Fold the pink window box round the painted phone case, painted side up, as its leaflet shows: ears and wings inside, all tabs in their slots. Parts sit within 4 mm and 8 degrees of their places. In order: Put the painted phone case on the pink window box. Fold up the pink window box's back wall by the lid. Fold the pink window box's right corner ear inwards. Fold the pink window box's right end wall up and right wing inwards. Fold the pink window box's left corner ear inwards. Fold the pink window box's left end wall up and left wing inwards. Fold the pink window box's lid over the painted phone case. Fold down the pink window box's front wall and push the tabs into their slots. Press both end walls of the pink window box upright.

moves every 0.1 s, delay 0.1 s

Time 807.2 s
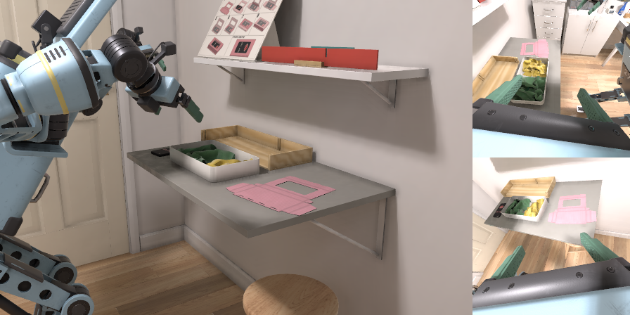C515 R467545505535563570586506450110e379534438 L421533658549554431414517452110e348564703

hold
R500497500e499493501 L500497500
R500491500e496483501 L500490500e498490500
R499483500e495474501 L499483500e497481500
R499477500500500499500e496470501 L499476500e497475500
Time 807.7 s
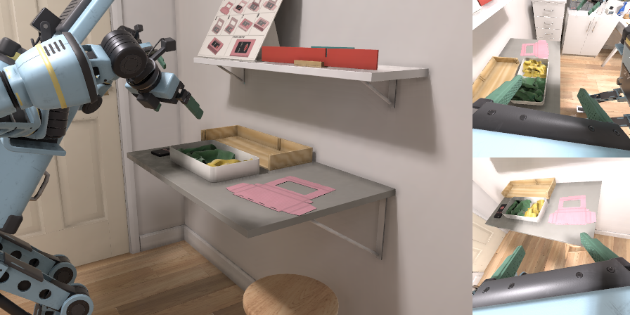C515 R467541505536562570586506450110e378528439 L421528658549554431414517452110e347559703

R500472500e497469501 L499472500500500499500e499472499
R500476499e498473500 L500476500e499476499
R500479500e499476500 L500479500e498478498
R500480500e499476499 L500480499e498478498
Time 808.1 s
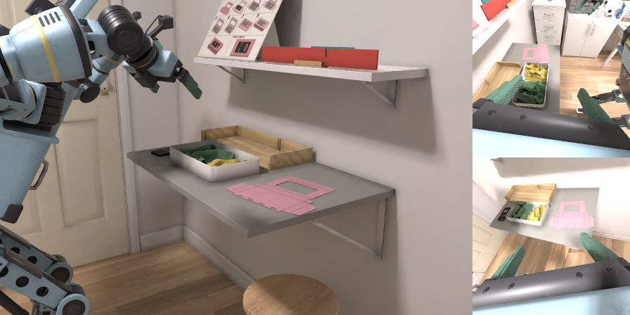C515 R467532505536562570586506450110e377518439 L421518658549553431414518452110e347551703

R500480500e499475499 L500480500e498477498
R500481500e499474499 L501482500e497477498
R501485501e499474499 L501487500500500501500e495480498
R501494501500500501500e500482500 L501495501e495489499
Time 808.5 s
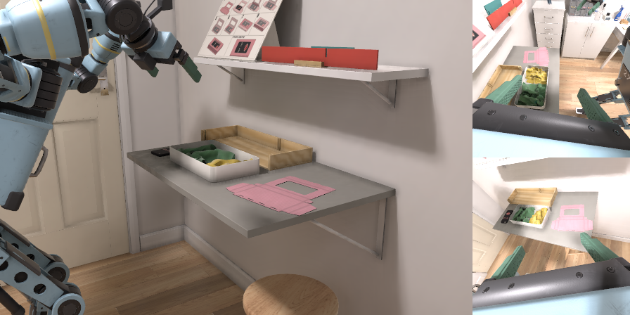C515 R467522505536562570586506450110e377507439 L421509658549553431414517453110e345541702

Re501493500
hold
hold
L500499500
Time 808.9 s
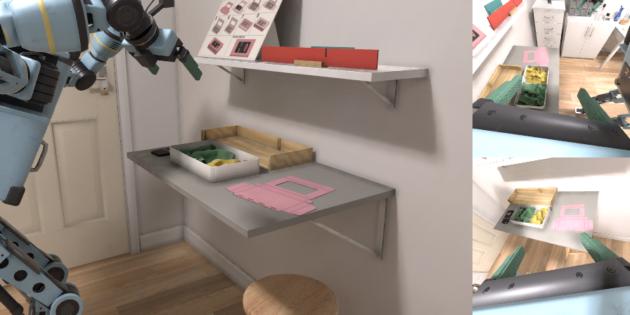C515 R467522505535563570586507450110e377502438 L421509658548554431414517452110e344538702

L500500500500499500490
L501512502500492503500
L503528504500482507500
L503537506500475510500
L502541506499473511500
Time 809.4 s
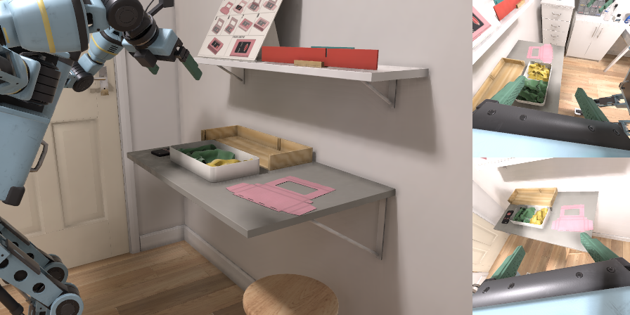C515 R467522505535563570586507450110e377502438 L422515659555556438420512441100e340540703

L502542506499473511500
R501500500 L502542507500472511500
L502542507500472511500
L501542507499473511500
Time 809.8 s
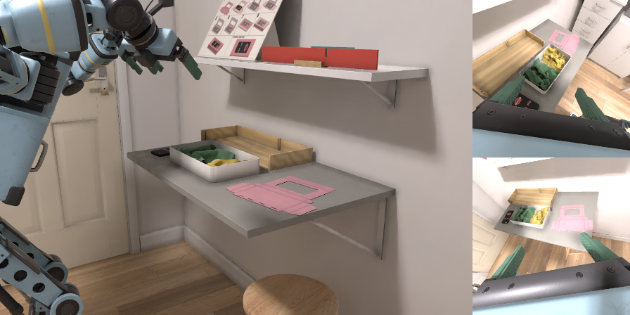C515 R467522505535563570586507450110e377502438 L423536663566567467456499410100e329545705

L500542507500472511500
L500542507500472511500
L500542506499472511500
L499542506499472512500
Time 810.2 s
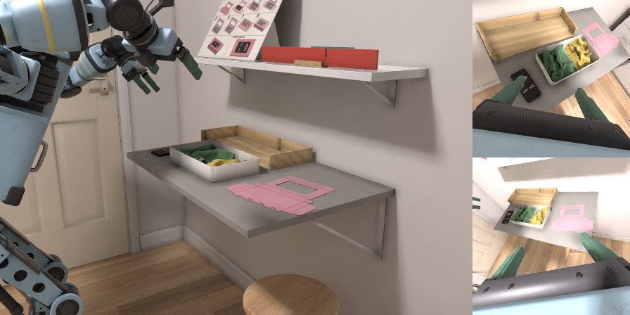C515 R467522505535563570586507450110e377502438 L423555666563577494498494400100e331549703

L498542506500472512500
L498542506500473511500
L501544508500473511500
L504546511500474511500
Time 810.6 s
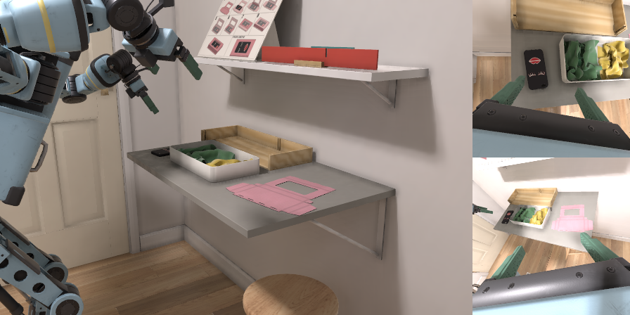C515 R467522505535563570586507450110e377502438 L423574669547587516540495409100e339556699

L512543515500480508500
L521539519500488505500
L525533520500495502500
L526527520501499500500
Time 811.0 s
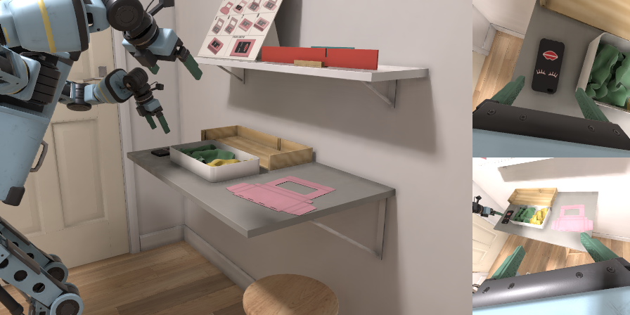C515 R467522505535563570586507450110e377502438 L428591675532591525562500422100e344560695

L518517514
L508506506
hold
hold
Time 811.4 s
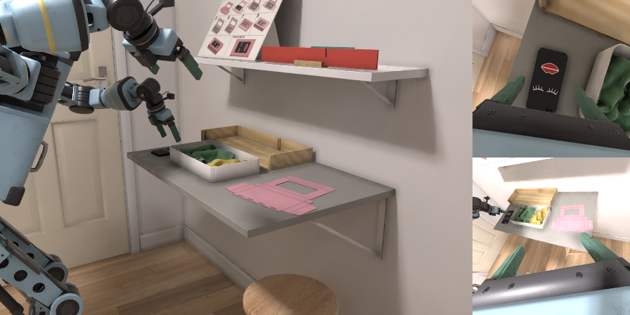C515 R467522505535563570586507450110e377502438 L435599681531591526563501423100e347562692

hold
hold
L501512503
L501524507499501500500
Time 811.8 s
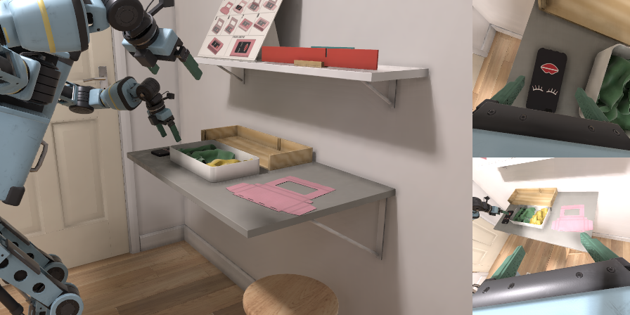C515 R467522505535562570586507450110e377502438 L435600682531591526563500422100e346563692

L501527507
L501524505
L500519501
L500513500500500499500
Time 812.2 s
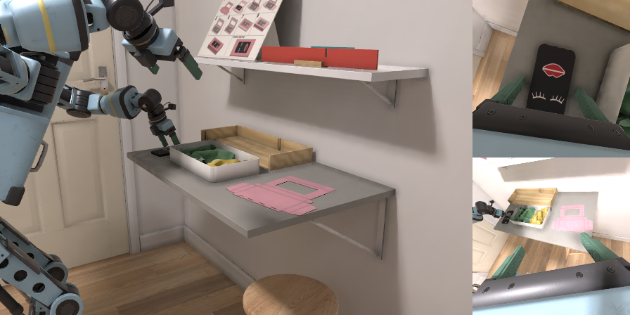C515 R467522505535563570586507450110e377502438 L435610684531592525562500422100e345566691

L500507500
hold
hold
L500502500499500500492
L500500500499500500468
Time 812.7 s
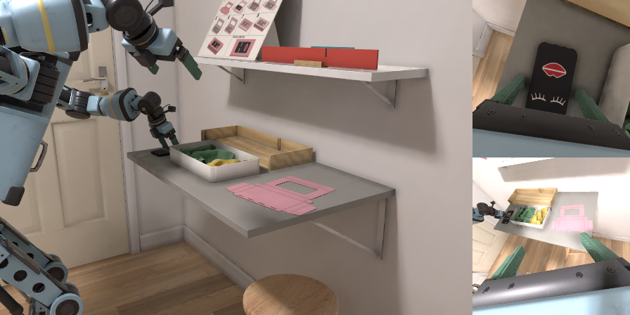C515 R467522505535562570586507450110e377502438 L435612684532591526562500422100e344567691

L500499500
hold
hold
L501496500
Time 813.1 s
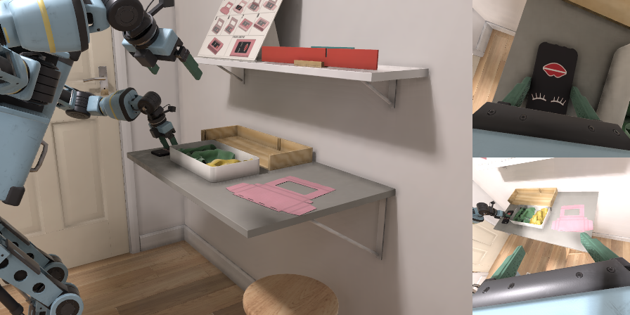C515 R467522505535563570586507450110e377502438 L435612684532591525562500422078e344567691

L500483498500501500500
L500467495500503500500
L500459493500504500500
L500458490500507500500
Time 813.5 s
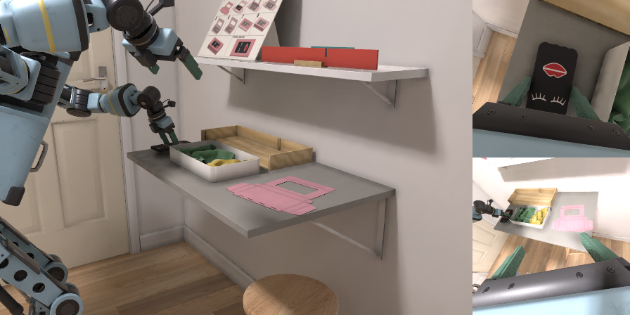C515 R467522505535563570586507450110e377502438 L435602682533591524560499420078e345562693

L500466481500516500500
L500477471500524501500
L500487466500529500500
L500494465500531500500
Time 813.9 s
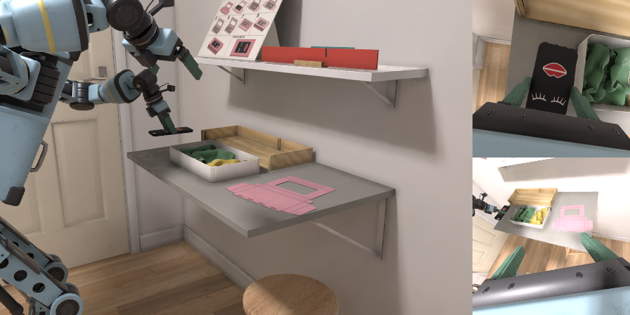C515 R467522505535563570586507450110e377502438 L436589673538591514536500407078e347558694

L499499466500531500500
L499500466499530500500
L499501465499531500500
L498501465500531500500
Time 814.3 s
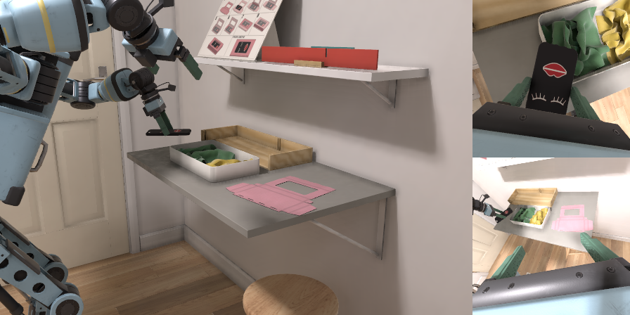C515 R467522505535563570586507450110e377502438 L436588659541591498495500400078e348558694

L497502465500531500500
L497503465500530499500
L497504466500530499500
L497504466500530500500
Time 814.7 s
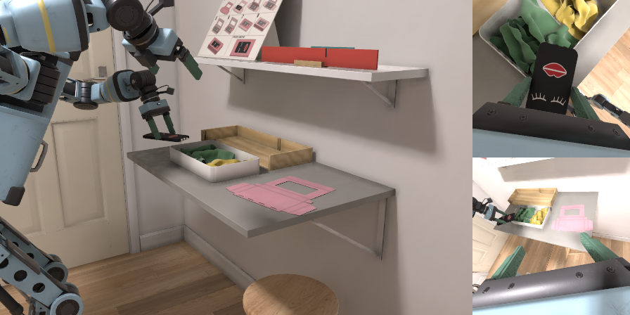C515 R467522505535563570586507450110e377502438 L436589642534591478445500417078e353558691

L497503466500529500500
L497502469500526500500
L498502482500515500500
L499501494500505500500
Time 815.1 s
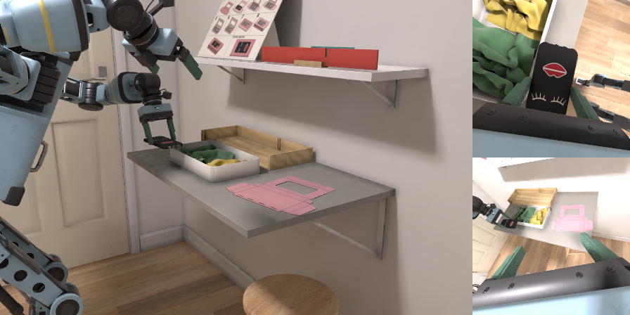C515 R467522505535563570586507450110e377502438 L435590628523591466416500446078e360558686

hold
hold
hold
B500499500
B501496501
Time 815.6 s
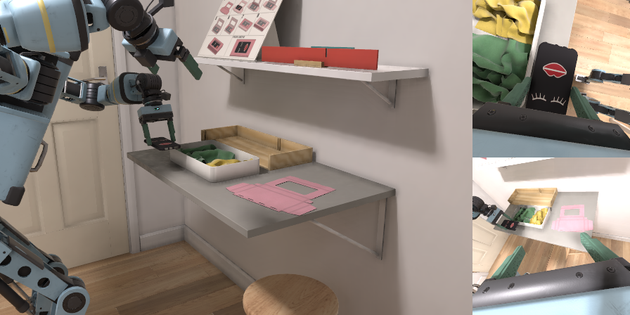C515 R467522505535563570586507450110e377502438 L435591627522591465415500447078e360558686

B501494501
B501491502
B502489502
B503486502
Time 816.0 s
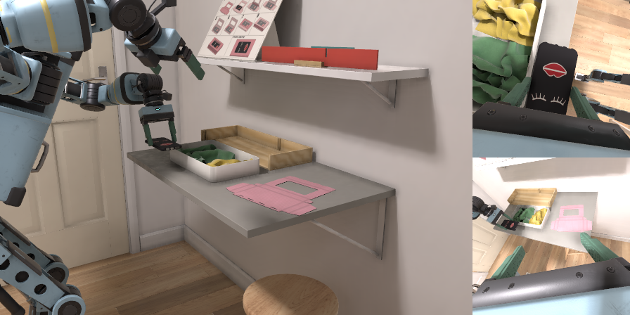C515 R469522504535563570587507450110e379502437 L436591626522591466416500446078e361558684

B503484503
B503482504
B503480504
B503477504
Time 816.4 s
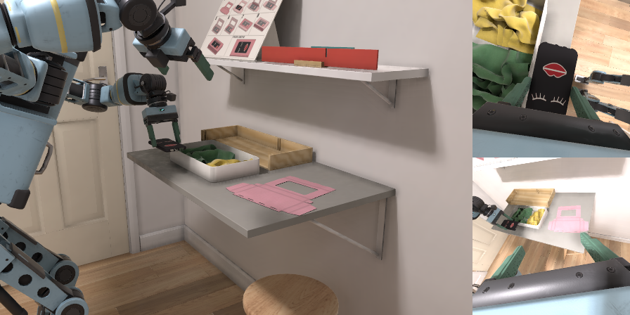C515 R474522500534563570587507451110e385502432 L440591622523591466416500446078e364558680

B504475504
B505474505
B505472505
B505470506
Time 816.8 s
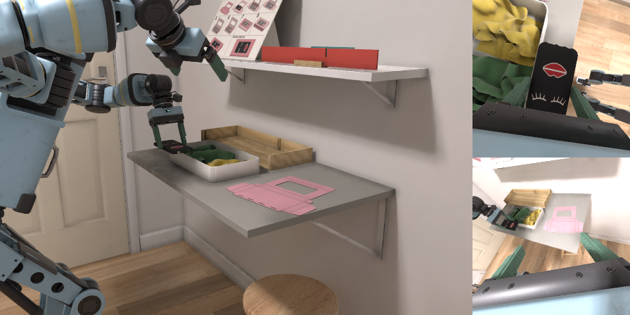C515 R484522493533563571588507453110e397502422 L448591614523591466417500444078e372558670

B506468506
B506467506
B506466506
B506465507
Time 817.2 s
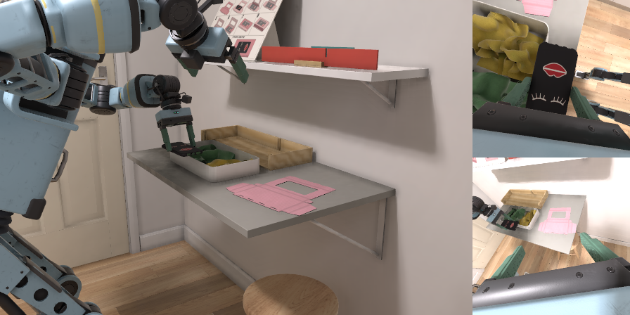C515 R493522486532563571589507454110e406502415 L456591606524591467418500443078e378558662

B506463507
B506462507
B506462507
B507462507
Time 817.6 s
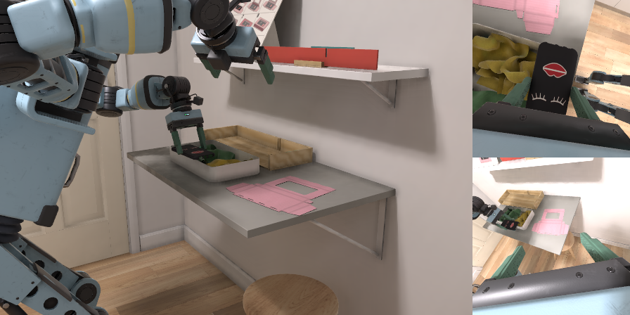C515 R508522476531563572590507456110e424502402 L467591596524591467419500441078e389558648

B507461507
B507460507
B507461507
B507461507
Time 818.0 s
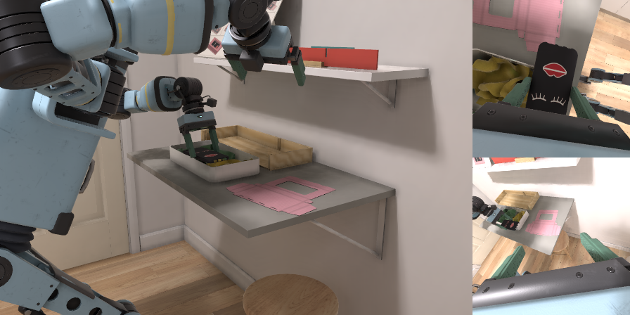C515 R520522468529563572590507458110e436502394 L477591587525591468420500440078e397558639

B507461508
B506462508
B506462507
B506462506
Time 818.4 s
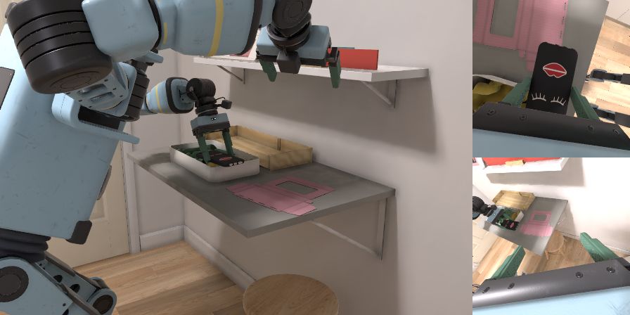C515 R534522459527563573591507460110e451502383 L488591577526591468422500438078e406558627

B506464506
B507465507
B506466507
B506467506
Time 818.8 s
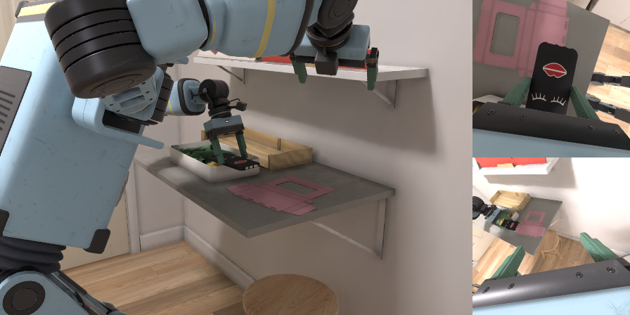C515 R548522450526563574592507462110e469502371 L500591567526591469423500436078e419558614

B505469506
B505471505
B505472505
B505474505
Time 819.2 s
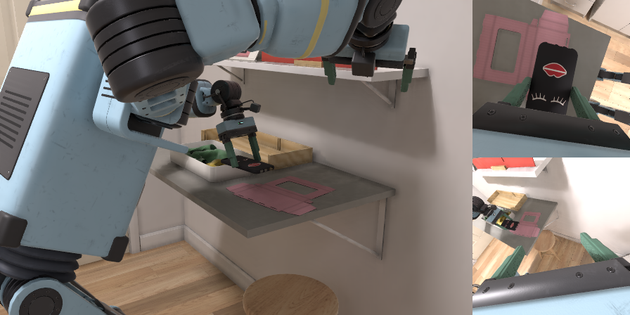C515 R558522444525563574593507464110e479502365 L508591561527591469424500435078e425558608

B504476505
B503478504
B503480503
B503482503
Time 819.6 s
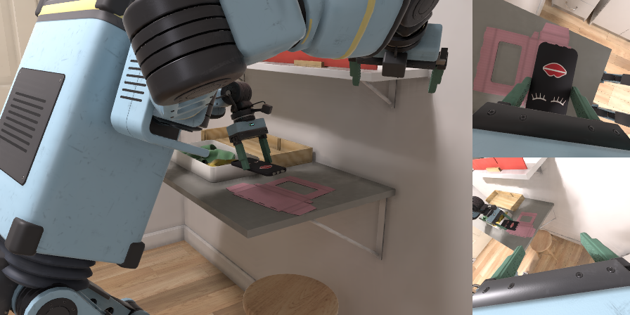C515 R568522439523563574593507465110e491502358 L516591554527591470425500434078e433558599

B503485503
B502488503
B502490502
B501492501
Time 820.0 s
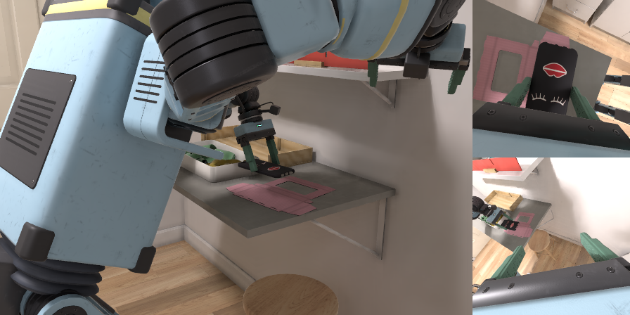C515 R573522436523563575594507466110e496502355 L520591551528591470426500433078e436558596

B501494501
hold
hold
hold
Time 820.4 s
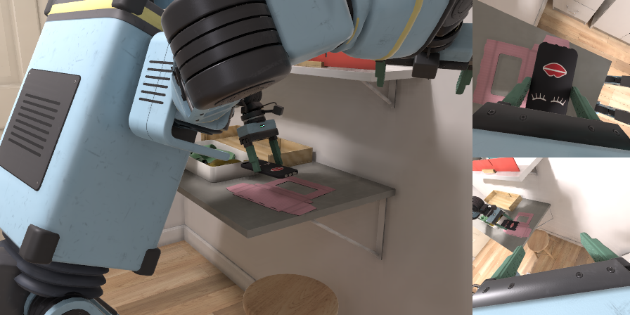C515 R575522435523562575594507466110e498502354 L522591550528591470426500433078e438558595

hold
hold
L501512500
L501524501
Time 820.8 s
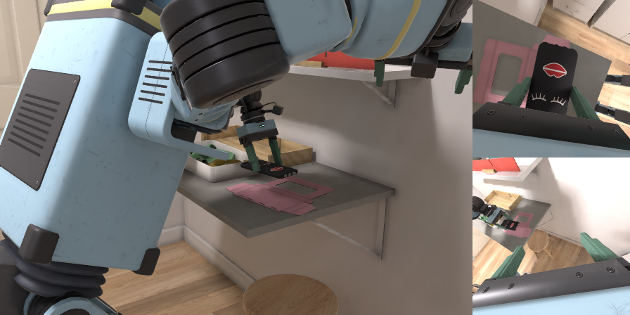C515 R575522435523562575594507466110e498502354 L522591550528591470426501433078e437559595

L500529501
L501529501
L501528501
L501525501
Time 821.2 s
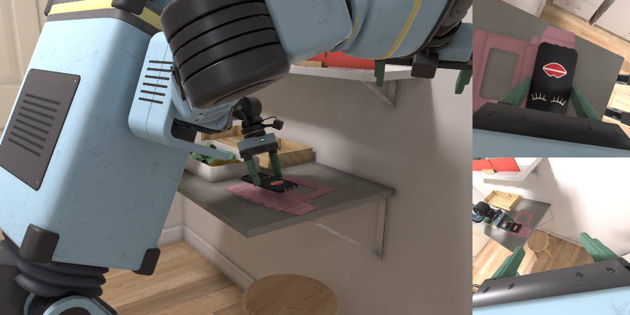C515 R575522435523563575594507466110e498502354 L522604551528591470426500433078e436565593

L500516501
hold
hold
hold
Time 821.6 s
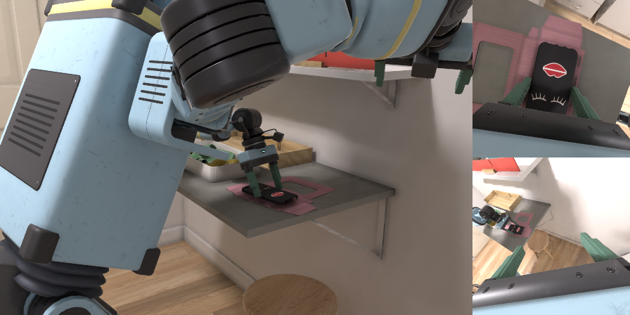C515 R575522435523563575594507466110e498502354 L523609551528591470426500433078e435566592

L500504501
L500507501500501500500
L499506500
L500501500500500500514
hold
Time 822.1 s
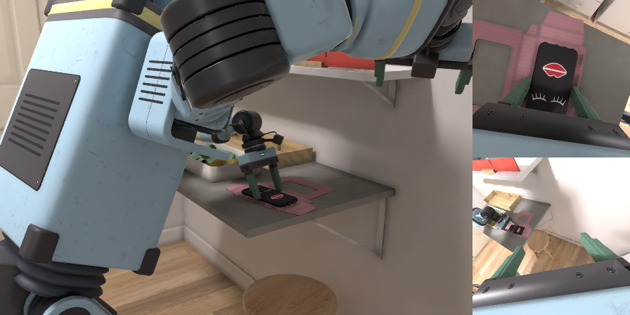C515 R575522435523563575594507466110e498502354 L522611551527591470425500433078e435567592

hold
L500500500
hold
hold
R504514511508500507460 L500488500499496500500
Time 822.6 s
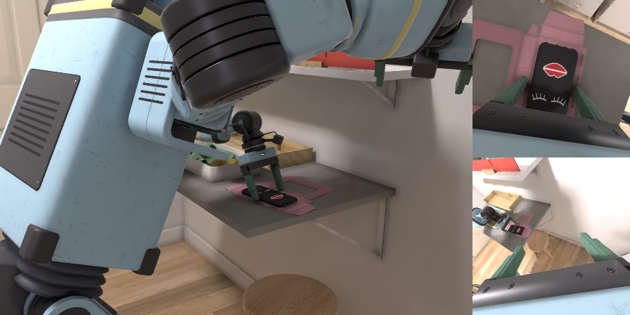C515 R575522435523563575594507466110e498502354 L522611551527591470426500433092e435567592

R509529522516500515460 L500477500498491500460
R512537528519500519460 L500480501496483499460
R512538530520500520465 L499490502494475499460
R510538533519500520500 L498496504493471499460
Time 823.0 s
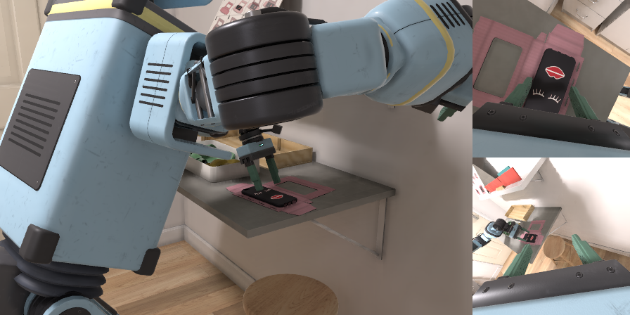C515 R579537447507545589587540472065e511511355 L522604552536589473445497417059e431567593

R507537534516499520500 L498498503493470498460
R501536536509498519500 L498500503493470498460
R495534540503498517500 L498502503493470499470
R487530542497497515500 L498501504493471499500
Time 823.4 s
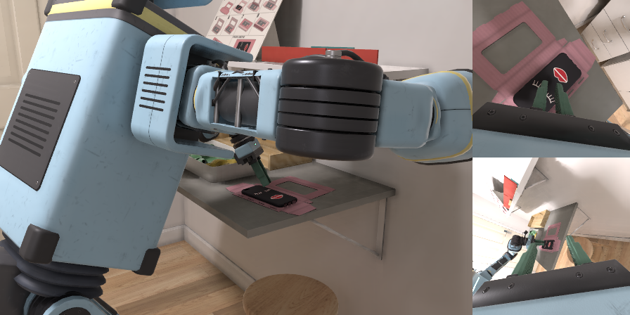C515 R579552463494532594572567482059e526519360 L521603553549586483487488402001e425573592

R481527543492495513500 L497501504493471499500
R478524542488493511500 L497501504494471498500
R476522542485492510500 L497502504494471498500
R475521542484493510500 L497501504493471499500
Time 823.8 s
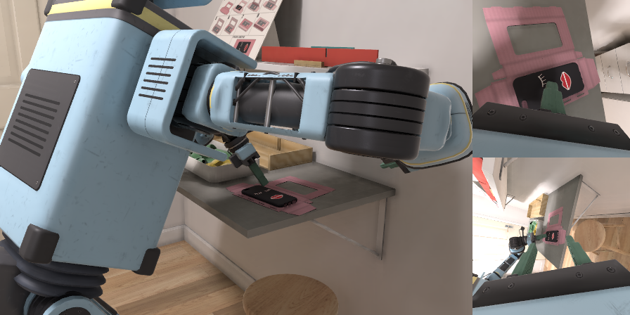C515 R569563482478546586561575476059e541522370 L520604555556583499530478407000e422579587

R475522542484493510500 L496502504493471499500
R475521542484493509500 L497506504494475499500
R476521542484494508500e535524544 L498510503496481499500
R481521542483496505500e533519550 L498513502498489499500
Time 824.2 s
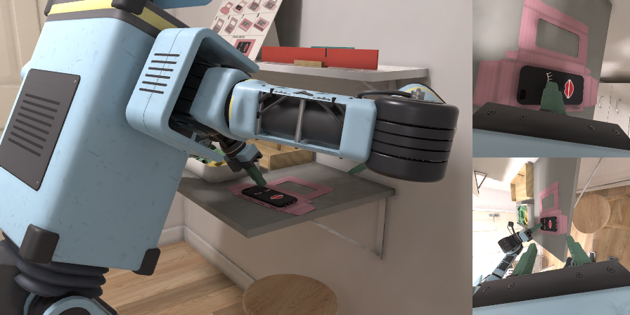C515 R557573500463561570555575463059e556533387 L518607557555582512561470427000e422586581

R485522544482497501500e532514558 L499513500
R491524545481500495500 L500508500
R497523545480502488500
R504523544480504482500 L499506500
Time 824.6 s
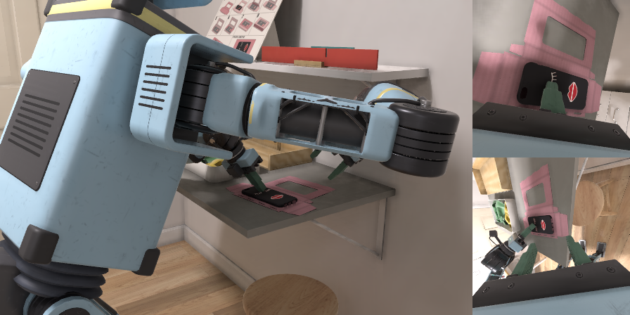C515 R551583520468581549561557445059e568537415 L518609557556582514564468430000e421588580

R510522542480506478500
R513520540481507476500
R514520540482507476500
R511523540486505480500
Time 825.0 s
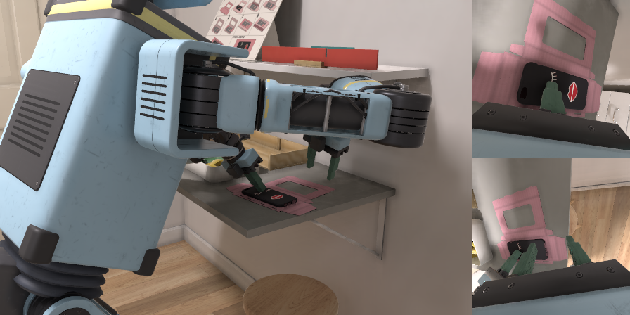C515 R555591536499596529568521430059e570535440 L518609557556581514563468429000e421588580

R507527541490503486500
R504530537494502493500
R501529530
R500517516
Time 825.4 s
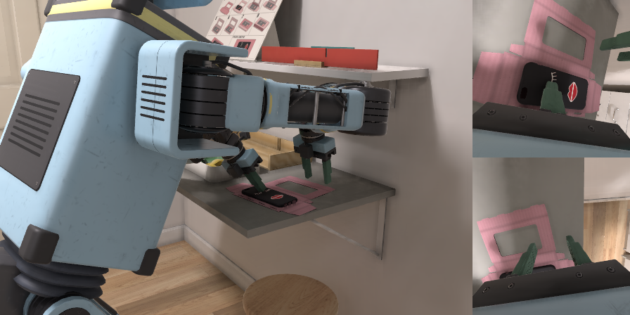C515 R557604554518597516567500426059e561539470 L518609557556581514563468430000e421588580

R500507505501500500500
hold
R500501499
hold
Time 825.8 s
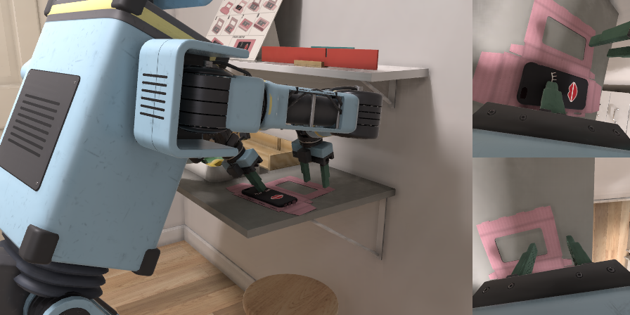C515 R556605556518597517567500426059e560540471 L518609557556581514563468429000e421588580

hold
R500510500494500506500
R499518499490499512500 L500507500
R498519500490499512500
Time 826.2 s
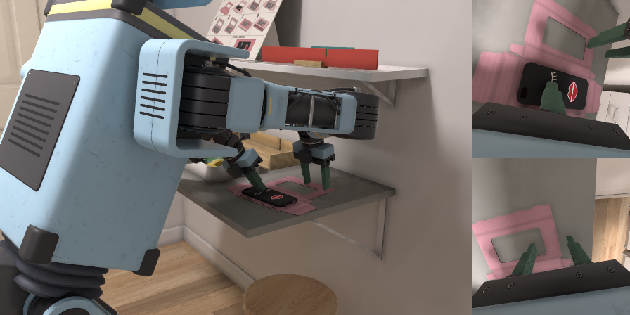C515 R556609555510599509567500426059e558542475 L518609557556581514563468429000e421588580

R499516499493499509500
R500513500496500506500
R501510500497500503500
R500507500
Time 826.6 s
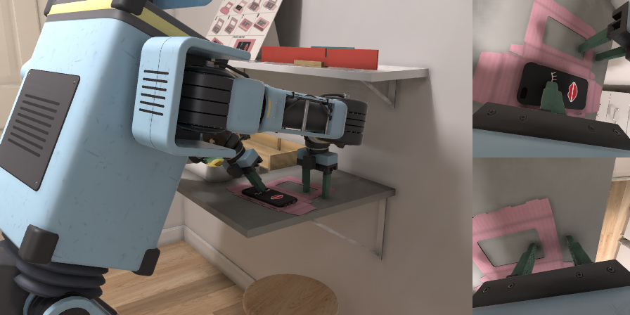C515 R556614555501600500568499426059e554544479 L518609557556581514563468429000e421588580

hold
R501507500
R501507500500500501500
hold
R501507500500500500470
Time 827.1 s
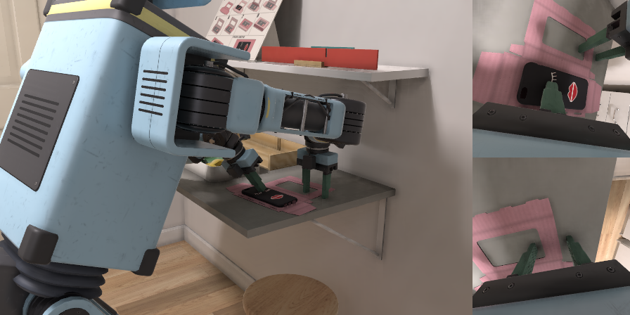C515 R556614555500600500568500426059e554544479 L518609557556581514563468429000e421588580

R501505500
R502502500
hold
hold
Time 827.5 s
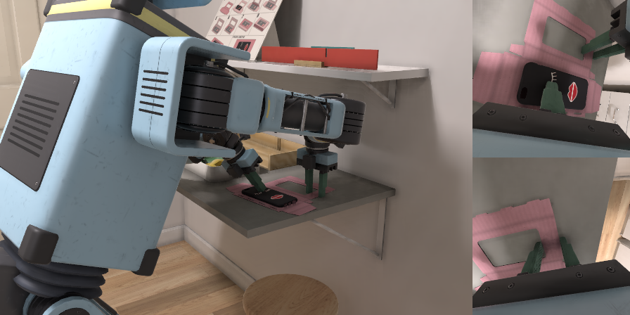C515 R556614555501600500568499427033e554544480 L518609557556581514563468429000e421588580

hold
R501501500
R501499500
R501495500
R500489499
R499485498
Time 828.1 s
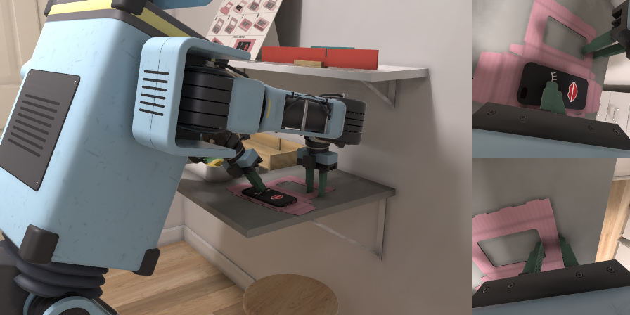C515 R556612555501600500568500426033e555543479 L518609557556582514563468429000e421588580

R498484497
R496484497
R495484495502500498500e508488490
R493485494505500494500
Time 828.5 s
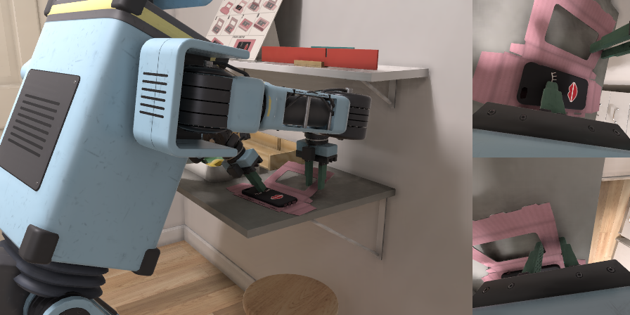C515 R555606554501600500567499426033e558539476 L518609557556582514563468429000e421588580

R491486492507500492500
R490487491508500491500
R488489490508500490500
R487491489508500490500 L499507501
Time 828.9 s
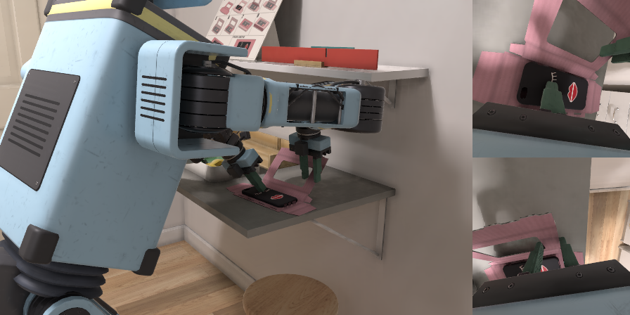C515 R551600551512599511567500426033e562536470 L518609557556582514563468429000e421588580

R487494489508500490500
R487497489508500490500
R487499489507499491500
R488502489506499492500
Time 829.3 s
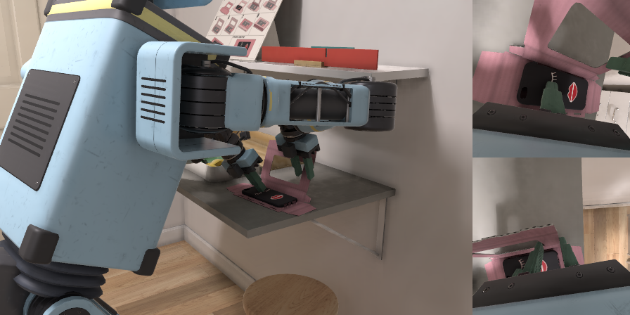C515 R546596546528592526567500426033e565534463 L518609557556581514563468429000e421588580

R490504491504500494500
R492505492502500497500
hold
R502505501497500502500
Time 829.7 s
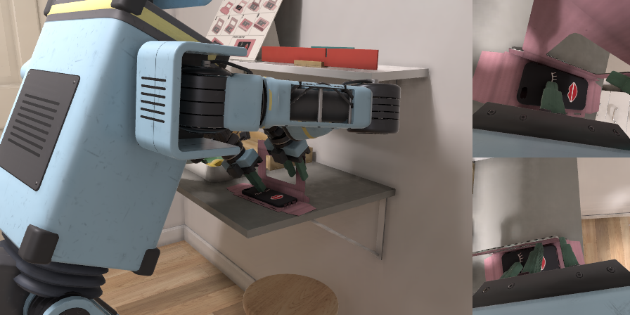C515 R541595542537586535568500427033e565536460 L518609557557581514563468429000e421588580

R510505507495500505500
R516505512493500507500
R519508515492500509500e497497510
R519510516491501510500e495499514
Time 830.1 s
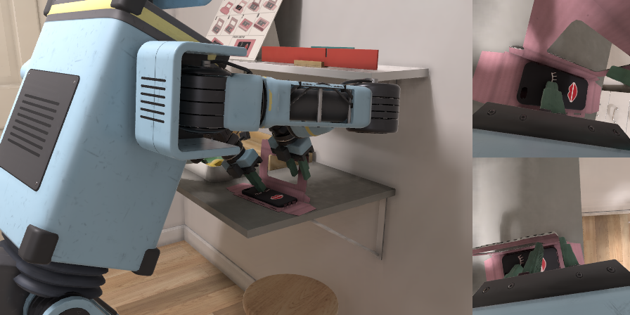C515 R545596545530591528568500427033e565534463 L518609557557581514563468429000e421588580

R517512514492501509500e494503515
R514512512494500507519e495503512
R508507507497500504500e497503507
R503502503
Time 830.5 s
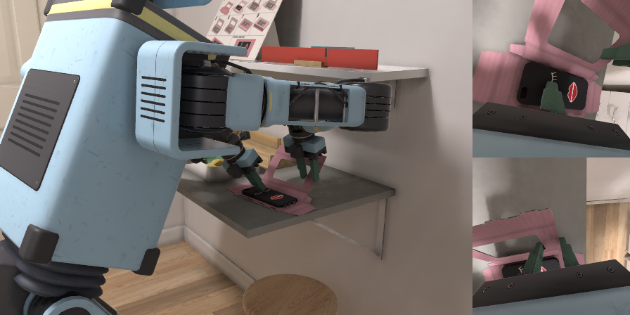C515 R551601551520596518568500426040e563535467 L518609557557581514563468429000e421588580

hold
R500501500500498500506
R498502499500491500500
R496502497500483500508
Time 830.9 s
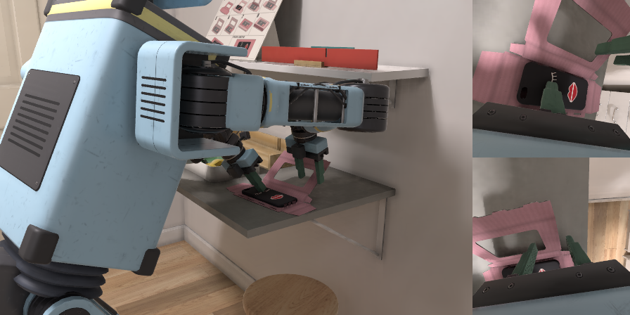C515 R552601551518597518570500428058e563536467 L518609557557581514563468429000e421588580

R494502495501477500500
R493503494501473500510
R492504492500468500500
R492503489500466500510e505499484
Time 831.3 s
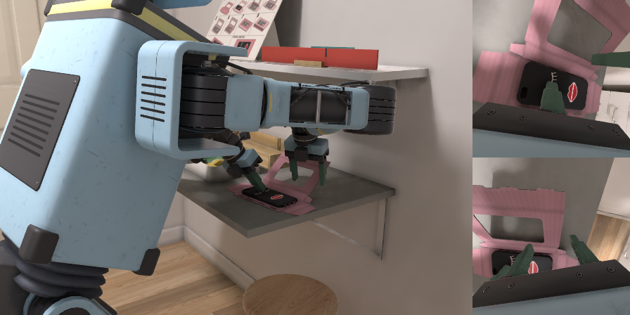C515 R549602549512597523588500453076e564536463 L518609557557581514563468429000e421588580

R492503487501465500500e506497480
R493503486501465500510e505499482
R494504485501465500500e504501483
R496503485501465501508e503501484
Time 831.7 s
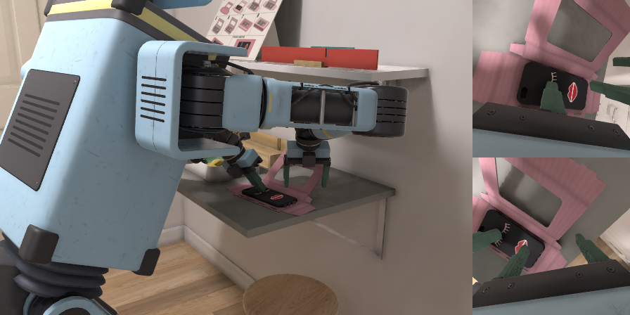C515 R546603543499596527600500504096e567536455 L518609557557581514563468429000e421588580

R498503485500467501500
R500503486500470500506
R501503488500475500500
R502502491500480500500
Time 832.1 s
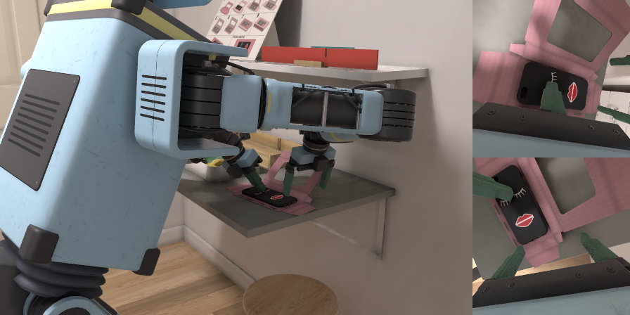C515 R545605536485596522583500556110e568537448 L518609557557581514563468429000e421588580

R502501495500488500500
hold
hold
hold
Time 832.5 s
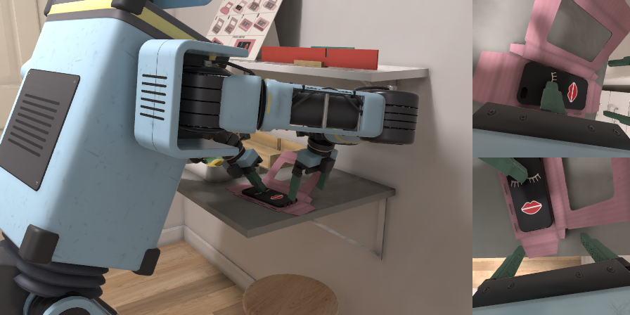C515 R546605534481596520574500568110e569537448 L518609557557581514563468429000e421588580

hold
hold
hold
R501501501
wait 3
R497510500498501498500
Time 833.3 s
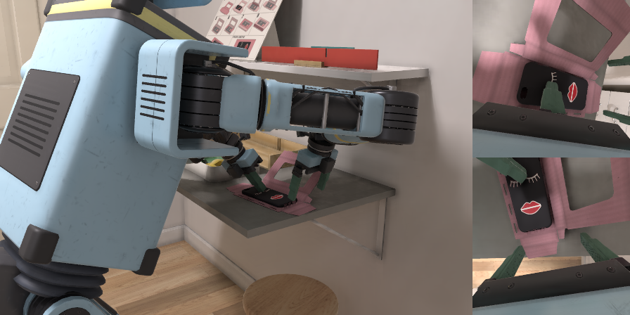C515 R546605534481596520574500567110e568537448 L518609557557581514563468429000e421588580

R494520500496501497500
R492519499497501497500
R491513496498501498500
R490505495
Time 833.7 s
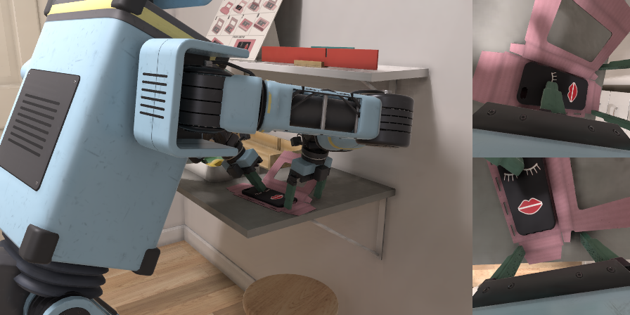C515 R543612533486598516575500566110e568539450 L518609557557581514563468429000e421588580

R490500495
R491497495
R491495496e501494499
R490495496499500500500
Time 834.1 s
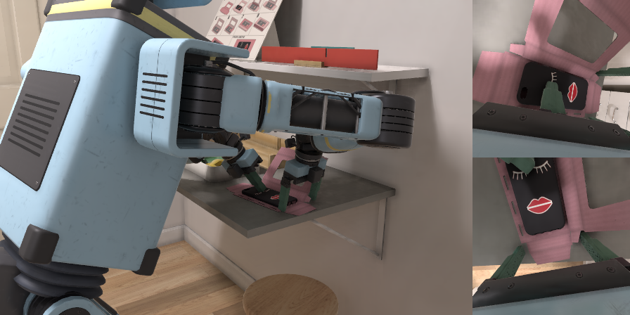C515 R539611531486598517575499566110e568539449 L518609557556581514563468429000e421588580

R490496496
R494497497
R500498498499499500460
R511499492495500496460
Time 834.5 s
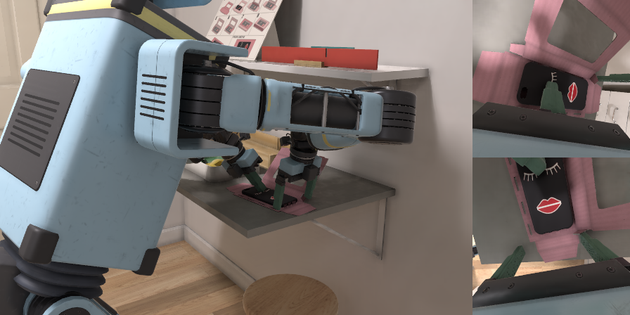C515 R536609529487598516575500566110e568537449 L518609557557581514563468429000e421587580

R519499485491502493460
R521501482492506494460
R518506482495510497464
R515509485498510499500
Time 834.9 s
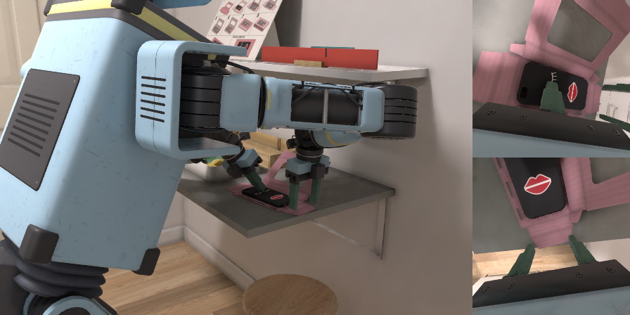C515 R544610523495600506579500561061e569535448 L518609557557581514563468429000e421587580

R511511489500508500500
R506513494500505500500
R501513498
R500508500
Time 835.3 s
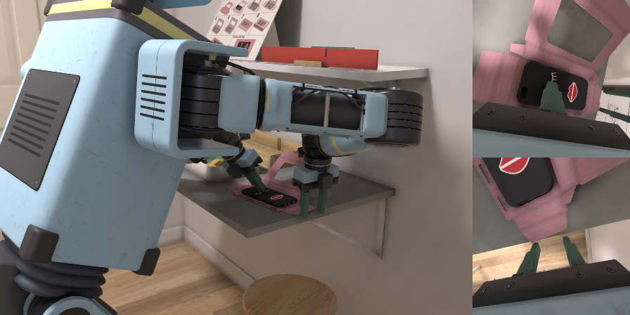C515 R548615519496600506585500553046e569537443 L518609557556581514563468429000e421587580

hold
hold
R498501501
R496500501
R496499501
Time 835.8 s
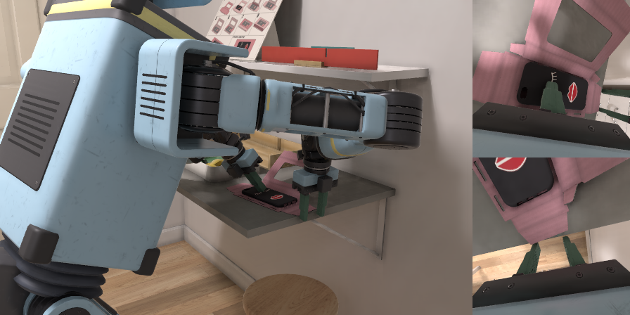C515 R547616519496600506585500553046e569538444 L518609557556581514563468429000e421587580

R498497501
R498495502499498500500
R498493503498496500500
R498492505499494500500
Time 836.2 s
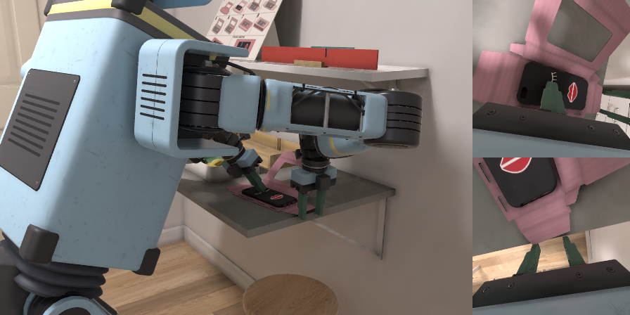C515 R546615519497600505584500554046e569537444 L518609557556581514563468429000e421587580

R497491506501493500500
R496491507503492501500e501493500
R496495508505493504500
R495497509508495507500
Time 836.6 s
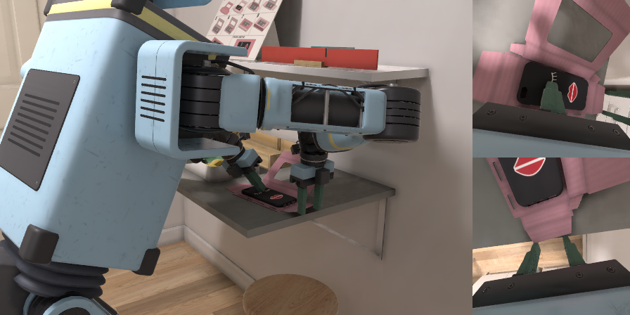C515 R545611520496600505577500563046e569535445 L518609557556581514563468429000e420587580

R495498510511498508500
R493500511513499509500
R493503511512500509500
R494503509508501506500
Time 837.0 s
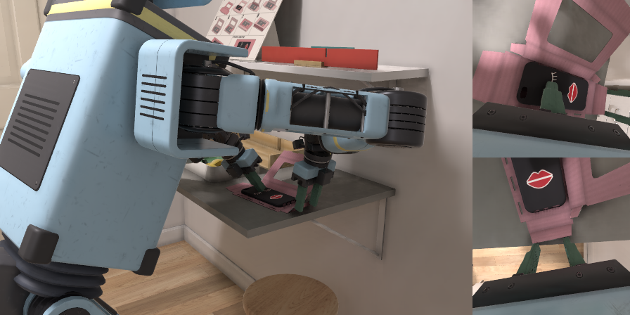C515 R543611523483597520575500566046e569539439 L518609557556581514564469430000e420587580

R495503508505500504500
R495500507
R496497507
R495495508
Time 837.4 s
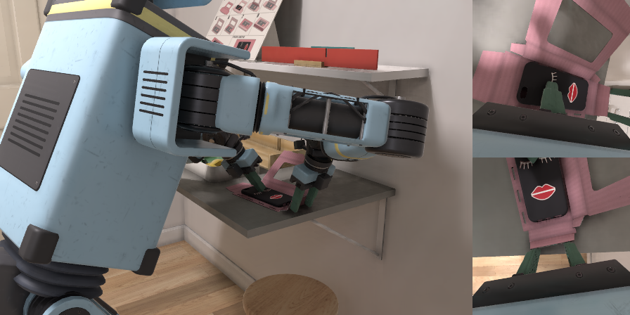C515 R541611526478594525575500566046e569540438 L518609557556582515564469430000e421587580

R494495509
R492496511
R491498512
R491500512499500500500
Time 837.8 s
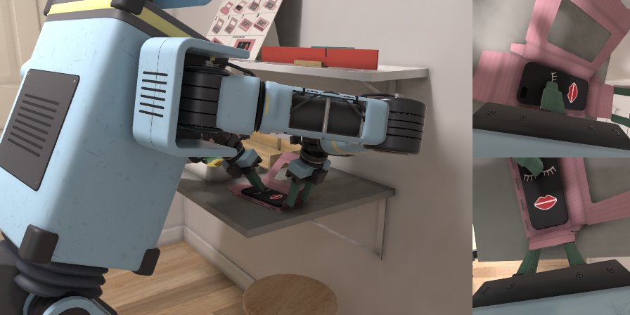C515 R538608530478594526575500566046e569540443 L518609557556582515564469430000e421587580

R491500511498500499500
R491499511498500499500
R492499512499500499500
R492500512e498497516
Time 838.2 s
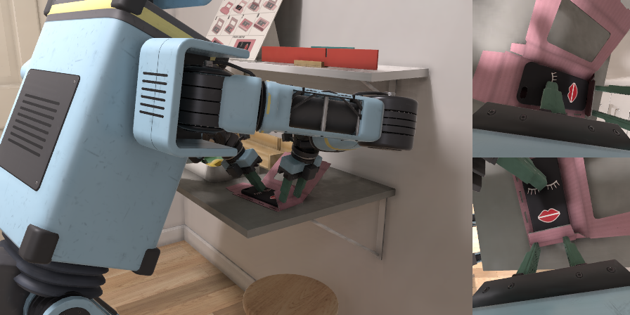C515 R534608534479595524575500566046e568540448 L518609557556582514564469430000e421587580

R491501512
R493502510
R494503508
R495505506500500500500
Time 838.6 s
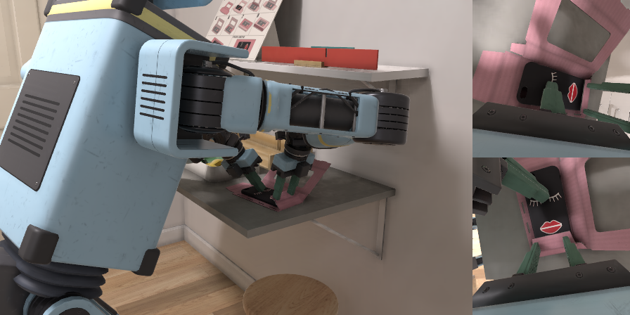C515 R530608538480595523575500566046e567539454 L518609557556582515564469430000e421588580

R497506503
R500505500
R502503498
R505502494
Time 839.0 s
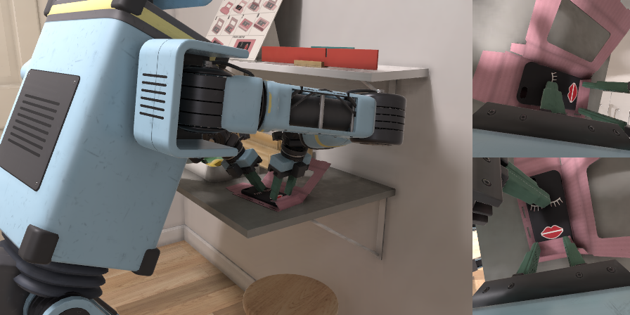C515 R529609540480595523575499566046e566540456 L518609557556582514564469430000e421588580

R509502489
R511503486
R511504487
R509505490
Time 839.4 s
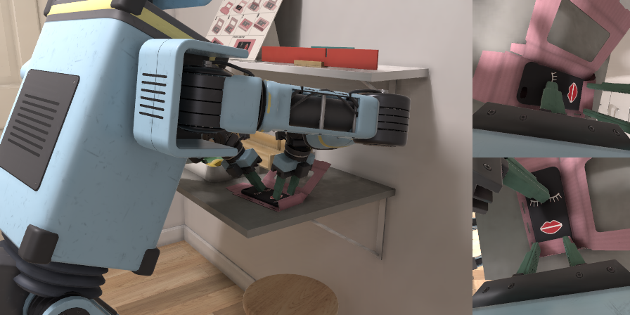C515 R532608536479595524575499566046e568539451 L518609557556581514564469430000e421588580

R506505493
R505505495
R503503497
R502496499
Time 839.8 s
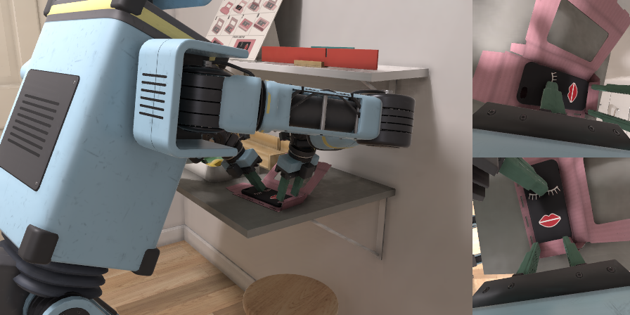C515 R533608535479595524575499566046e568539449 L518609557556581514564468430000e421588580

R500488501499500500500
R497479505
R495477506
R497485505
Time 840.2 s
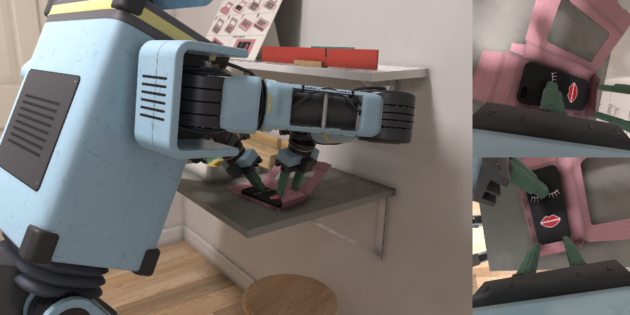C515 R532601536480595523575500566046e568535451 L518609557556581514564469430000e421588580

hold
R501500500
hold
hold
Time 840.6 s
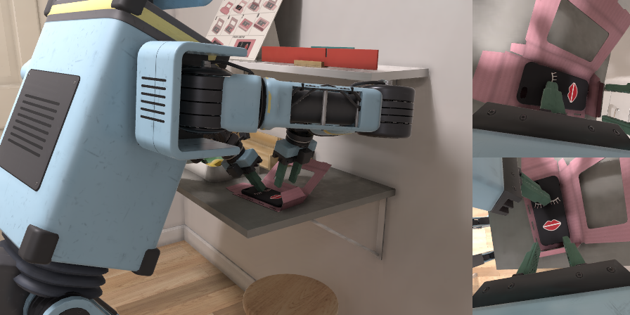C515 R531599536480595523575500566046e568535451 L518609557556581514564469430000e421588580

hold
R499502503502512502460 L500495499500502502500
R498504506504524505460e501502492 L499485500501506502500
R497504506504528506460e500505493 L497482504503515502500
R496504506504527506472e500508493 L494489507505523504540
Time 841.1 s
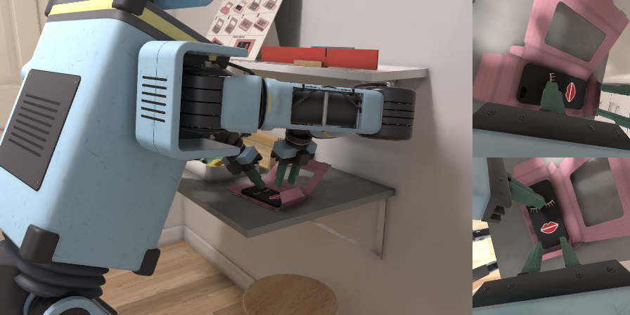C515 R531600538482593531588502547021e568536449 L518605557555582511559471425000e421584583

R496505506505527505500 L492495509506526504540
R498505505505528505500 L492497509506528504540
R498504505505528506500 L492498508506528504540
R498504505505528506500 L491498509507528504540
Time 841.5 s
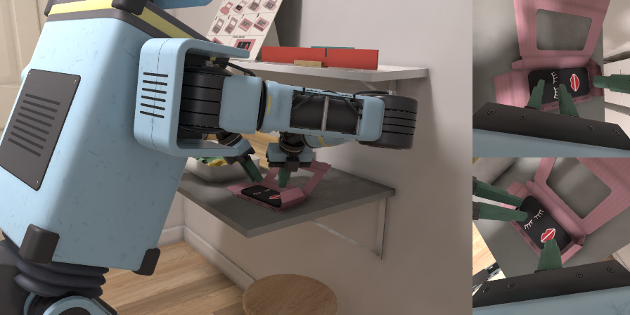C515 R529601541489589544599509507000e568541447 L514602561551586497525482405042e417575592

R498504505504527505500 L491499509507527504540
R498504505504528505500 L491499509506527505540
R499504504505528505500 L491500509506527505532
R498505504505528506500e494517506 L491501510506528504500
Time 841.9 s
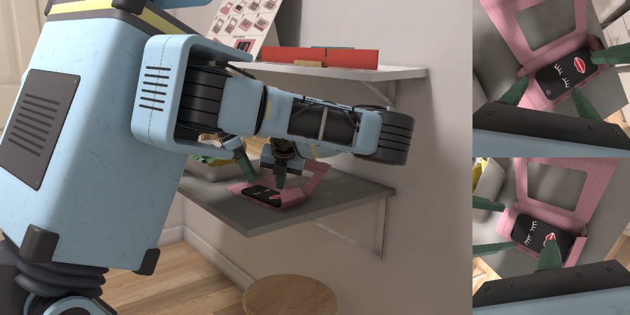C515 R528603543500586551594517471000e567547448 L510602564543589487490491401092e416570596

R498505504505528506500 L491502510507528504500
R498506504504527505500 L491502511507528504500
R498510502503521504500 L491502511506528504500
R499514501503514503500 L494503512506526504500
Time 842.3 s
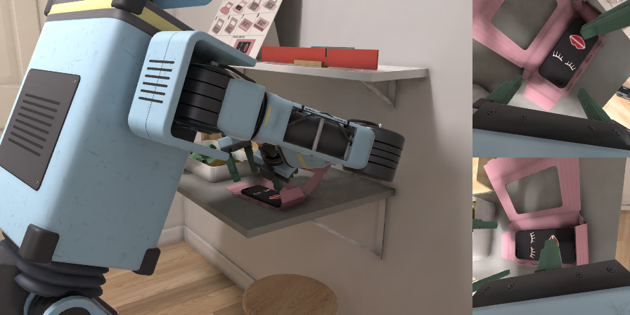C515 R527605544515583553573527437000e563555451 L506602568530593481450498413110e417564599

R500515501502508501500 L505505515505519503500
R500514500 L514506517503512502500
R500509500 L511504512502506501500
L504502505
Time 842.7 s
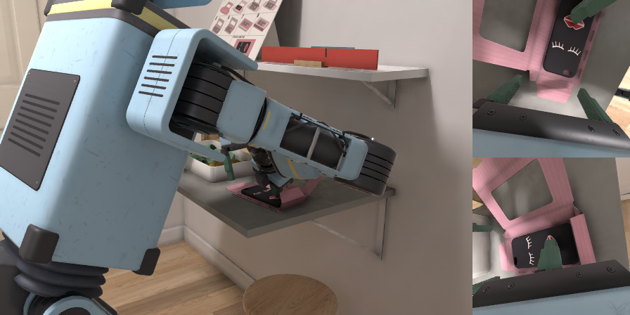C515 R527609545521582554563531429000e560561452 L507604575519596479426500432110e422560600

L501501502
hold
hold
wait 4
L499511500502501502500
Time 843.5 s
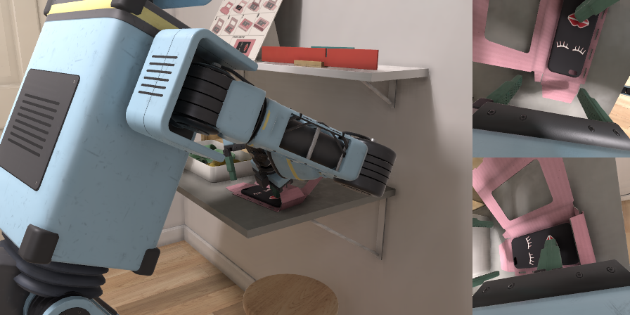C515 R527609545521581554563532429000e560561452 L508604576518596480426500433110e423560600

L498520499503503503500
L496519496503503503500
L494512494502502502500
L493504493
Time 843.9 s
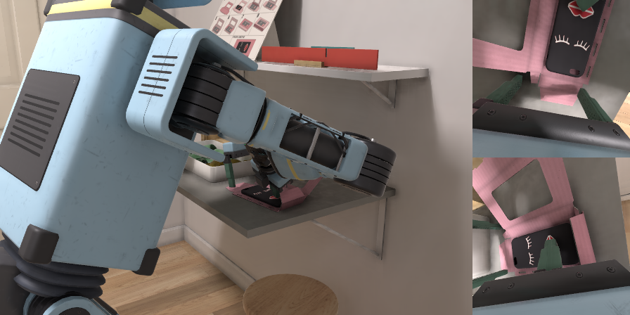C515 R527609545521581554563532429000e560561452 L507610575514597483424500436110e424562599

L492499493
L493497492
L493497491500500501500
L493496491
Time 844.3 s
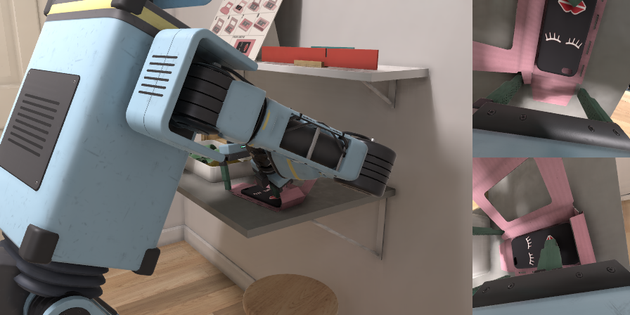C515 R527609545521581554563531429000e560561452 L504610572514598484423501436110e422562599

L494496493
L496497496
L498499501501500501460
L494499514506500506460
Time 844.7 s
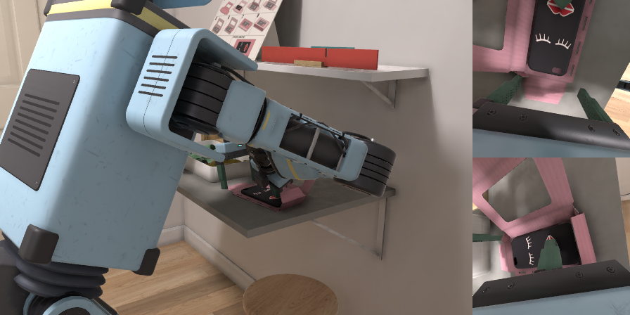C515 R527609545521581554563532429000e560561452 L502609569514598484423500436110e421562599

L489500526512501510460
L487504530514501511460
L489509527513500509470
L493513517508500506500
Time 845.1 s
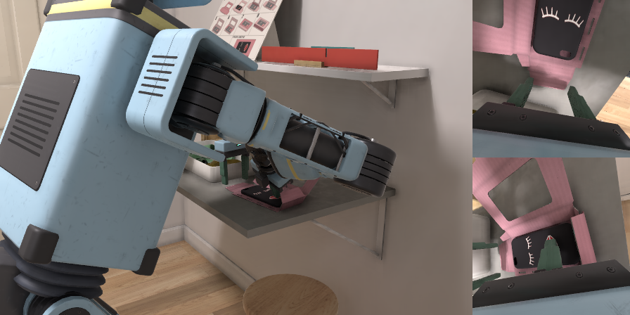C515 R527609545521581554563532429000e560561452 L497609578501600498423500436061e423559600

L498514507
L500509502
hold
hold
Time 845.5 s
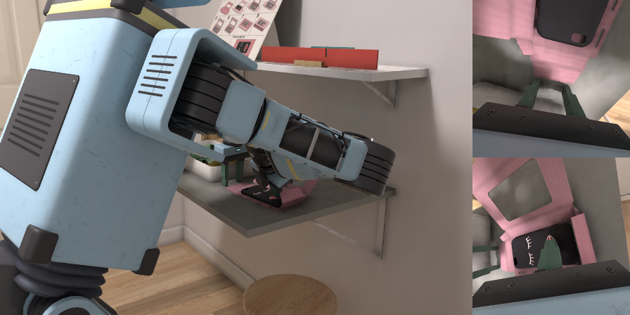C515 R527609545521581554563532429000e560561452 L496613582496600505423500436046e424559600

L502504496500499500500
L504502493
L505498493499499500500
L503494496
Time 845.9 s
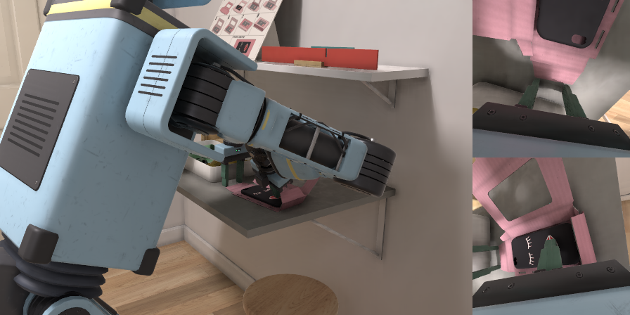C515 R527609545521581554563531429000e560561452 L496612581495600505424500435046e426559600

L500495501
L497498505
L497504505
L499508502500500500500
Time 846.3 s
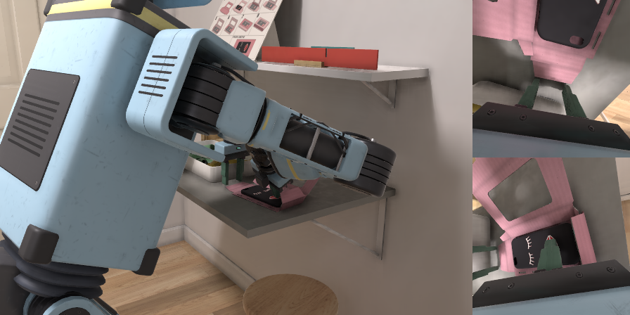C515 R527609545521581554563532429000e560561452 L495611582495600505424500435046e424558600

L503507497
L507502492
L507498492498500499500
L505494495496500497500
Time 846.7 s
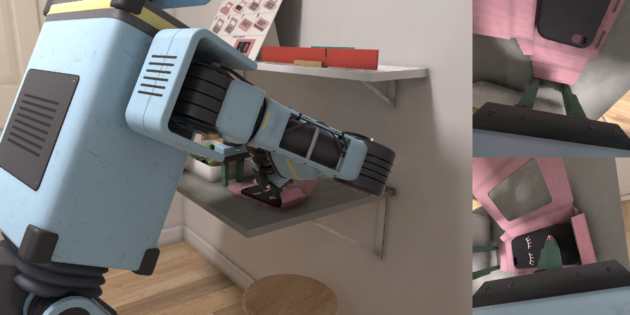C515 R527609545521581554563531429000e560561452 L496612581495600506424500435046e425559600

L505493495493500495500
L505494494492500494500
L505495494491500493500
L506497494490500492500
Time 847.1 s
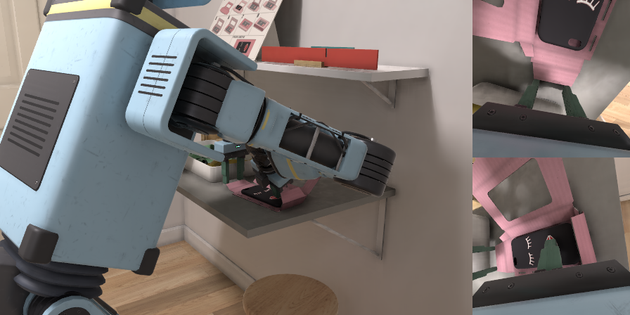C515 R527609545521582554563531428000e560561452 L497610580502600498424500435046e421559601

L506499493490500492500
L506500493490500492500
L507503492489500491500
L507504492489500491500
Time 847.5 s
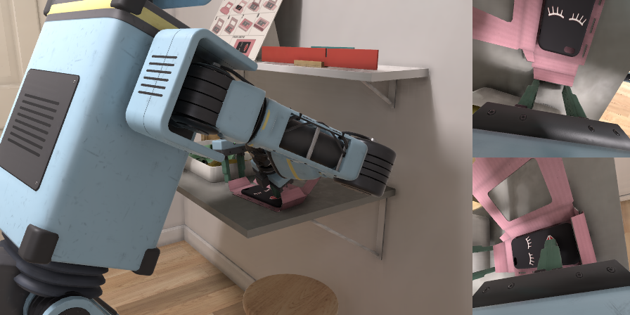C515 R527609545521581554563531428000e560561451 L498609578512598486424500435046e417560601

L506504493492500494500
L506503493495500496500
L506500493
L506497494
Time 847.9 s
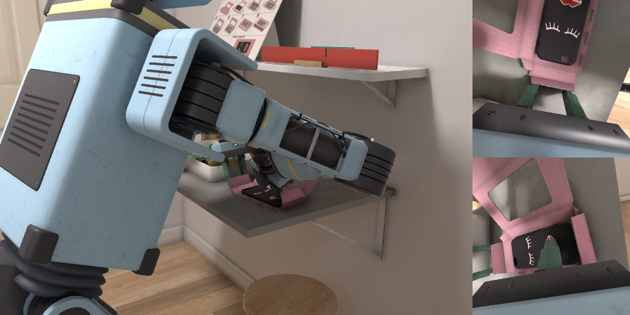C515 R527609545521582554563531428000e560561451 L501610575522594474424500435046e413563600

L507496493
L508496491
L510497489499500500500
L510499488
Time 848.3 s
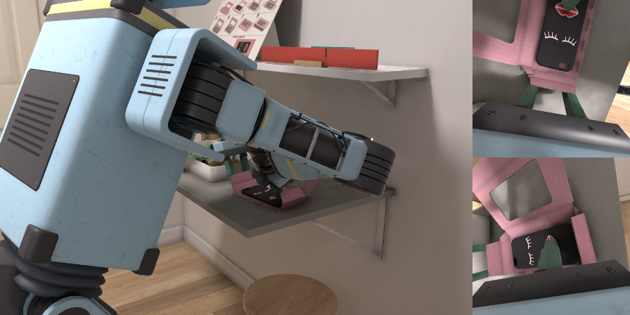C515 R527609545521582554563531428000e560561452 L503608573522594474424500435046e416563600

L510500488501500501500
L509500488
L509499489501500501500
L510499489502500501500
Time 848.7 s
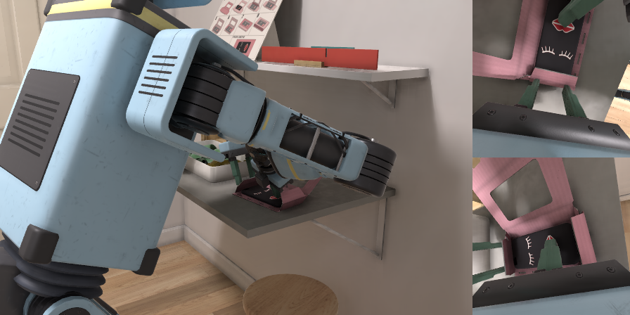C515 R527609545521581554563531428000e560561452 L507607568521594475424500435046e421564599

L510499489
L509500489
L508503491
L507505491
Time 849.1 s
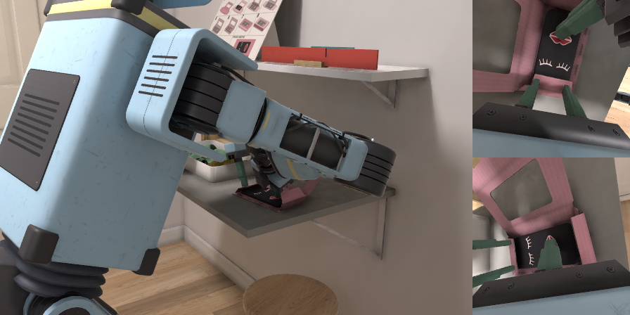C515 R527609545521582554563531428000e560561452 L511606563520595477424500435046e427564597

L505506494
L502505498
L500504501
L498503503
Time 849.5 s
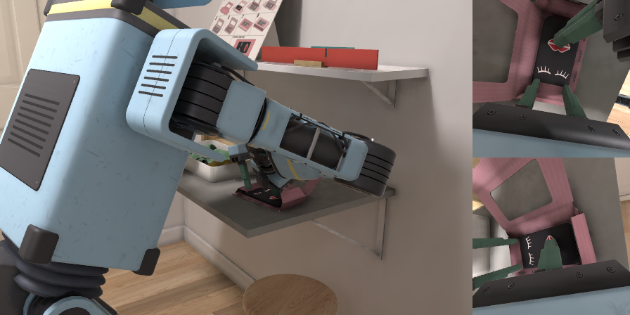C515 R527609545521581554563531429000e560561452 L513608560520595476424500435046e429565595

L495502507
L492501511500500501500
L491502513
L491502512
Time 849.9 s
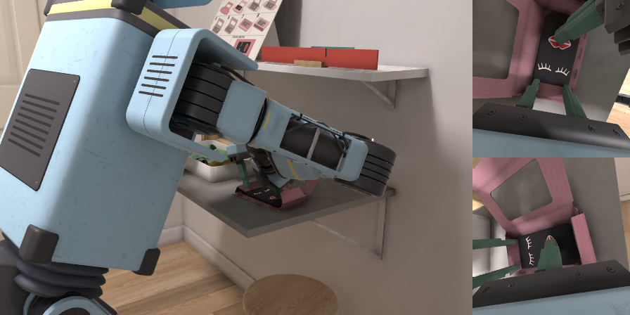C515 R527609545521581554563531429000e560561451 L511607563521595476424500435046e426564597

L493503510
L495504507
hold
L498502504
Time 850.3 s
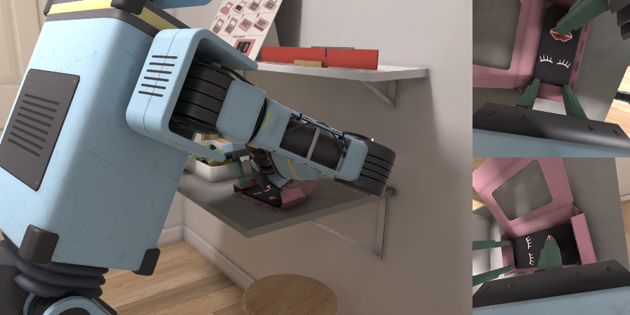C515 R527609545521581554563532429000e560561452 L509607565521595476424500435046e424564598

L499496502
L501487500
L504479497
L506476494
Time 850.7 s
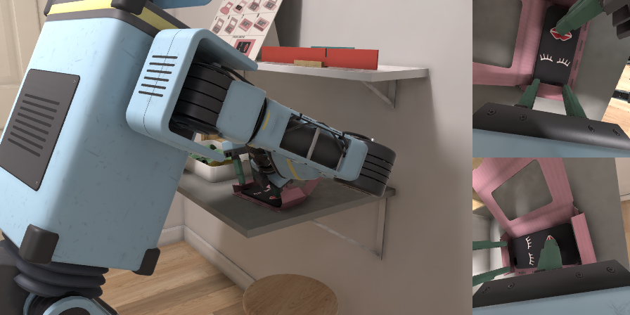C515 R527609545521581554563531429000e560561452 L509604565520595476424500435046e425562598

L504485496
L502495499
hold
hold
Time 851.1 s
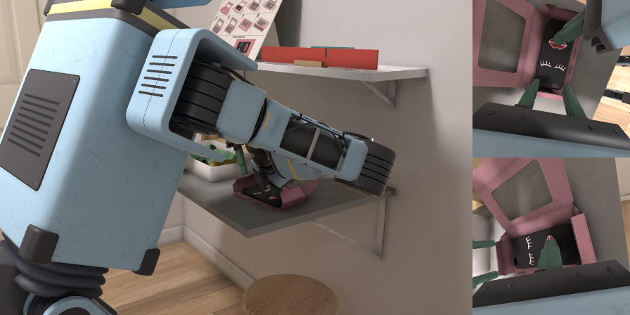C515 R527609545521581554563531429000e560561452 L511597564520595476424500435046e428560599

R500500500e502495502 L497500515498500499460
R498494501 L495500530497500497460
R489490507499497497500 L499500539496500496460
R478490513500494494500 L507500539495500496500
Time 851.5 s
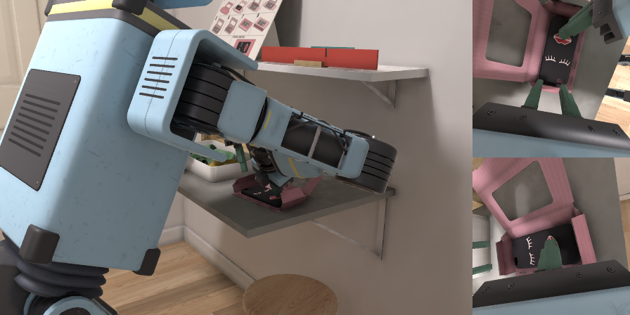C515 R527608545521582553563531429000e560560454 L509597572523594473424500435019e422559601

R471495517501492491500 L520502535495499497500
R468500520501491489500e486503535 L531505530496499497500
R471506518501492491500e485504532 L536506526497500496500
R477510514501494493500e486506523 L536509525497500496500
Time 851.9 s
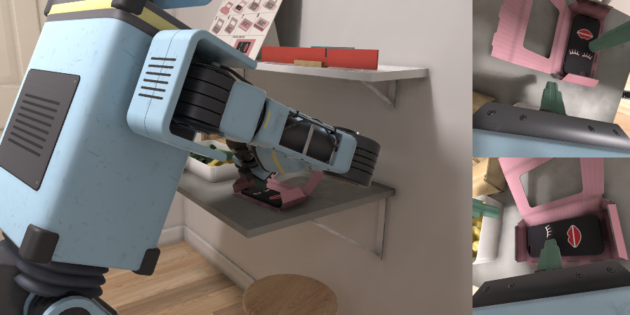C515 R513606553525578558575522438000e554561468 L519598587528590467424499435000e429558599

R487513507500497496500 L533517521497500497500
R496512502 L530523515497500497500
R499510499 L524520502
L519511492
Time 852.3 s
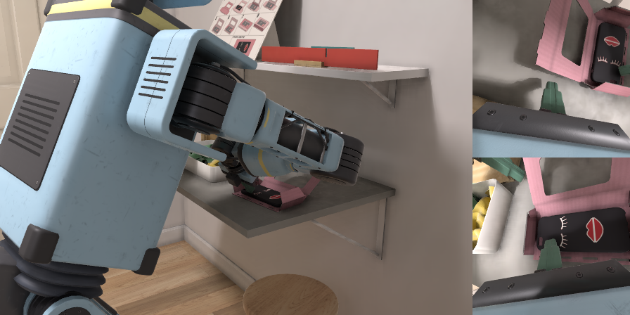C515 R509609555527575560578519441000e552563471 L530605595532587462424499435000e440558594

L511502492
L503496496
L496487496
L492479494
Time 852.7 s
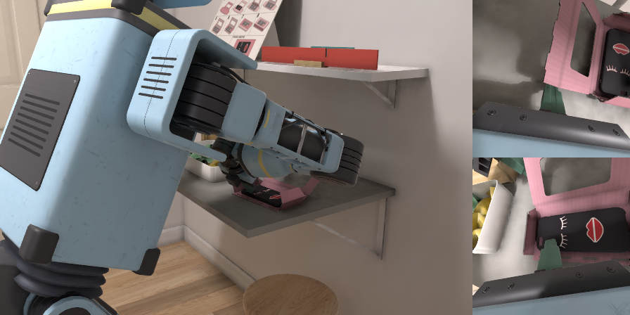C515 R509609555527575560578519441000e552563471 L536606593532587462424500435000e444558591

L488475491
L484474487499500500500
L481477483
L479480481
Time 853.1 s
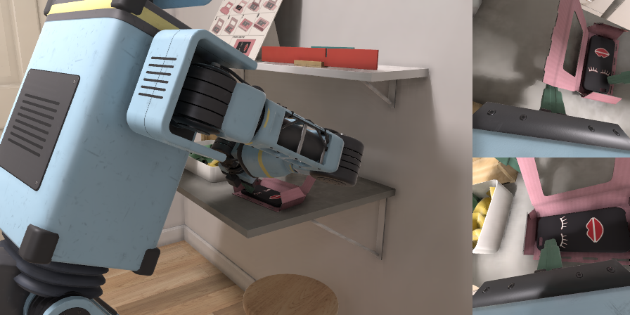C515 R509609555528575560578519441000e552563471 L530596589532587463424500435000e437556596

L477485479
L475490478
L477496480
L480499483
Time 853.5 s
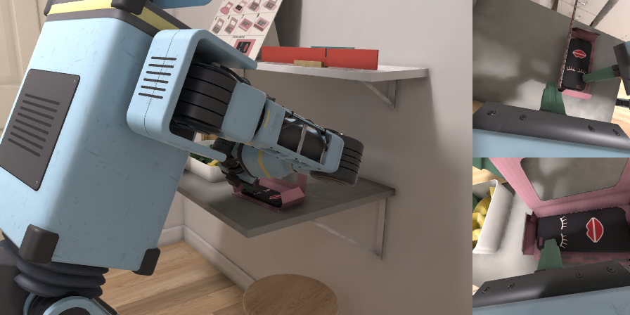C515 R509609555528575560578519441000e552563471 L520589579533587463424501435000e427557600

L482502485
L483505486
L486506488
L488507490
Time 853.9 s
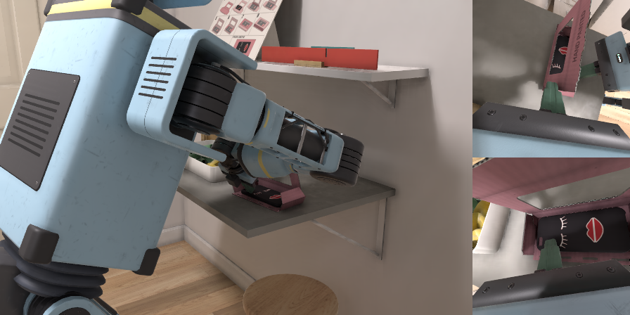C515 R508609555527575560579519441000e552563471 L511590572533587463424501435000e419560601

L491508492
L493508494
L496506496
R501508500 L498505497
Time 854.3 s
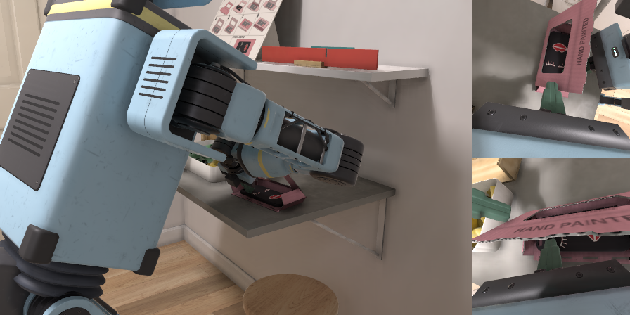C515 R508609555527575560579519441000e552563471 L508593569533587463424501435000e416561601

R501502499 L499504498
R499496497 L500504498
R490493485499497500500 L499505498499500500500
R480493472498493499500e505497492 L498506497
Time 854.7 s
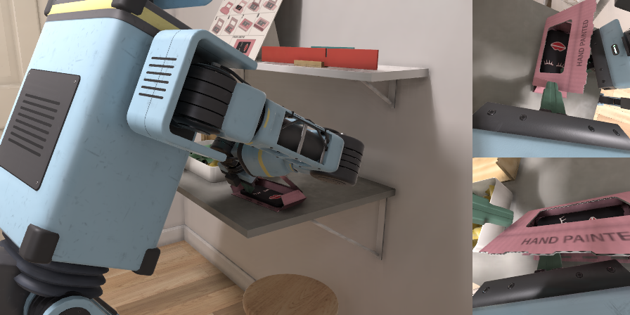C515 R507608554526576559579519441000e552563470 L508594568533587462424500435000e415562601

R476495465497490499500e507497490 L497507497
R478495464497488498500e508496488 L497507498
R486495471497486498500e510492487 L496509498
R494493480496486498500e512486487 L495511497
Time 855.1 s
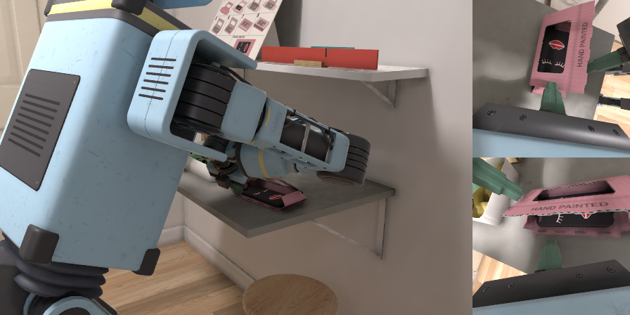C515 R498605538519577560588514455000e556560465 L506596567533586462424500435000e414563601

R500493488496487499500e511484489 L495513496
R505491492497488499540 L496513497
R516489492496486498540 L495514496
R526486492495482498540 L495513496
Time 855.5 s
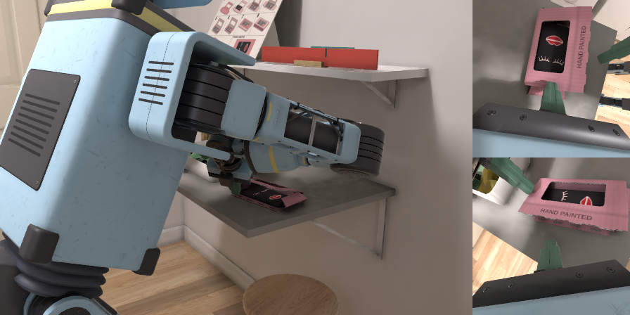C515 R500602533509580559596510473013e562552459 L504601566533586462424500435000e411565600

R527487499494477497540e518458472
R524490508494473497540e512458484 L500503500
R522493513494472497540
R521497514493472496540
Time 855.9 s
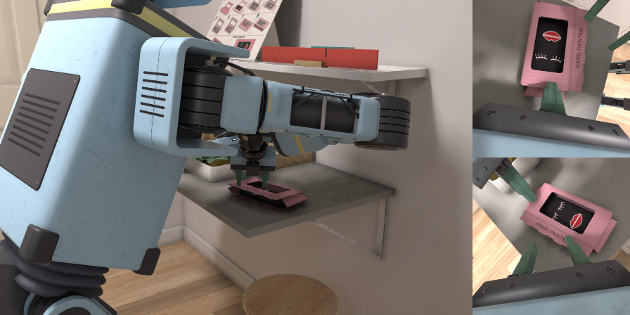C515 R511597534493585552600503508071e568535451 L503604565533587462424500435000e411566599

R521500515493471496532 L500500500
R520505515494471497500
R519508516494471496500
R517509514494474496500
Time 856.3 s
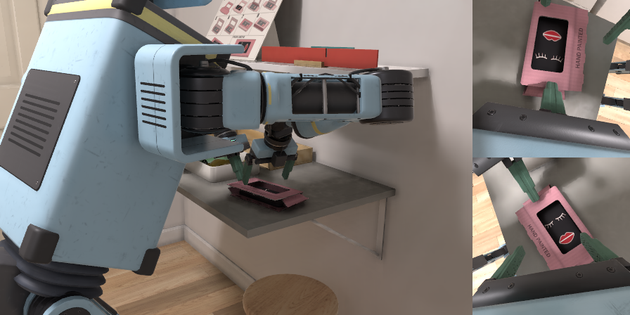C515 R520598541479590537587500549110e567528456 L503604565533587462424500435000e411566599

R510506509496484498500
hold
hold
hold
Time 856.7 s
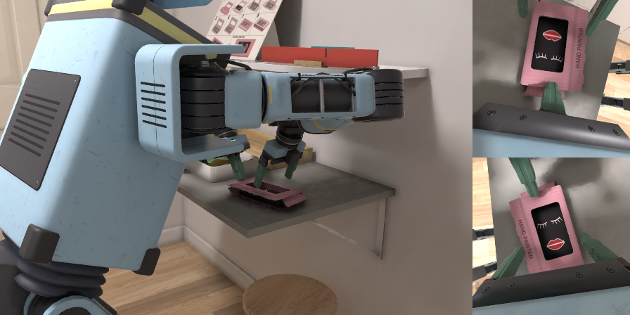C515 R524600545475593528576500565110e566529460 L503604565533587462424500435000e411566599

hold
R503507501500495499500
R505514501500491499500
R503518501500494500500e498507505
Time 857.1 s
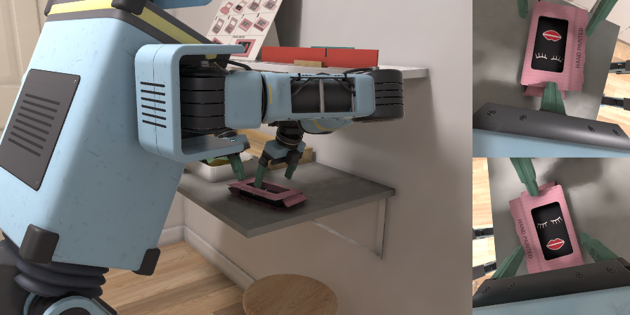C515 R524601545475593528574500567110e566530460 L503604565533587462424500435000e411566599

R501517500
R500516500
R500515500
R500514500 L501500500
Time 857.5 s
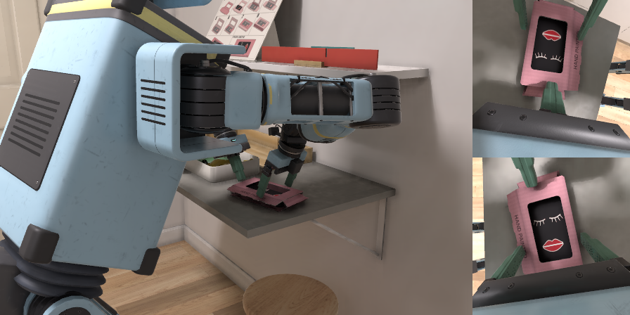C515 R525607545473593526570500571110e565533461 L503604565533587462424500435000e410566599

L501498501
R500502500 L500496501
R501498500 L500495500
hold
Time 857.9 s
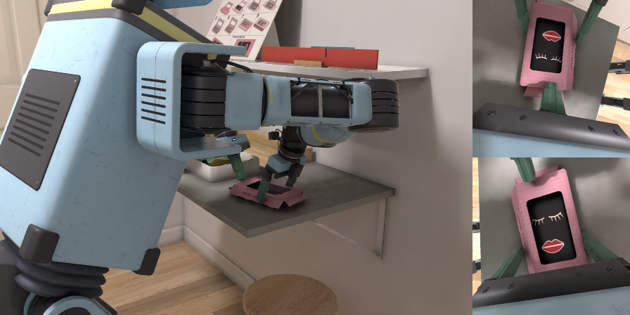C515 R525610545473593526570501571110e565534462 L503603565533587462424500435000e411566599

hold
hold
R500500500500500499490
R500500500500500499490
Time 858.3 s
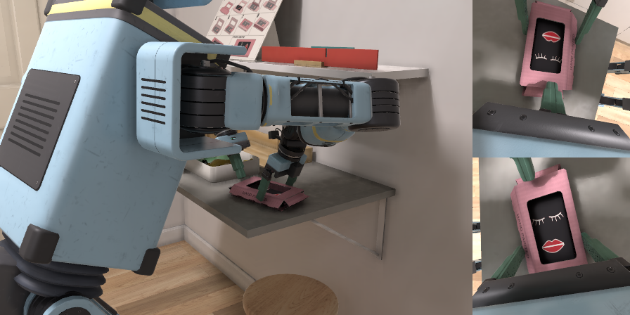C515 R525609545473593526570500571110e565534461 L503602565533587462424500435000e411565600

R500501500501500499490
R500502500 L500500500
R500502500500500500500
R500503500 L500503500
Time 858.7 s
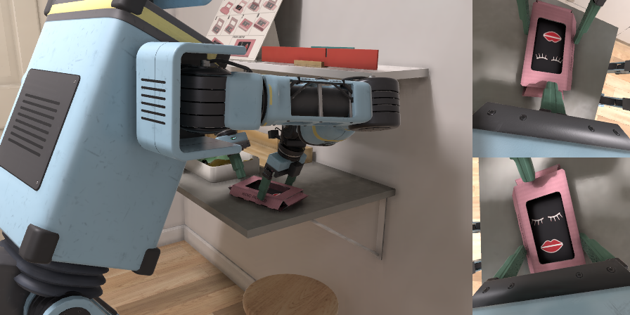C515 R525609545474593526570500571104e565533461 L503602565533587462424500435000e411565600

R500505500500500500508 L500507500
R500506500 L500508500
R500506500 L500507500
R500506500 L500506500
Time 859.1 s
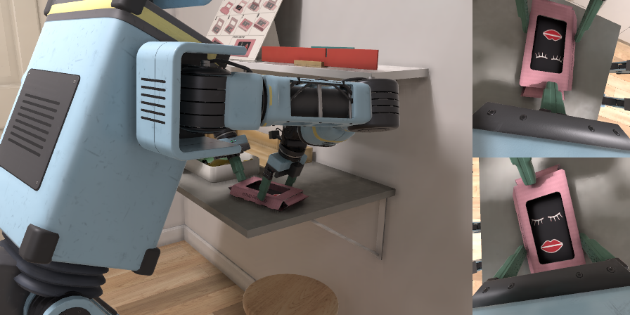C515 R525609545472593526570501571104e565534462 L503605565533586462424500435000e411566599

L500507500
hold
R500503500501500498490 L499506500
hold
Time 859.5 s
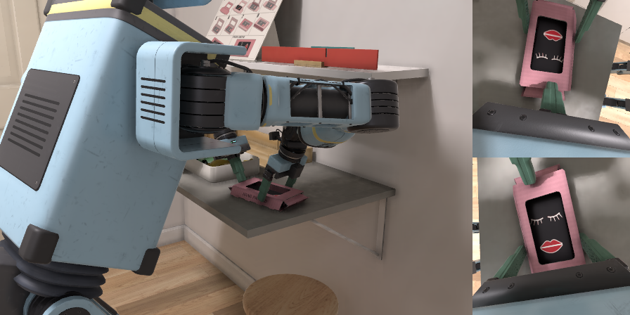C515 R525610545473593526570501571104e565535462 L504605565533586462424501435000e410567599

R501503501
hold
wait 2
R501502501500500499490
hold
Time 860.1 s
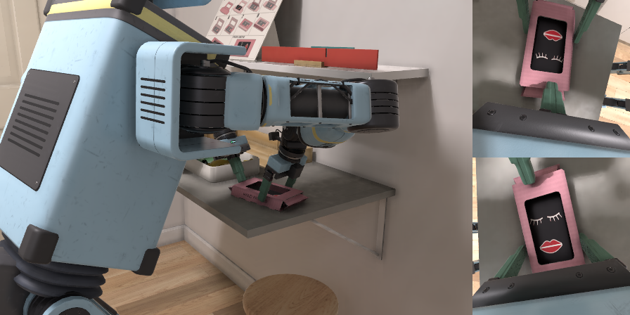C515 R525610545473593526570500571101e565534462 L504605565534586462424501435000e410567599

hold
hold
hold
R501501501501499500509 L500501501
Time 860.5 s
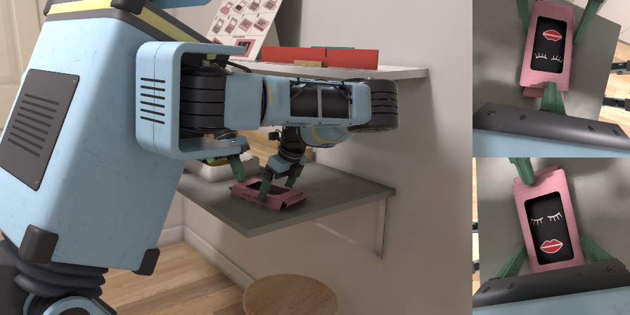C515 R525610545474593526570500571101e565534462 L503605565533586462424501435000e410567599

R500499501 L500497501
R499497500 L500493500
R499495500 L500491500
L500494500
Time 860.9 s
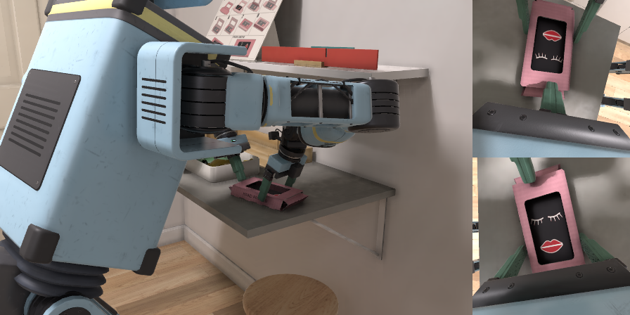C515 R525609545473593526570500572102e565534461 L503603565533587462424500435000e411566600

L500499500
R500503500 L500504500
R500505500 L500508500
R500505500 L500508500
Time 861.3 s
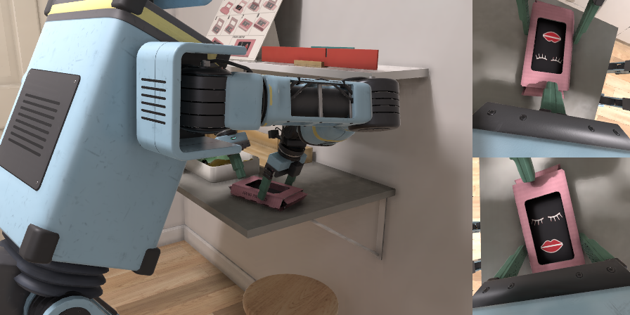C515 R525609545473593526570500572102e565534462 L503603565533587462424500435000e411566599

R500504500 L500507500
L500506500
L500506500
hold
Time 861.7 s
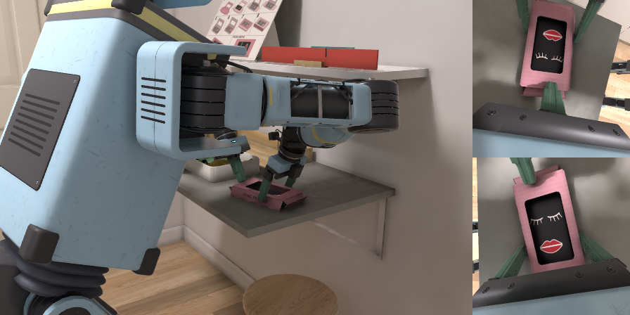C515 R525610545473593526570500572102e565535462 L504605565533586462424500435000e410567599

R500502500500500499490
R500502501
R501502501
hold
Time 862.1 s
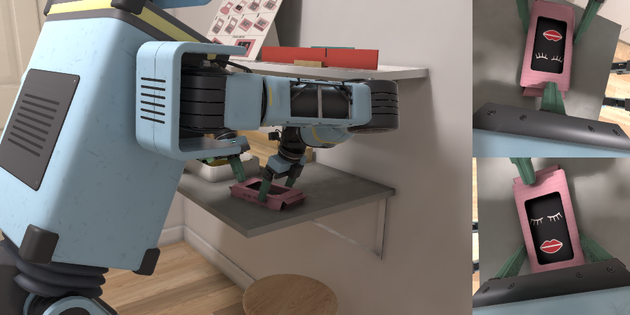C515 R525610545473593526570500571101e565535462 L503605565533586462424500435000e410567599

R502502502
hold
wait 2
R500501501500500500514 L500503500
R500500500500500500505 L500501500
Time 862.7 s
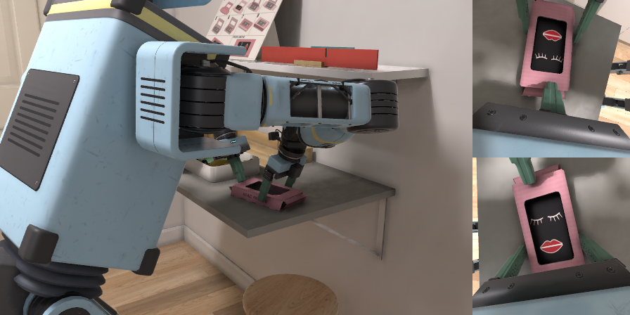C515 R525610545473593526570500572101e565535462 L503605565533586462424500435000e410567599

R500499500 L500497501
R500498500501500499500 L500494500
R500497500501500499497 L500493500
R500497500 L500494500
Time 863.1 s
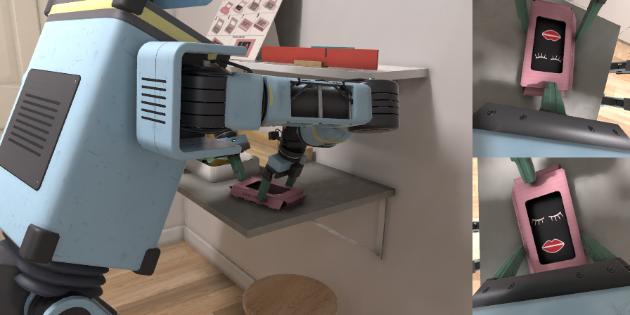C515 R525610545473593526570500572107e565534462 L503604565533587462424500435000e411566599

hold
hold
R500500500500500500493
hold
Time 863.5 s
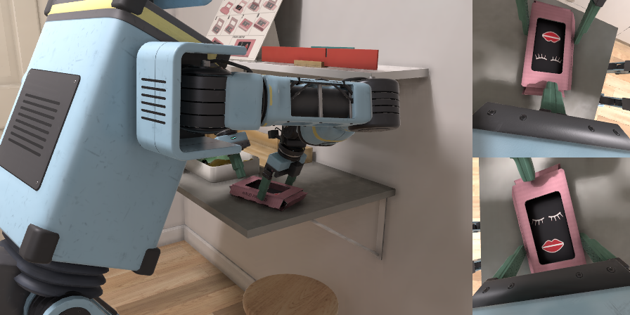C515 R525609545473593526570500572105e565534461 L503602565533587462424500435000e411565600

hold
hold
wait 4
R501500501500500500493
hold
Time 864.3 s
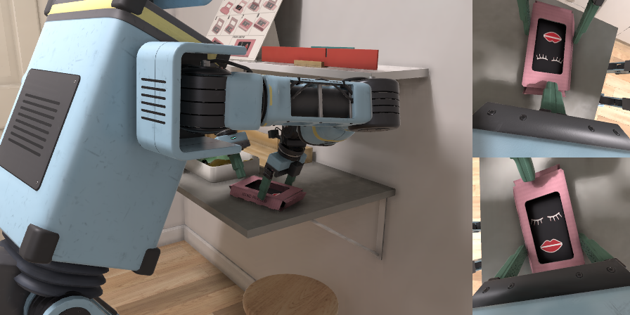C515 R525609545473593526570500572101e565534461 L503602565533587462424500435000e411565600

hold
hold
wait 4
R500502501 L500504500
R500504501 L500508500
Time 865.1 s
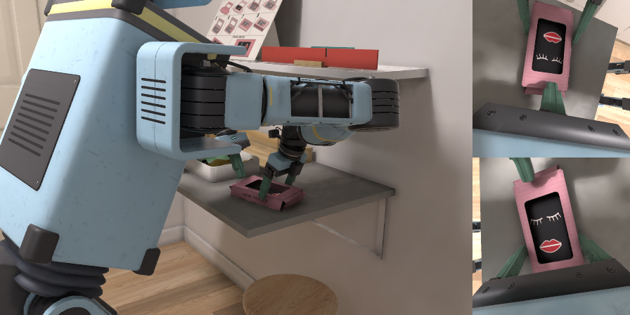C515 R525609545473593526570500572098e565534462 L503602565533587462424500435000e411565600

L500509500
R500505501 L500508500
R500505501 L500508500
R500506500501500498490 L499508500
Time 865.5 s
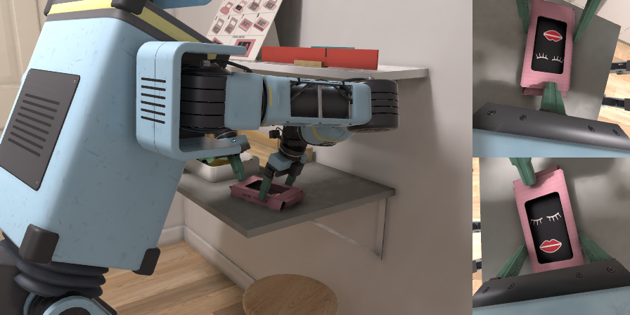C515 R525609546472593525570502572099e565534462 L504604565533586462424501435000e410566599

R500506500
R500506501
hold
hold
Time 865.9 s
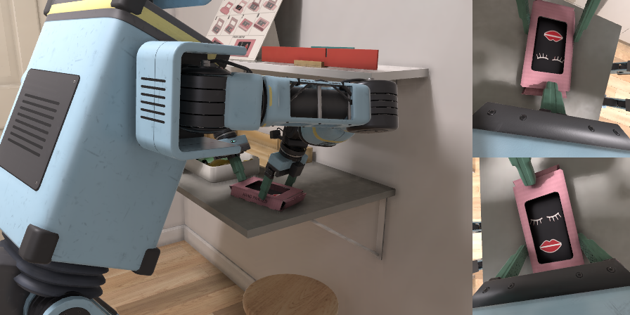C515 R525609546471593524570503571098e565535462 L504605565534586462424501435000e410567599

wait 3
R500505501
R501503501
hold
R501502501
R500501501
hold
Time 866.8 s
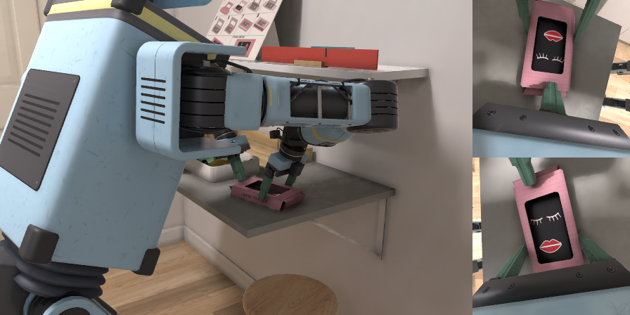C515 R525609546472593524570503571098e565535462 L504604565534586462424501435000e410567599

hold
L499506500
hold
L499505500
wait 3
R501501501 L499504500
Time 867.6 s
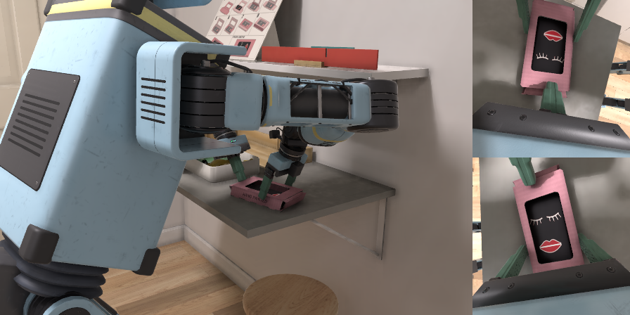C515 R525609545472593525570502571098e565534462 L504604565534586462424501435000e410567599

hold
R501500501
hold
hold
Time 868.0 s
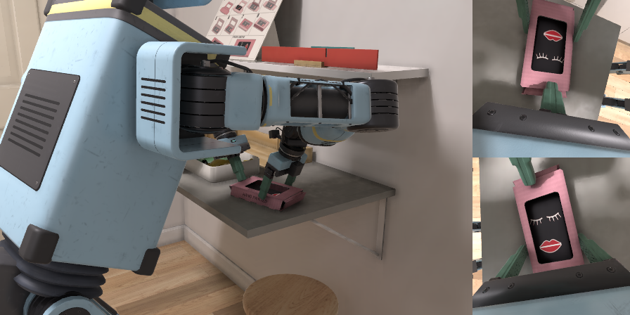C515 R525609546473593525570501572098e565534462 L504604565533586462424501435000e410567599

L500503500
L500502500
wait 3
R501500501 L500501500
hold
L500501500
hold
hold
L500503500
L500504500
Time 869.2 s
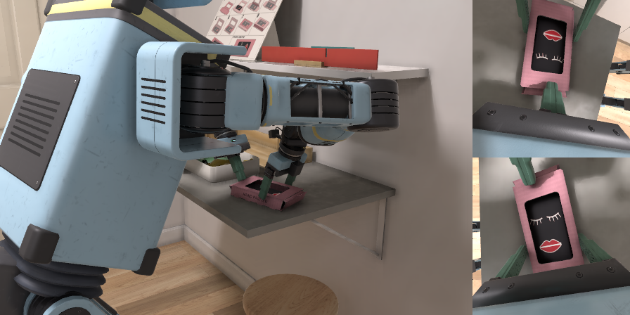C515 R525609546473593525570501572098e565534462 L504604565533586462424500435000e411566599

hold
L499504500
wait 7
R498501499501500499514
R497503497
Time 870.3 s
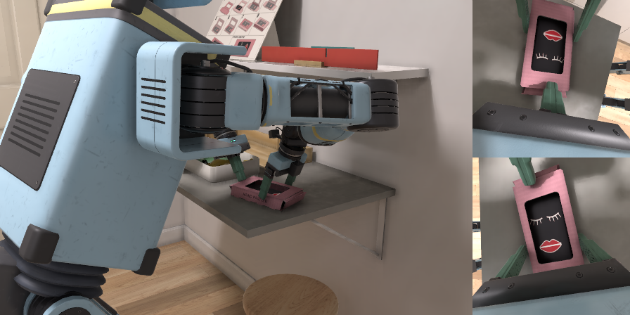C515 R525609545473593525570501572099e565534462 L504604565533586462424501435000e410566599

R497507498501499499500 L500503500
R500508499
R500507500
R501504500500500500492
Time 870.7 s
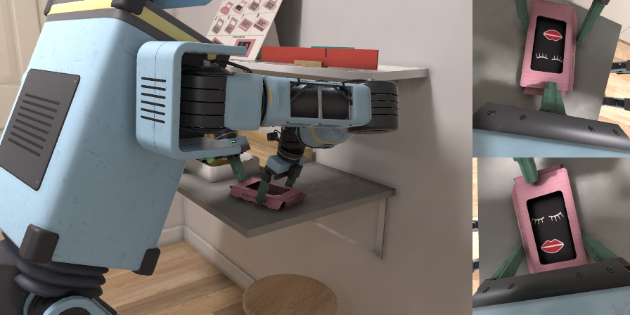C515 R524611545473593526569500572110e565535462 L503605565533587462424500435000e410567599

R501502501 L500499500e500496502
L500497500
R500501501499500502490 L500495500
R500500500497500503490 L500494500
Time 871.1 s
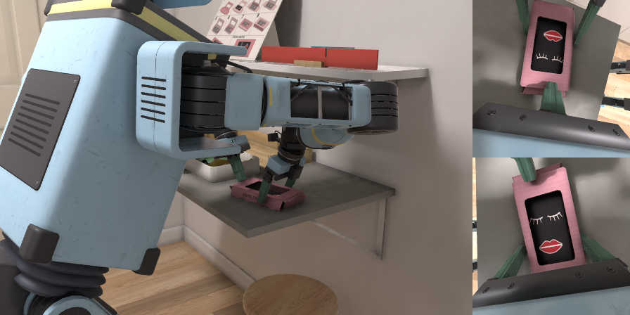C515 R525611545472593525569501572102e565536462 L503604565533587462424500435000e411565600

R499499500496500504500
R500500500500500500500 L500500500
hold
R500501500501500499514 L500501500
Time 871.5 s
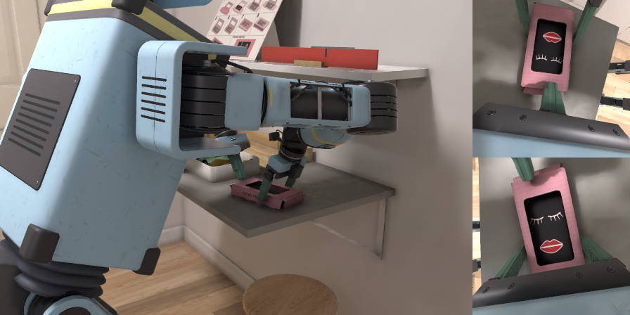C515 R525611545472593524569502572101e565536462 L503603565533587462424500435000e411565600

hold
R500500500
R500500500500500500492
R500500500498500502500 L500499500
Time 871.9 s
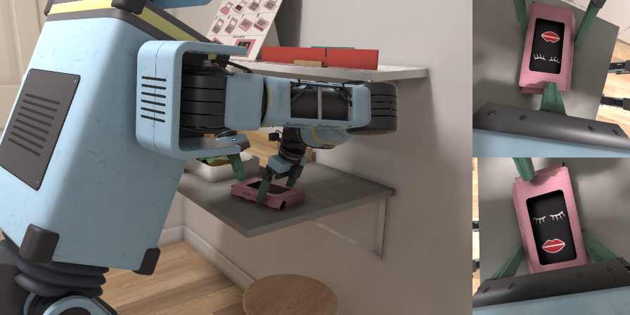C515 R525611545472593524569502572110e565536462 L503603565533587462424500435000e411565600

R499499500496500504500 L500497500
R499499500497500504490 L500497500
R500501499499500502490
R501501499499500500507
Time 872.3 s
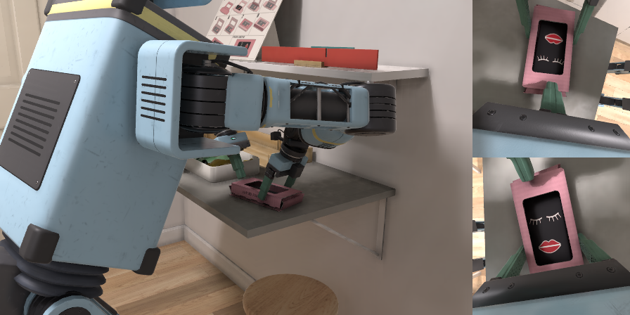C515 R525610545468592521569508572096e564536463 L503602565533587462424500435000e411565600

hold
R500501500500500500500
hold
hold
R501500501500500500494
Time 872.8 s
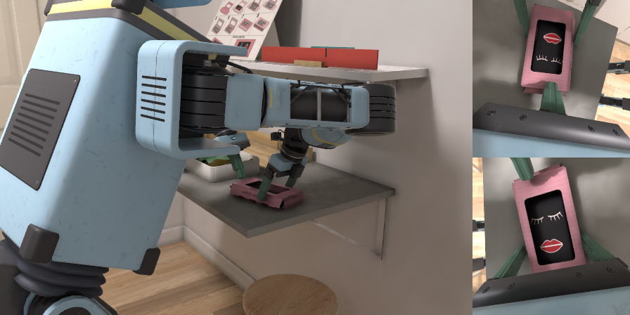C515 R525610545468592520569508572104e564536463 L503602565533587462424500435000e411565600

hold
hold
hold
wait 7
R500501500502500498500 L500502500
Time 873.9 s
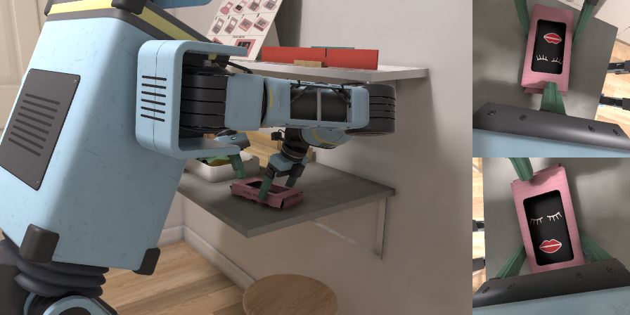C515 R525610545468592520569508572100e564536463 L503602565533587462424500435000e411565600

R500502500503500497500 L500504500
R500502500503500497500 L500505500
R501502501503500497500 L500505500
R501501501503500498500 L500505500
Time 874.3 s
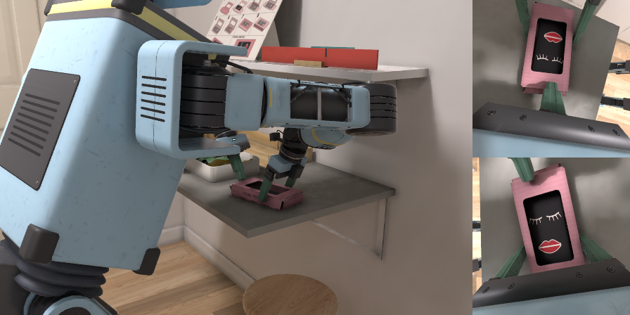C515 R525611545471593523569504572100e565536462 L503604565533587462424500435000e411565600

L500505500
hold
hold
hold
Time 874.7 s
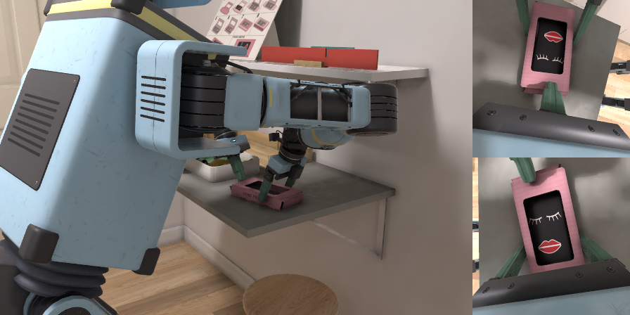C515 R525611545471592525569502572101e565536462 L503604565533586462424501435000e410566599

R501501500501500498500
R501501501501500498491
R501501501501500498490
R502501501
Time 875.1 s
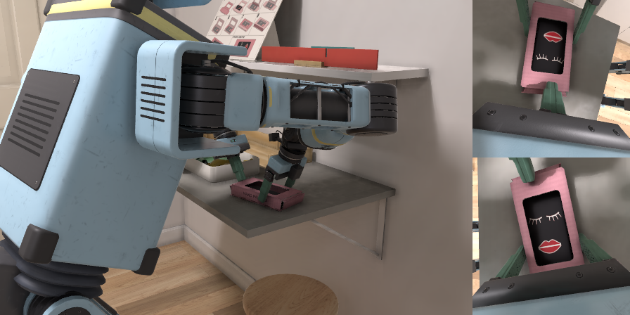C515 R525611545472593525569502572096e565536462 L503604565533586462424500435000e410566599

hold
hold
hold
R501501501500500499507 L500505501
L500506501
L500507501
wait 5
L501497500500497501500
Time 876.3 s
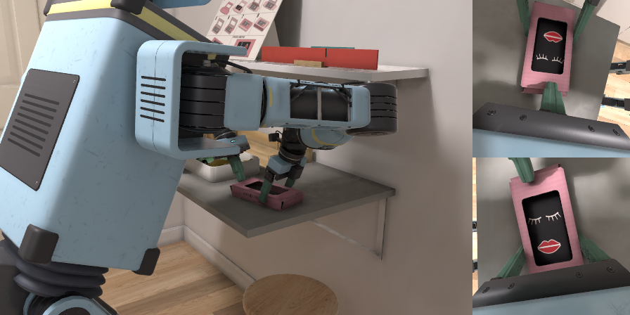C515 R525611545472593525569501572096e565536462 L503604565533586462424500435000e410566599

L503488498498492501500
L506488496496483500500
L508494495495475501500
L509498494494471501500
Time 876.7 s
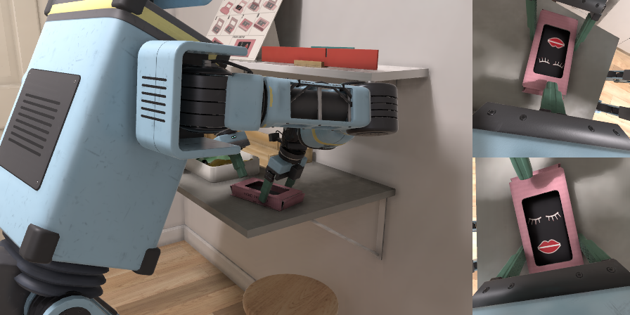C515 R525611546473593525569501572096e565536462 L505601564539585465438497422000e409566599

L510499495494470500500
L509500495493470500500
L509499495493470501500
L508500495494470501500
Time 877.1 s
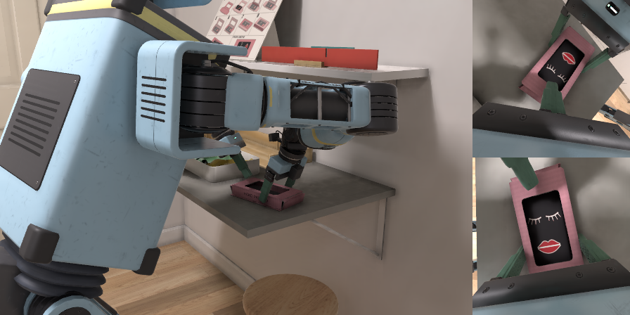C515 R525611546473593525569501572096e565536462 L509600562551583476473489404000e409570597

L508500495494471500500
L508500496493471500500
L508500496493470501500
L507500496494470501500
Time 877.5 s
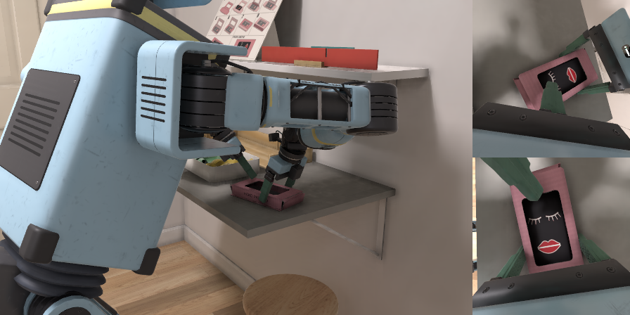C515 R525611546473593525569501572096e565536462 L512600560558581493518479404000e412577591

L507500496494470501500
L506503496494471501500
L506507496495474501500e517513480
L503514497497483500500e507509487
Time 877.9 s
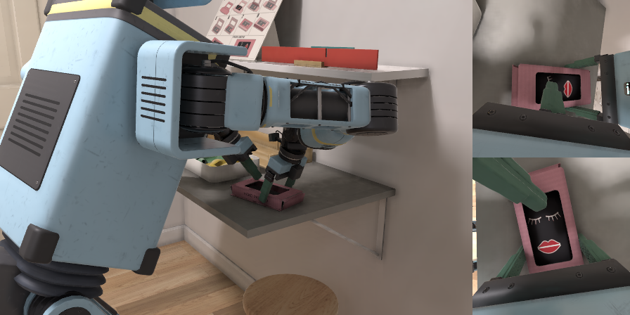C515 R525611546473593525569501572096e565536462 L516601558555582513562470427000e422586580

L501519499
L500518500500499500500
L500513500
L501507501
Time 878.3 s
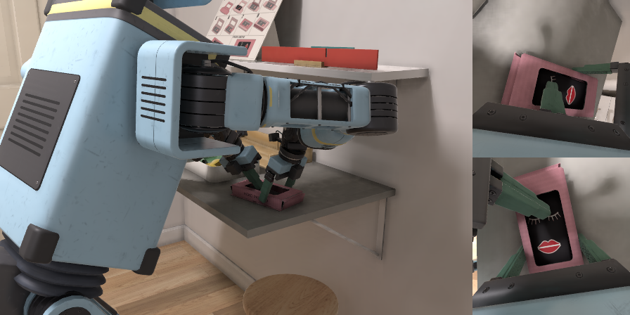C515 R525611546473593525569501572096e565536462 L516608558554582518569469434000e421588578

L501503502
L502502502
L502502503
hold
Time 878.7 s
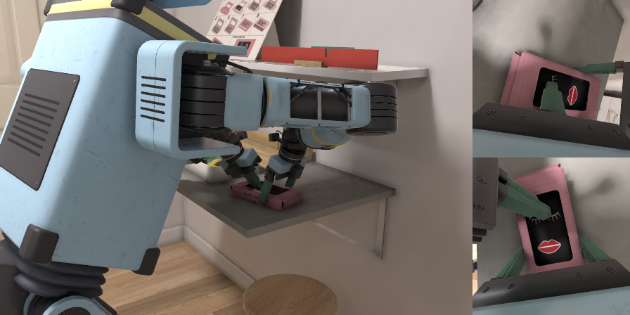C515 R525611546473593525569501572096e565536462 L517609558554582518569469434000e421588578

hold
L501497502
L501492502
L501493501
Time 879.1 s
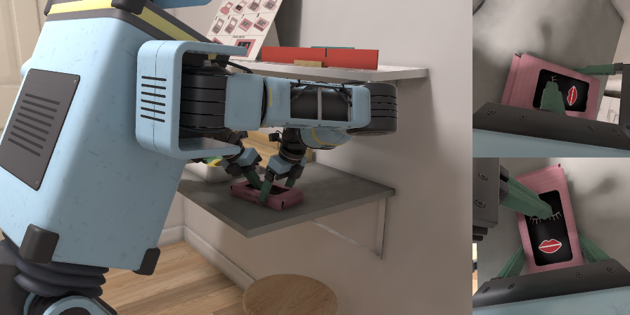C515 R525611546473593525569501572096e565536462 L517608558554582518569469434000e421588579

hold
hold
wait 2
L500488500500501500500
L499479501501504501500
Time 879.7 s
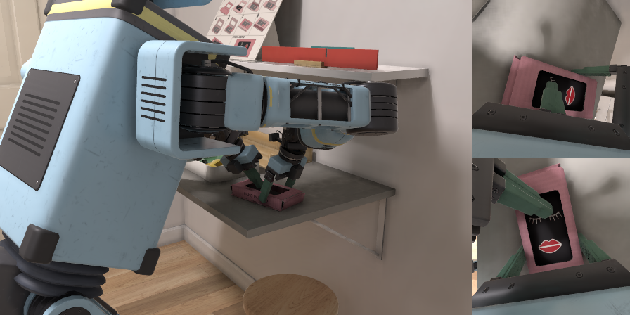C515 R525611546473593525569501572096e565536462 L517605559554582518568469434000e422587579

L495484504503514503500
L491494509505524505500
L488500511506529505500
R500502500500500500514 L488501510506530505500
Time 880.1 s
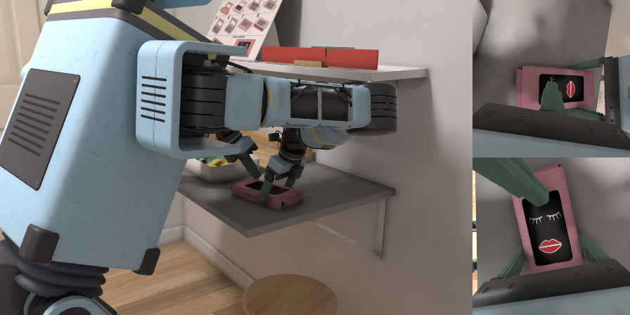C515 R525611546473593525569501572096e565536462 L513600561552585506546478414000e419580587

R500501500500500500513 L488501510506529505500
R501498501 L488502510506529506540
R501486501 L488502511507529506540
R502475498 L487501511507529505540
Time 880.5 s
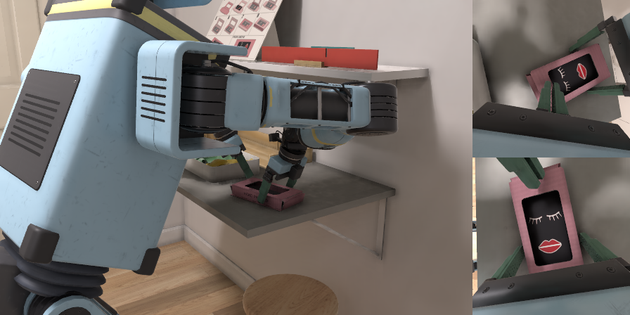C515 R525609546473593525569501572109e565535462 L508601566544590493505490401019e414572595

R510475489499500498500 L487501511506530505531
R520483478497500497500e506483482 L487502511506530506500
R528493470495500496500 L487502511507529506500
R532501467495500495500 L487502512507529505500
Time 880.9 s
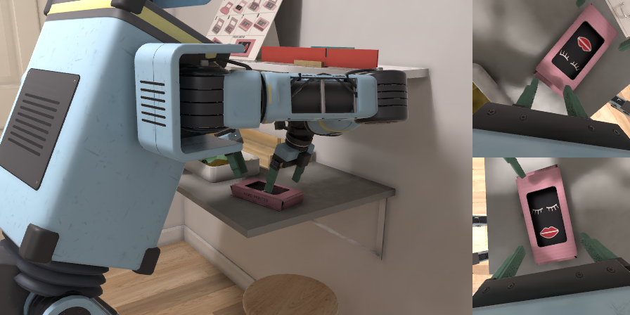C515 R532601540476594523569500572109e567529457 L503601570532593485467496406050e413567598

R529510469495499495500 L487507512507529506500
R523516476495499495460 L488513510506526506500
R512523487495500497460 L493520506505516504500
R503525496497500498460 L498525502503506503500
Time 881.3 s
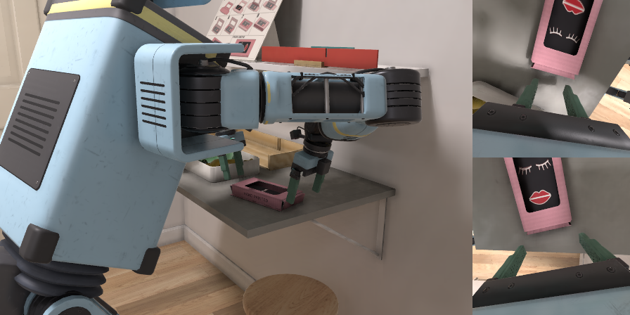C515 R544608528483597515569501572091e569530448 L497607574517597484431500427050e414563600

R496516504501500500460 L504517496500501500500
R492505508504501503500 L508504492497500496500
R491498510506500506500e500503498 L509497490494500494500
R491496510507500507500 L509496490492500493500
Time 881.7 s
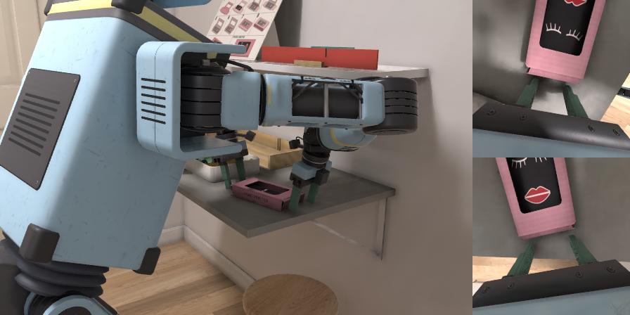C515 R541612530479596519569501572056e569533449 L500611571521596480430500428050e414565599

R492495509507500506500 L508496492493500493500
R494496506506500505500 L507496493495499495500
R496498504504500504500 L505497495496500497500
R497500503502500503500 L503499496497500498500
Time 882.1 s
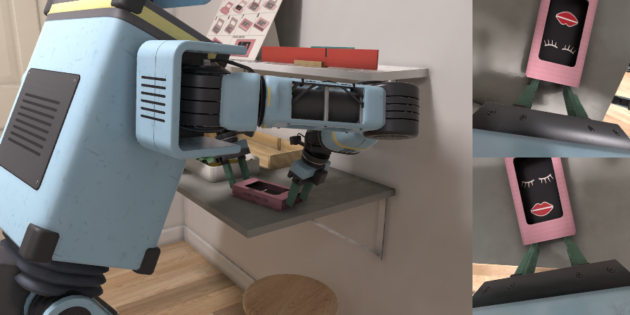C515 R539610533472592527569500572051e569535446 L503609569528592473430500428050e412567598

L502500497
hold
hold
R502486497502500502530 L496487503498500498530
R507472492504500503500 L492472508497500497500
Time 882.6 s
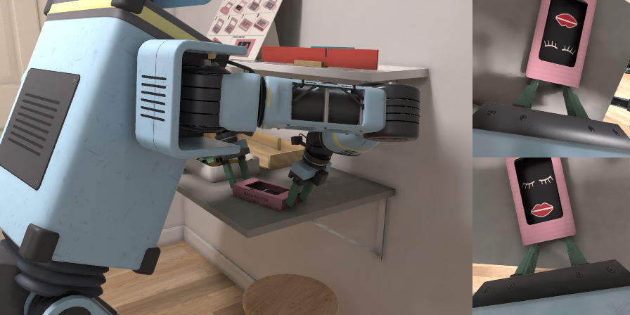C515 R538610533470592527569501572051e569534444 L502609569529591471431499428050e411566599

R507459493505500504500 L493460508496500496500
R502452498505500505500 L498453502495500495500
R500452501505500505500e501483487 L501452500494500495500
R499460500504500505500e501485488 L501459500495500496500
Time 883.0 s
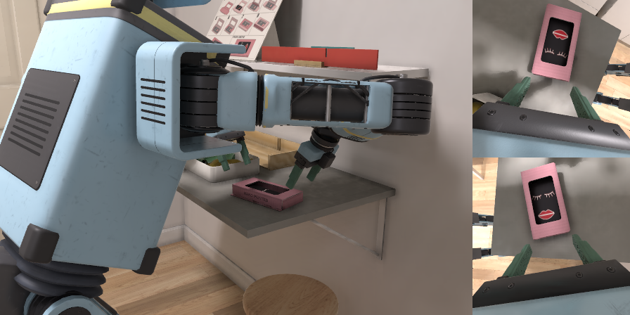C515 R541591531465587534569500572081e570528436 L500590571535587466431500428080e407560602

R499476500503500503500 L501476500
R500492500 L500493499499500499500
hold
hold
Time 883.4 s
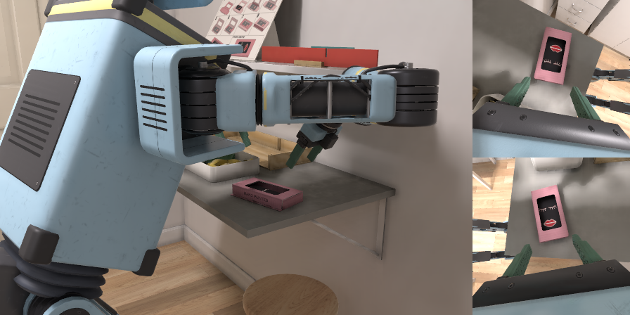C515 R540582531462585537569500572081e571526434 L500581571538585463431500428080e407559603

hold
L500500500
hold
hold
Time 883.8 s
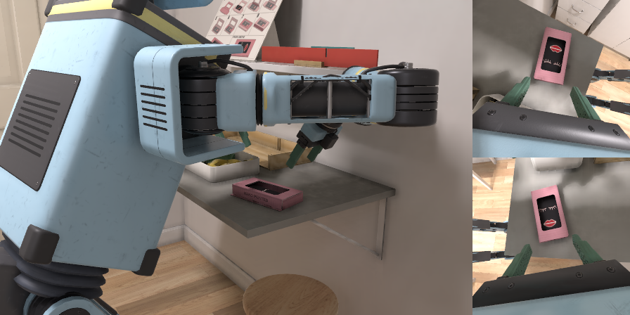C515 R540582531461585537569500572081e571526434 L500582571538585463431500428080e407559603

hold
hold
hold
hold
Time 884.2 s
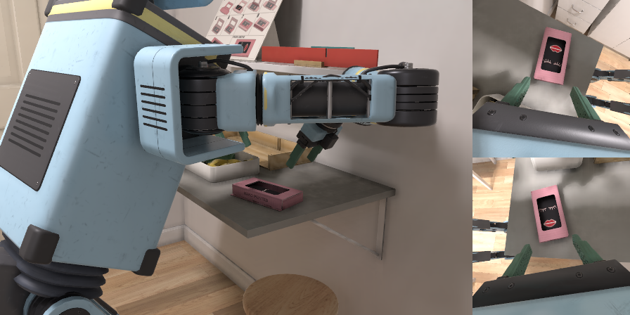C515 R540583531461585536569500572081e571526434 L500582571538585463431500428080e407559603

done
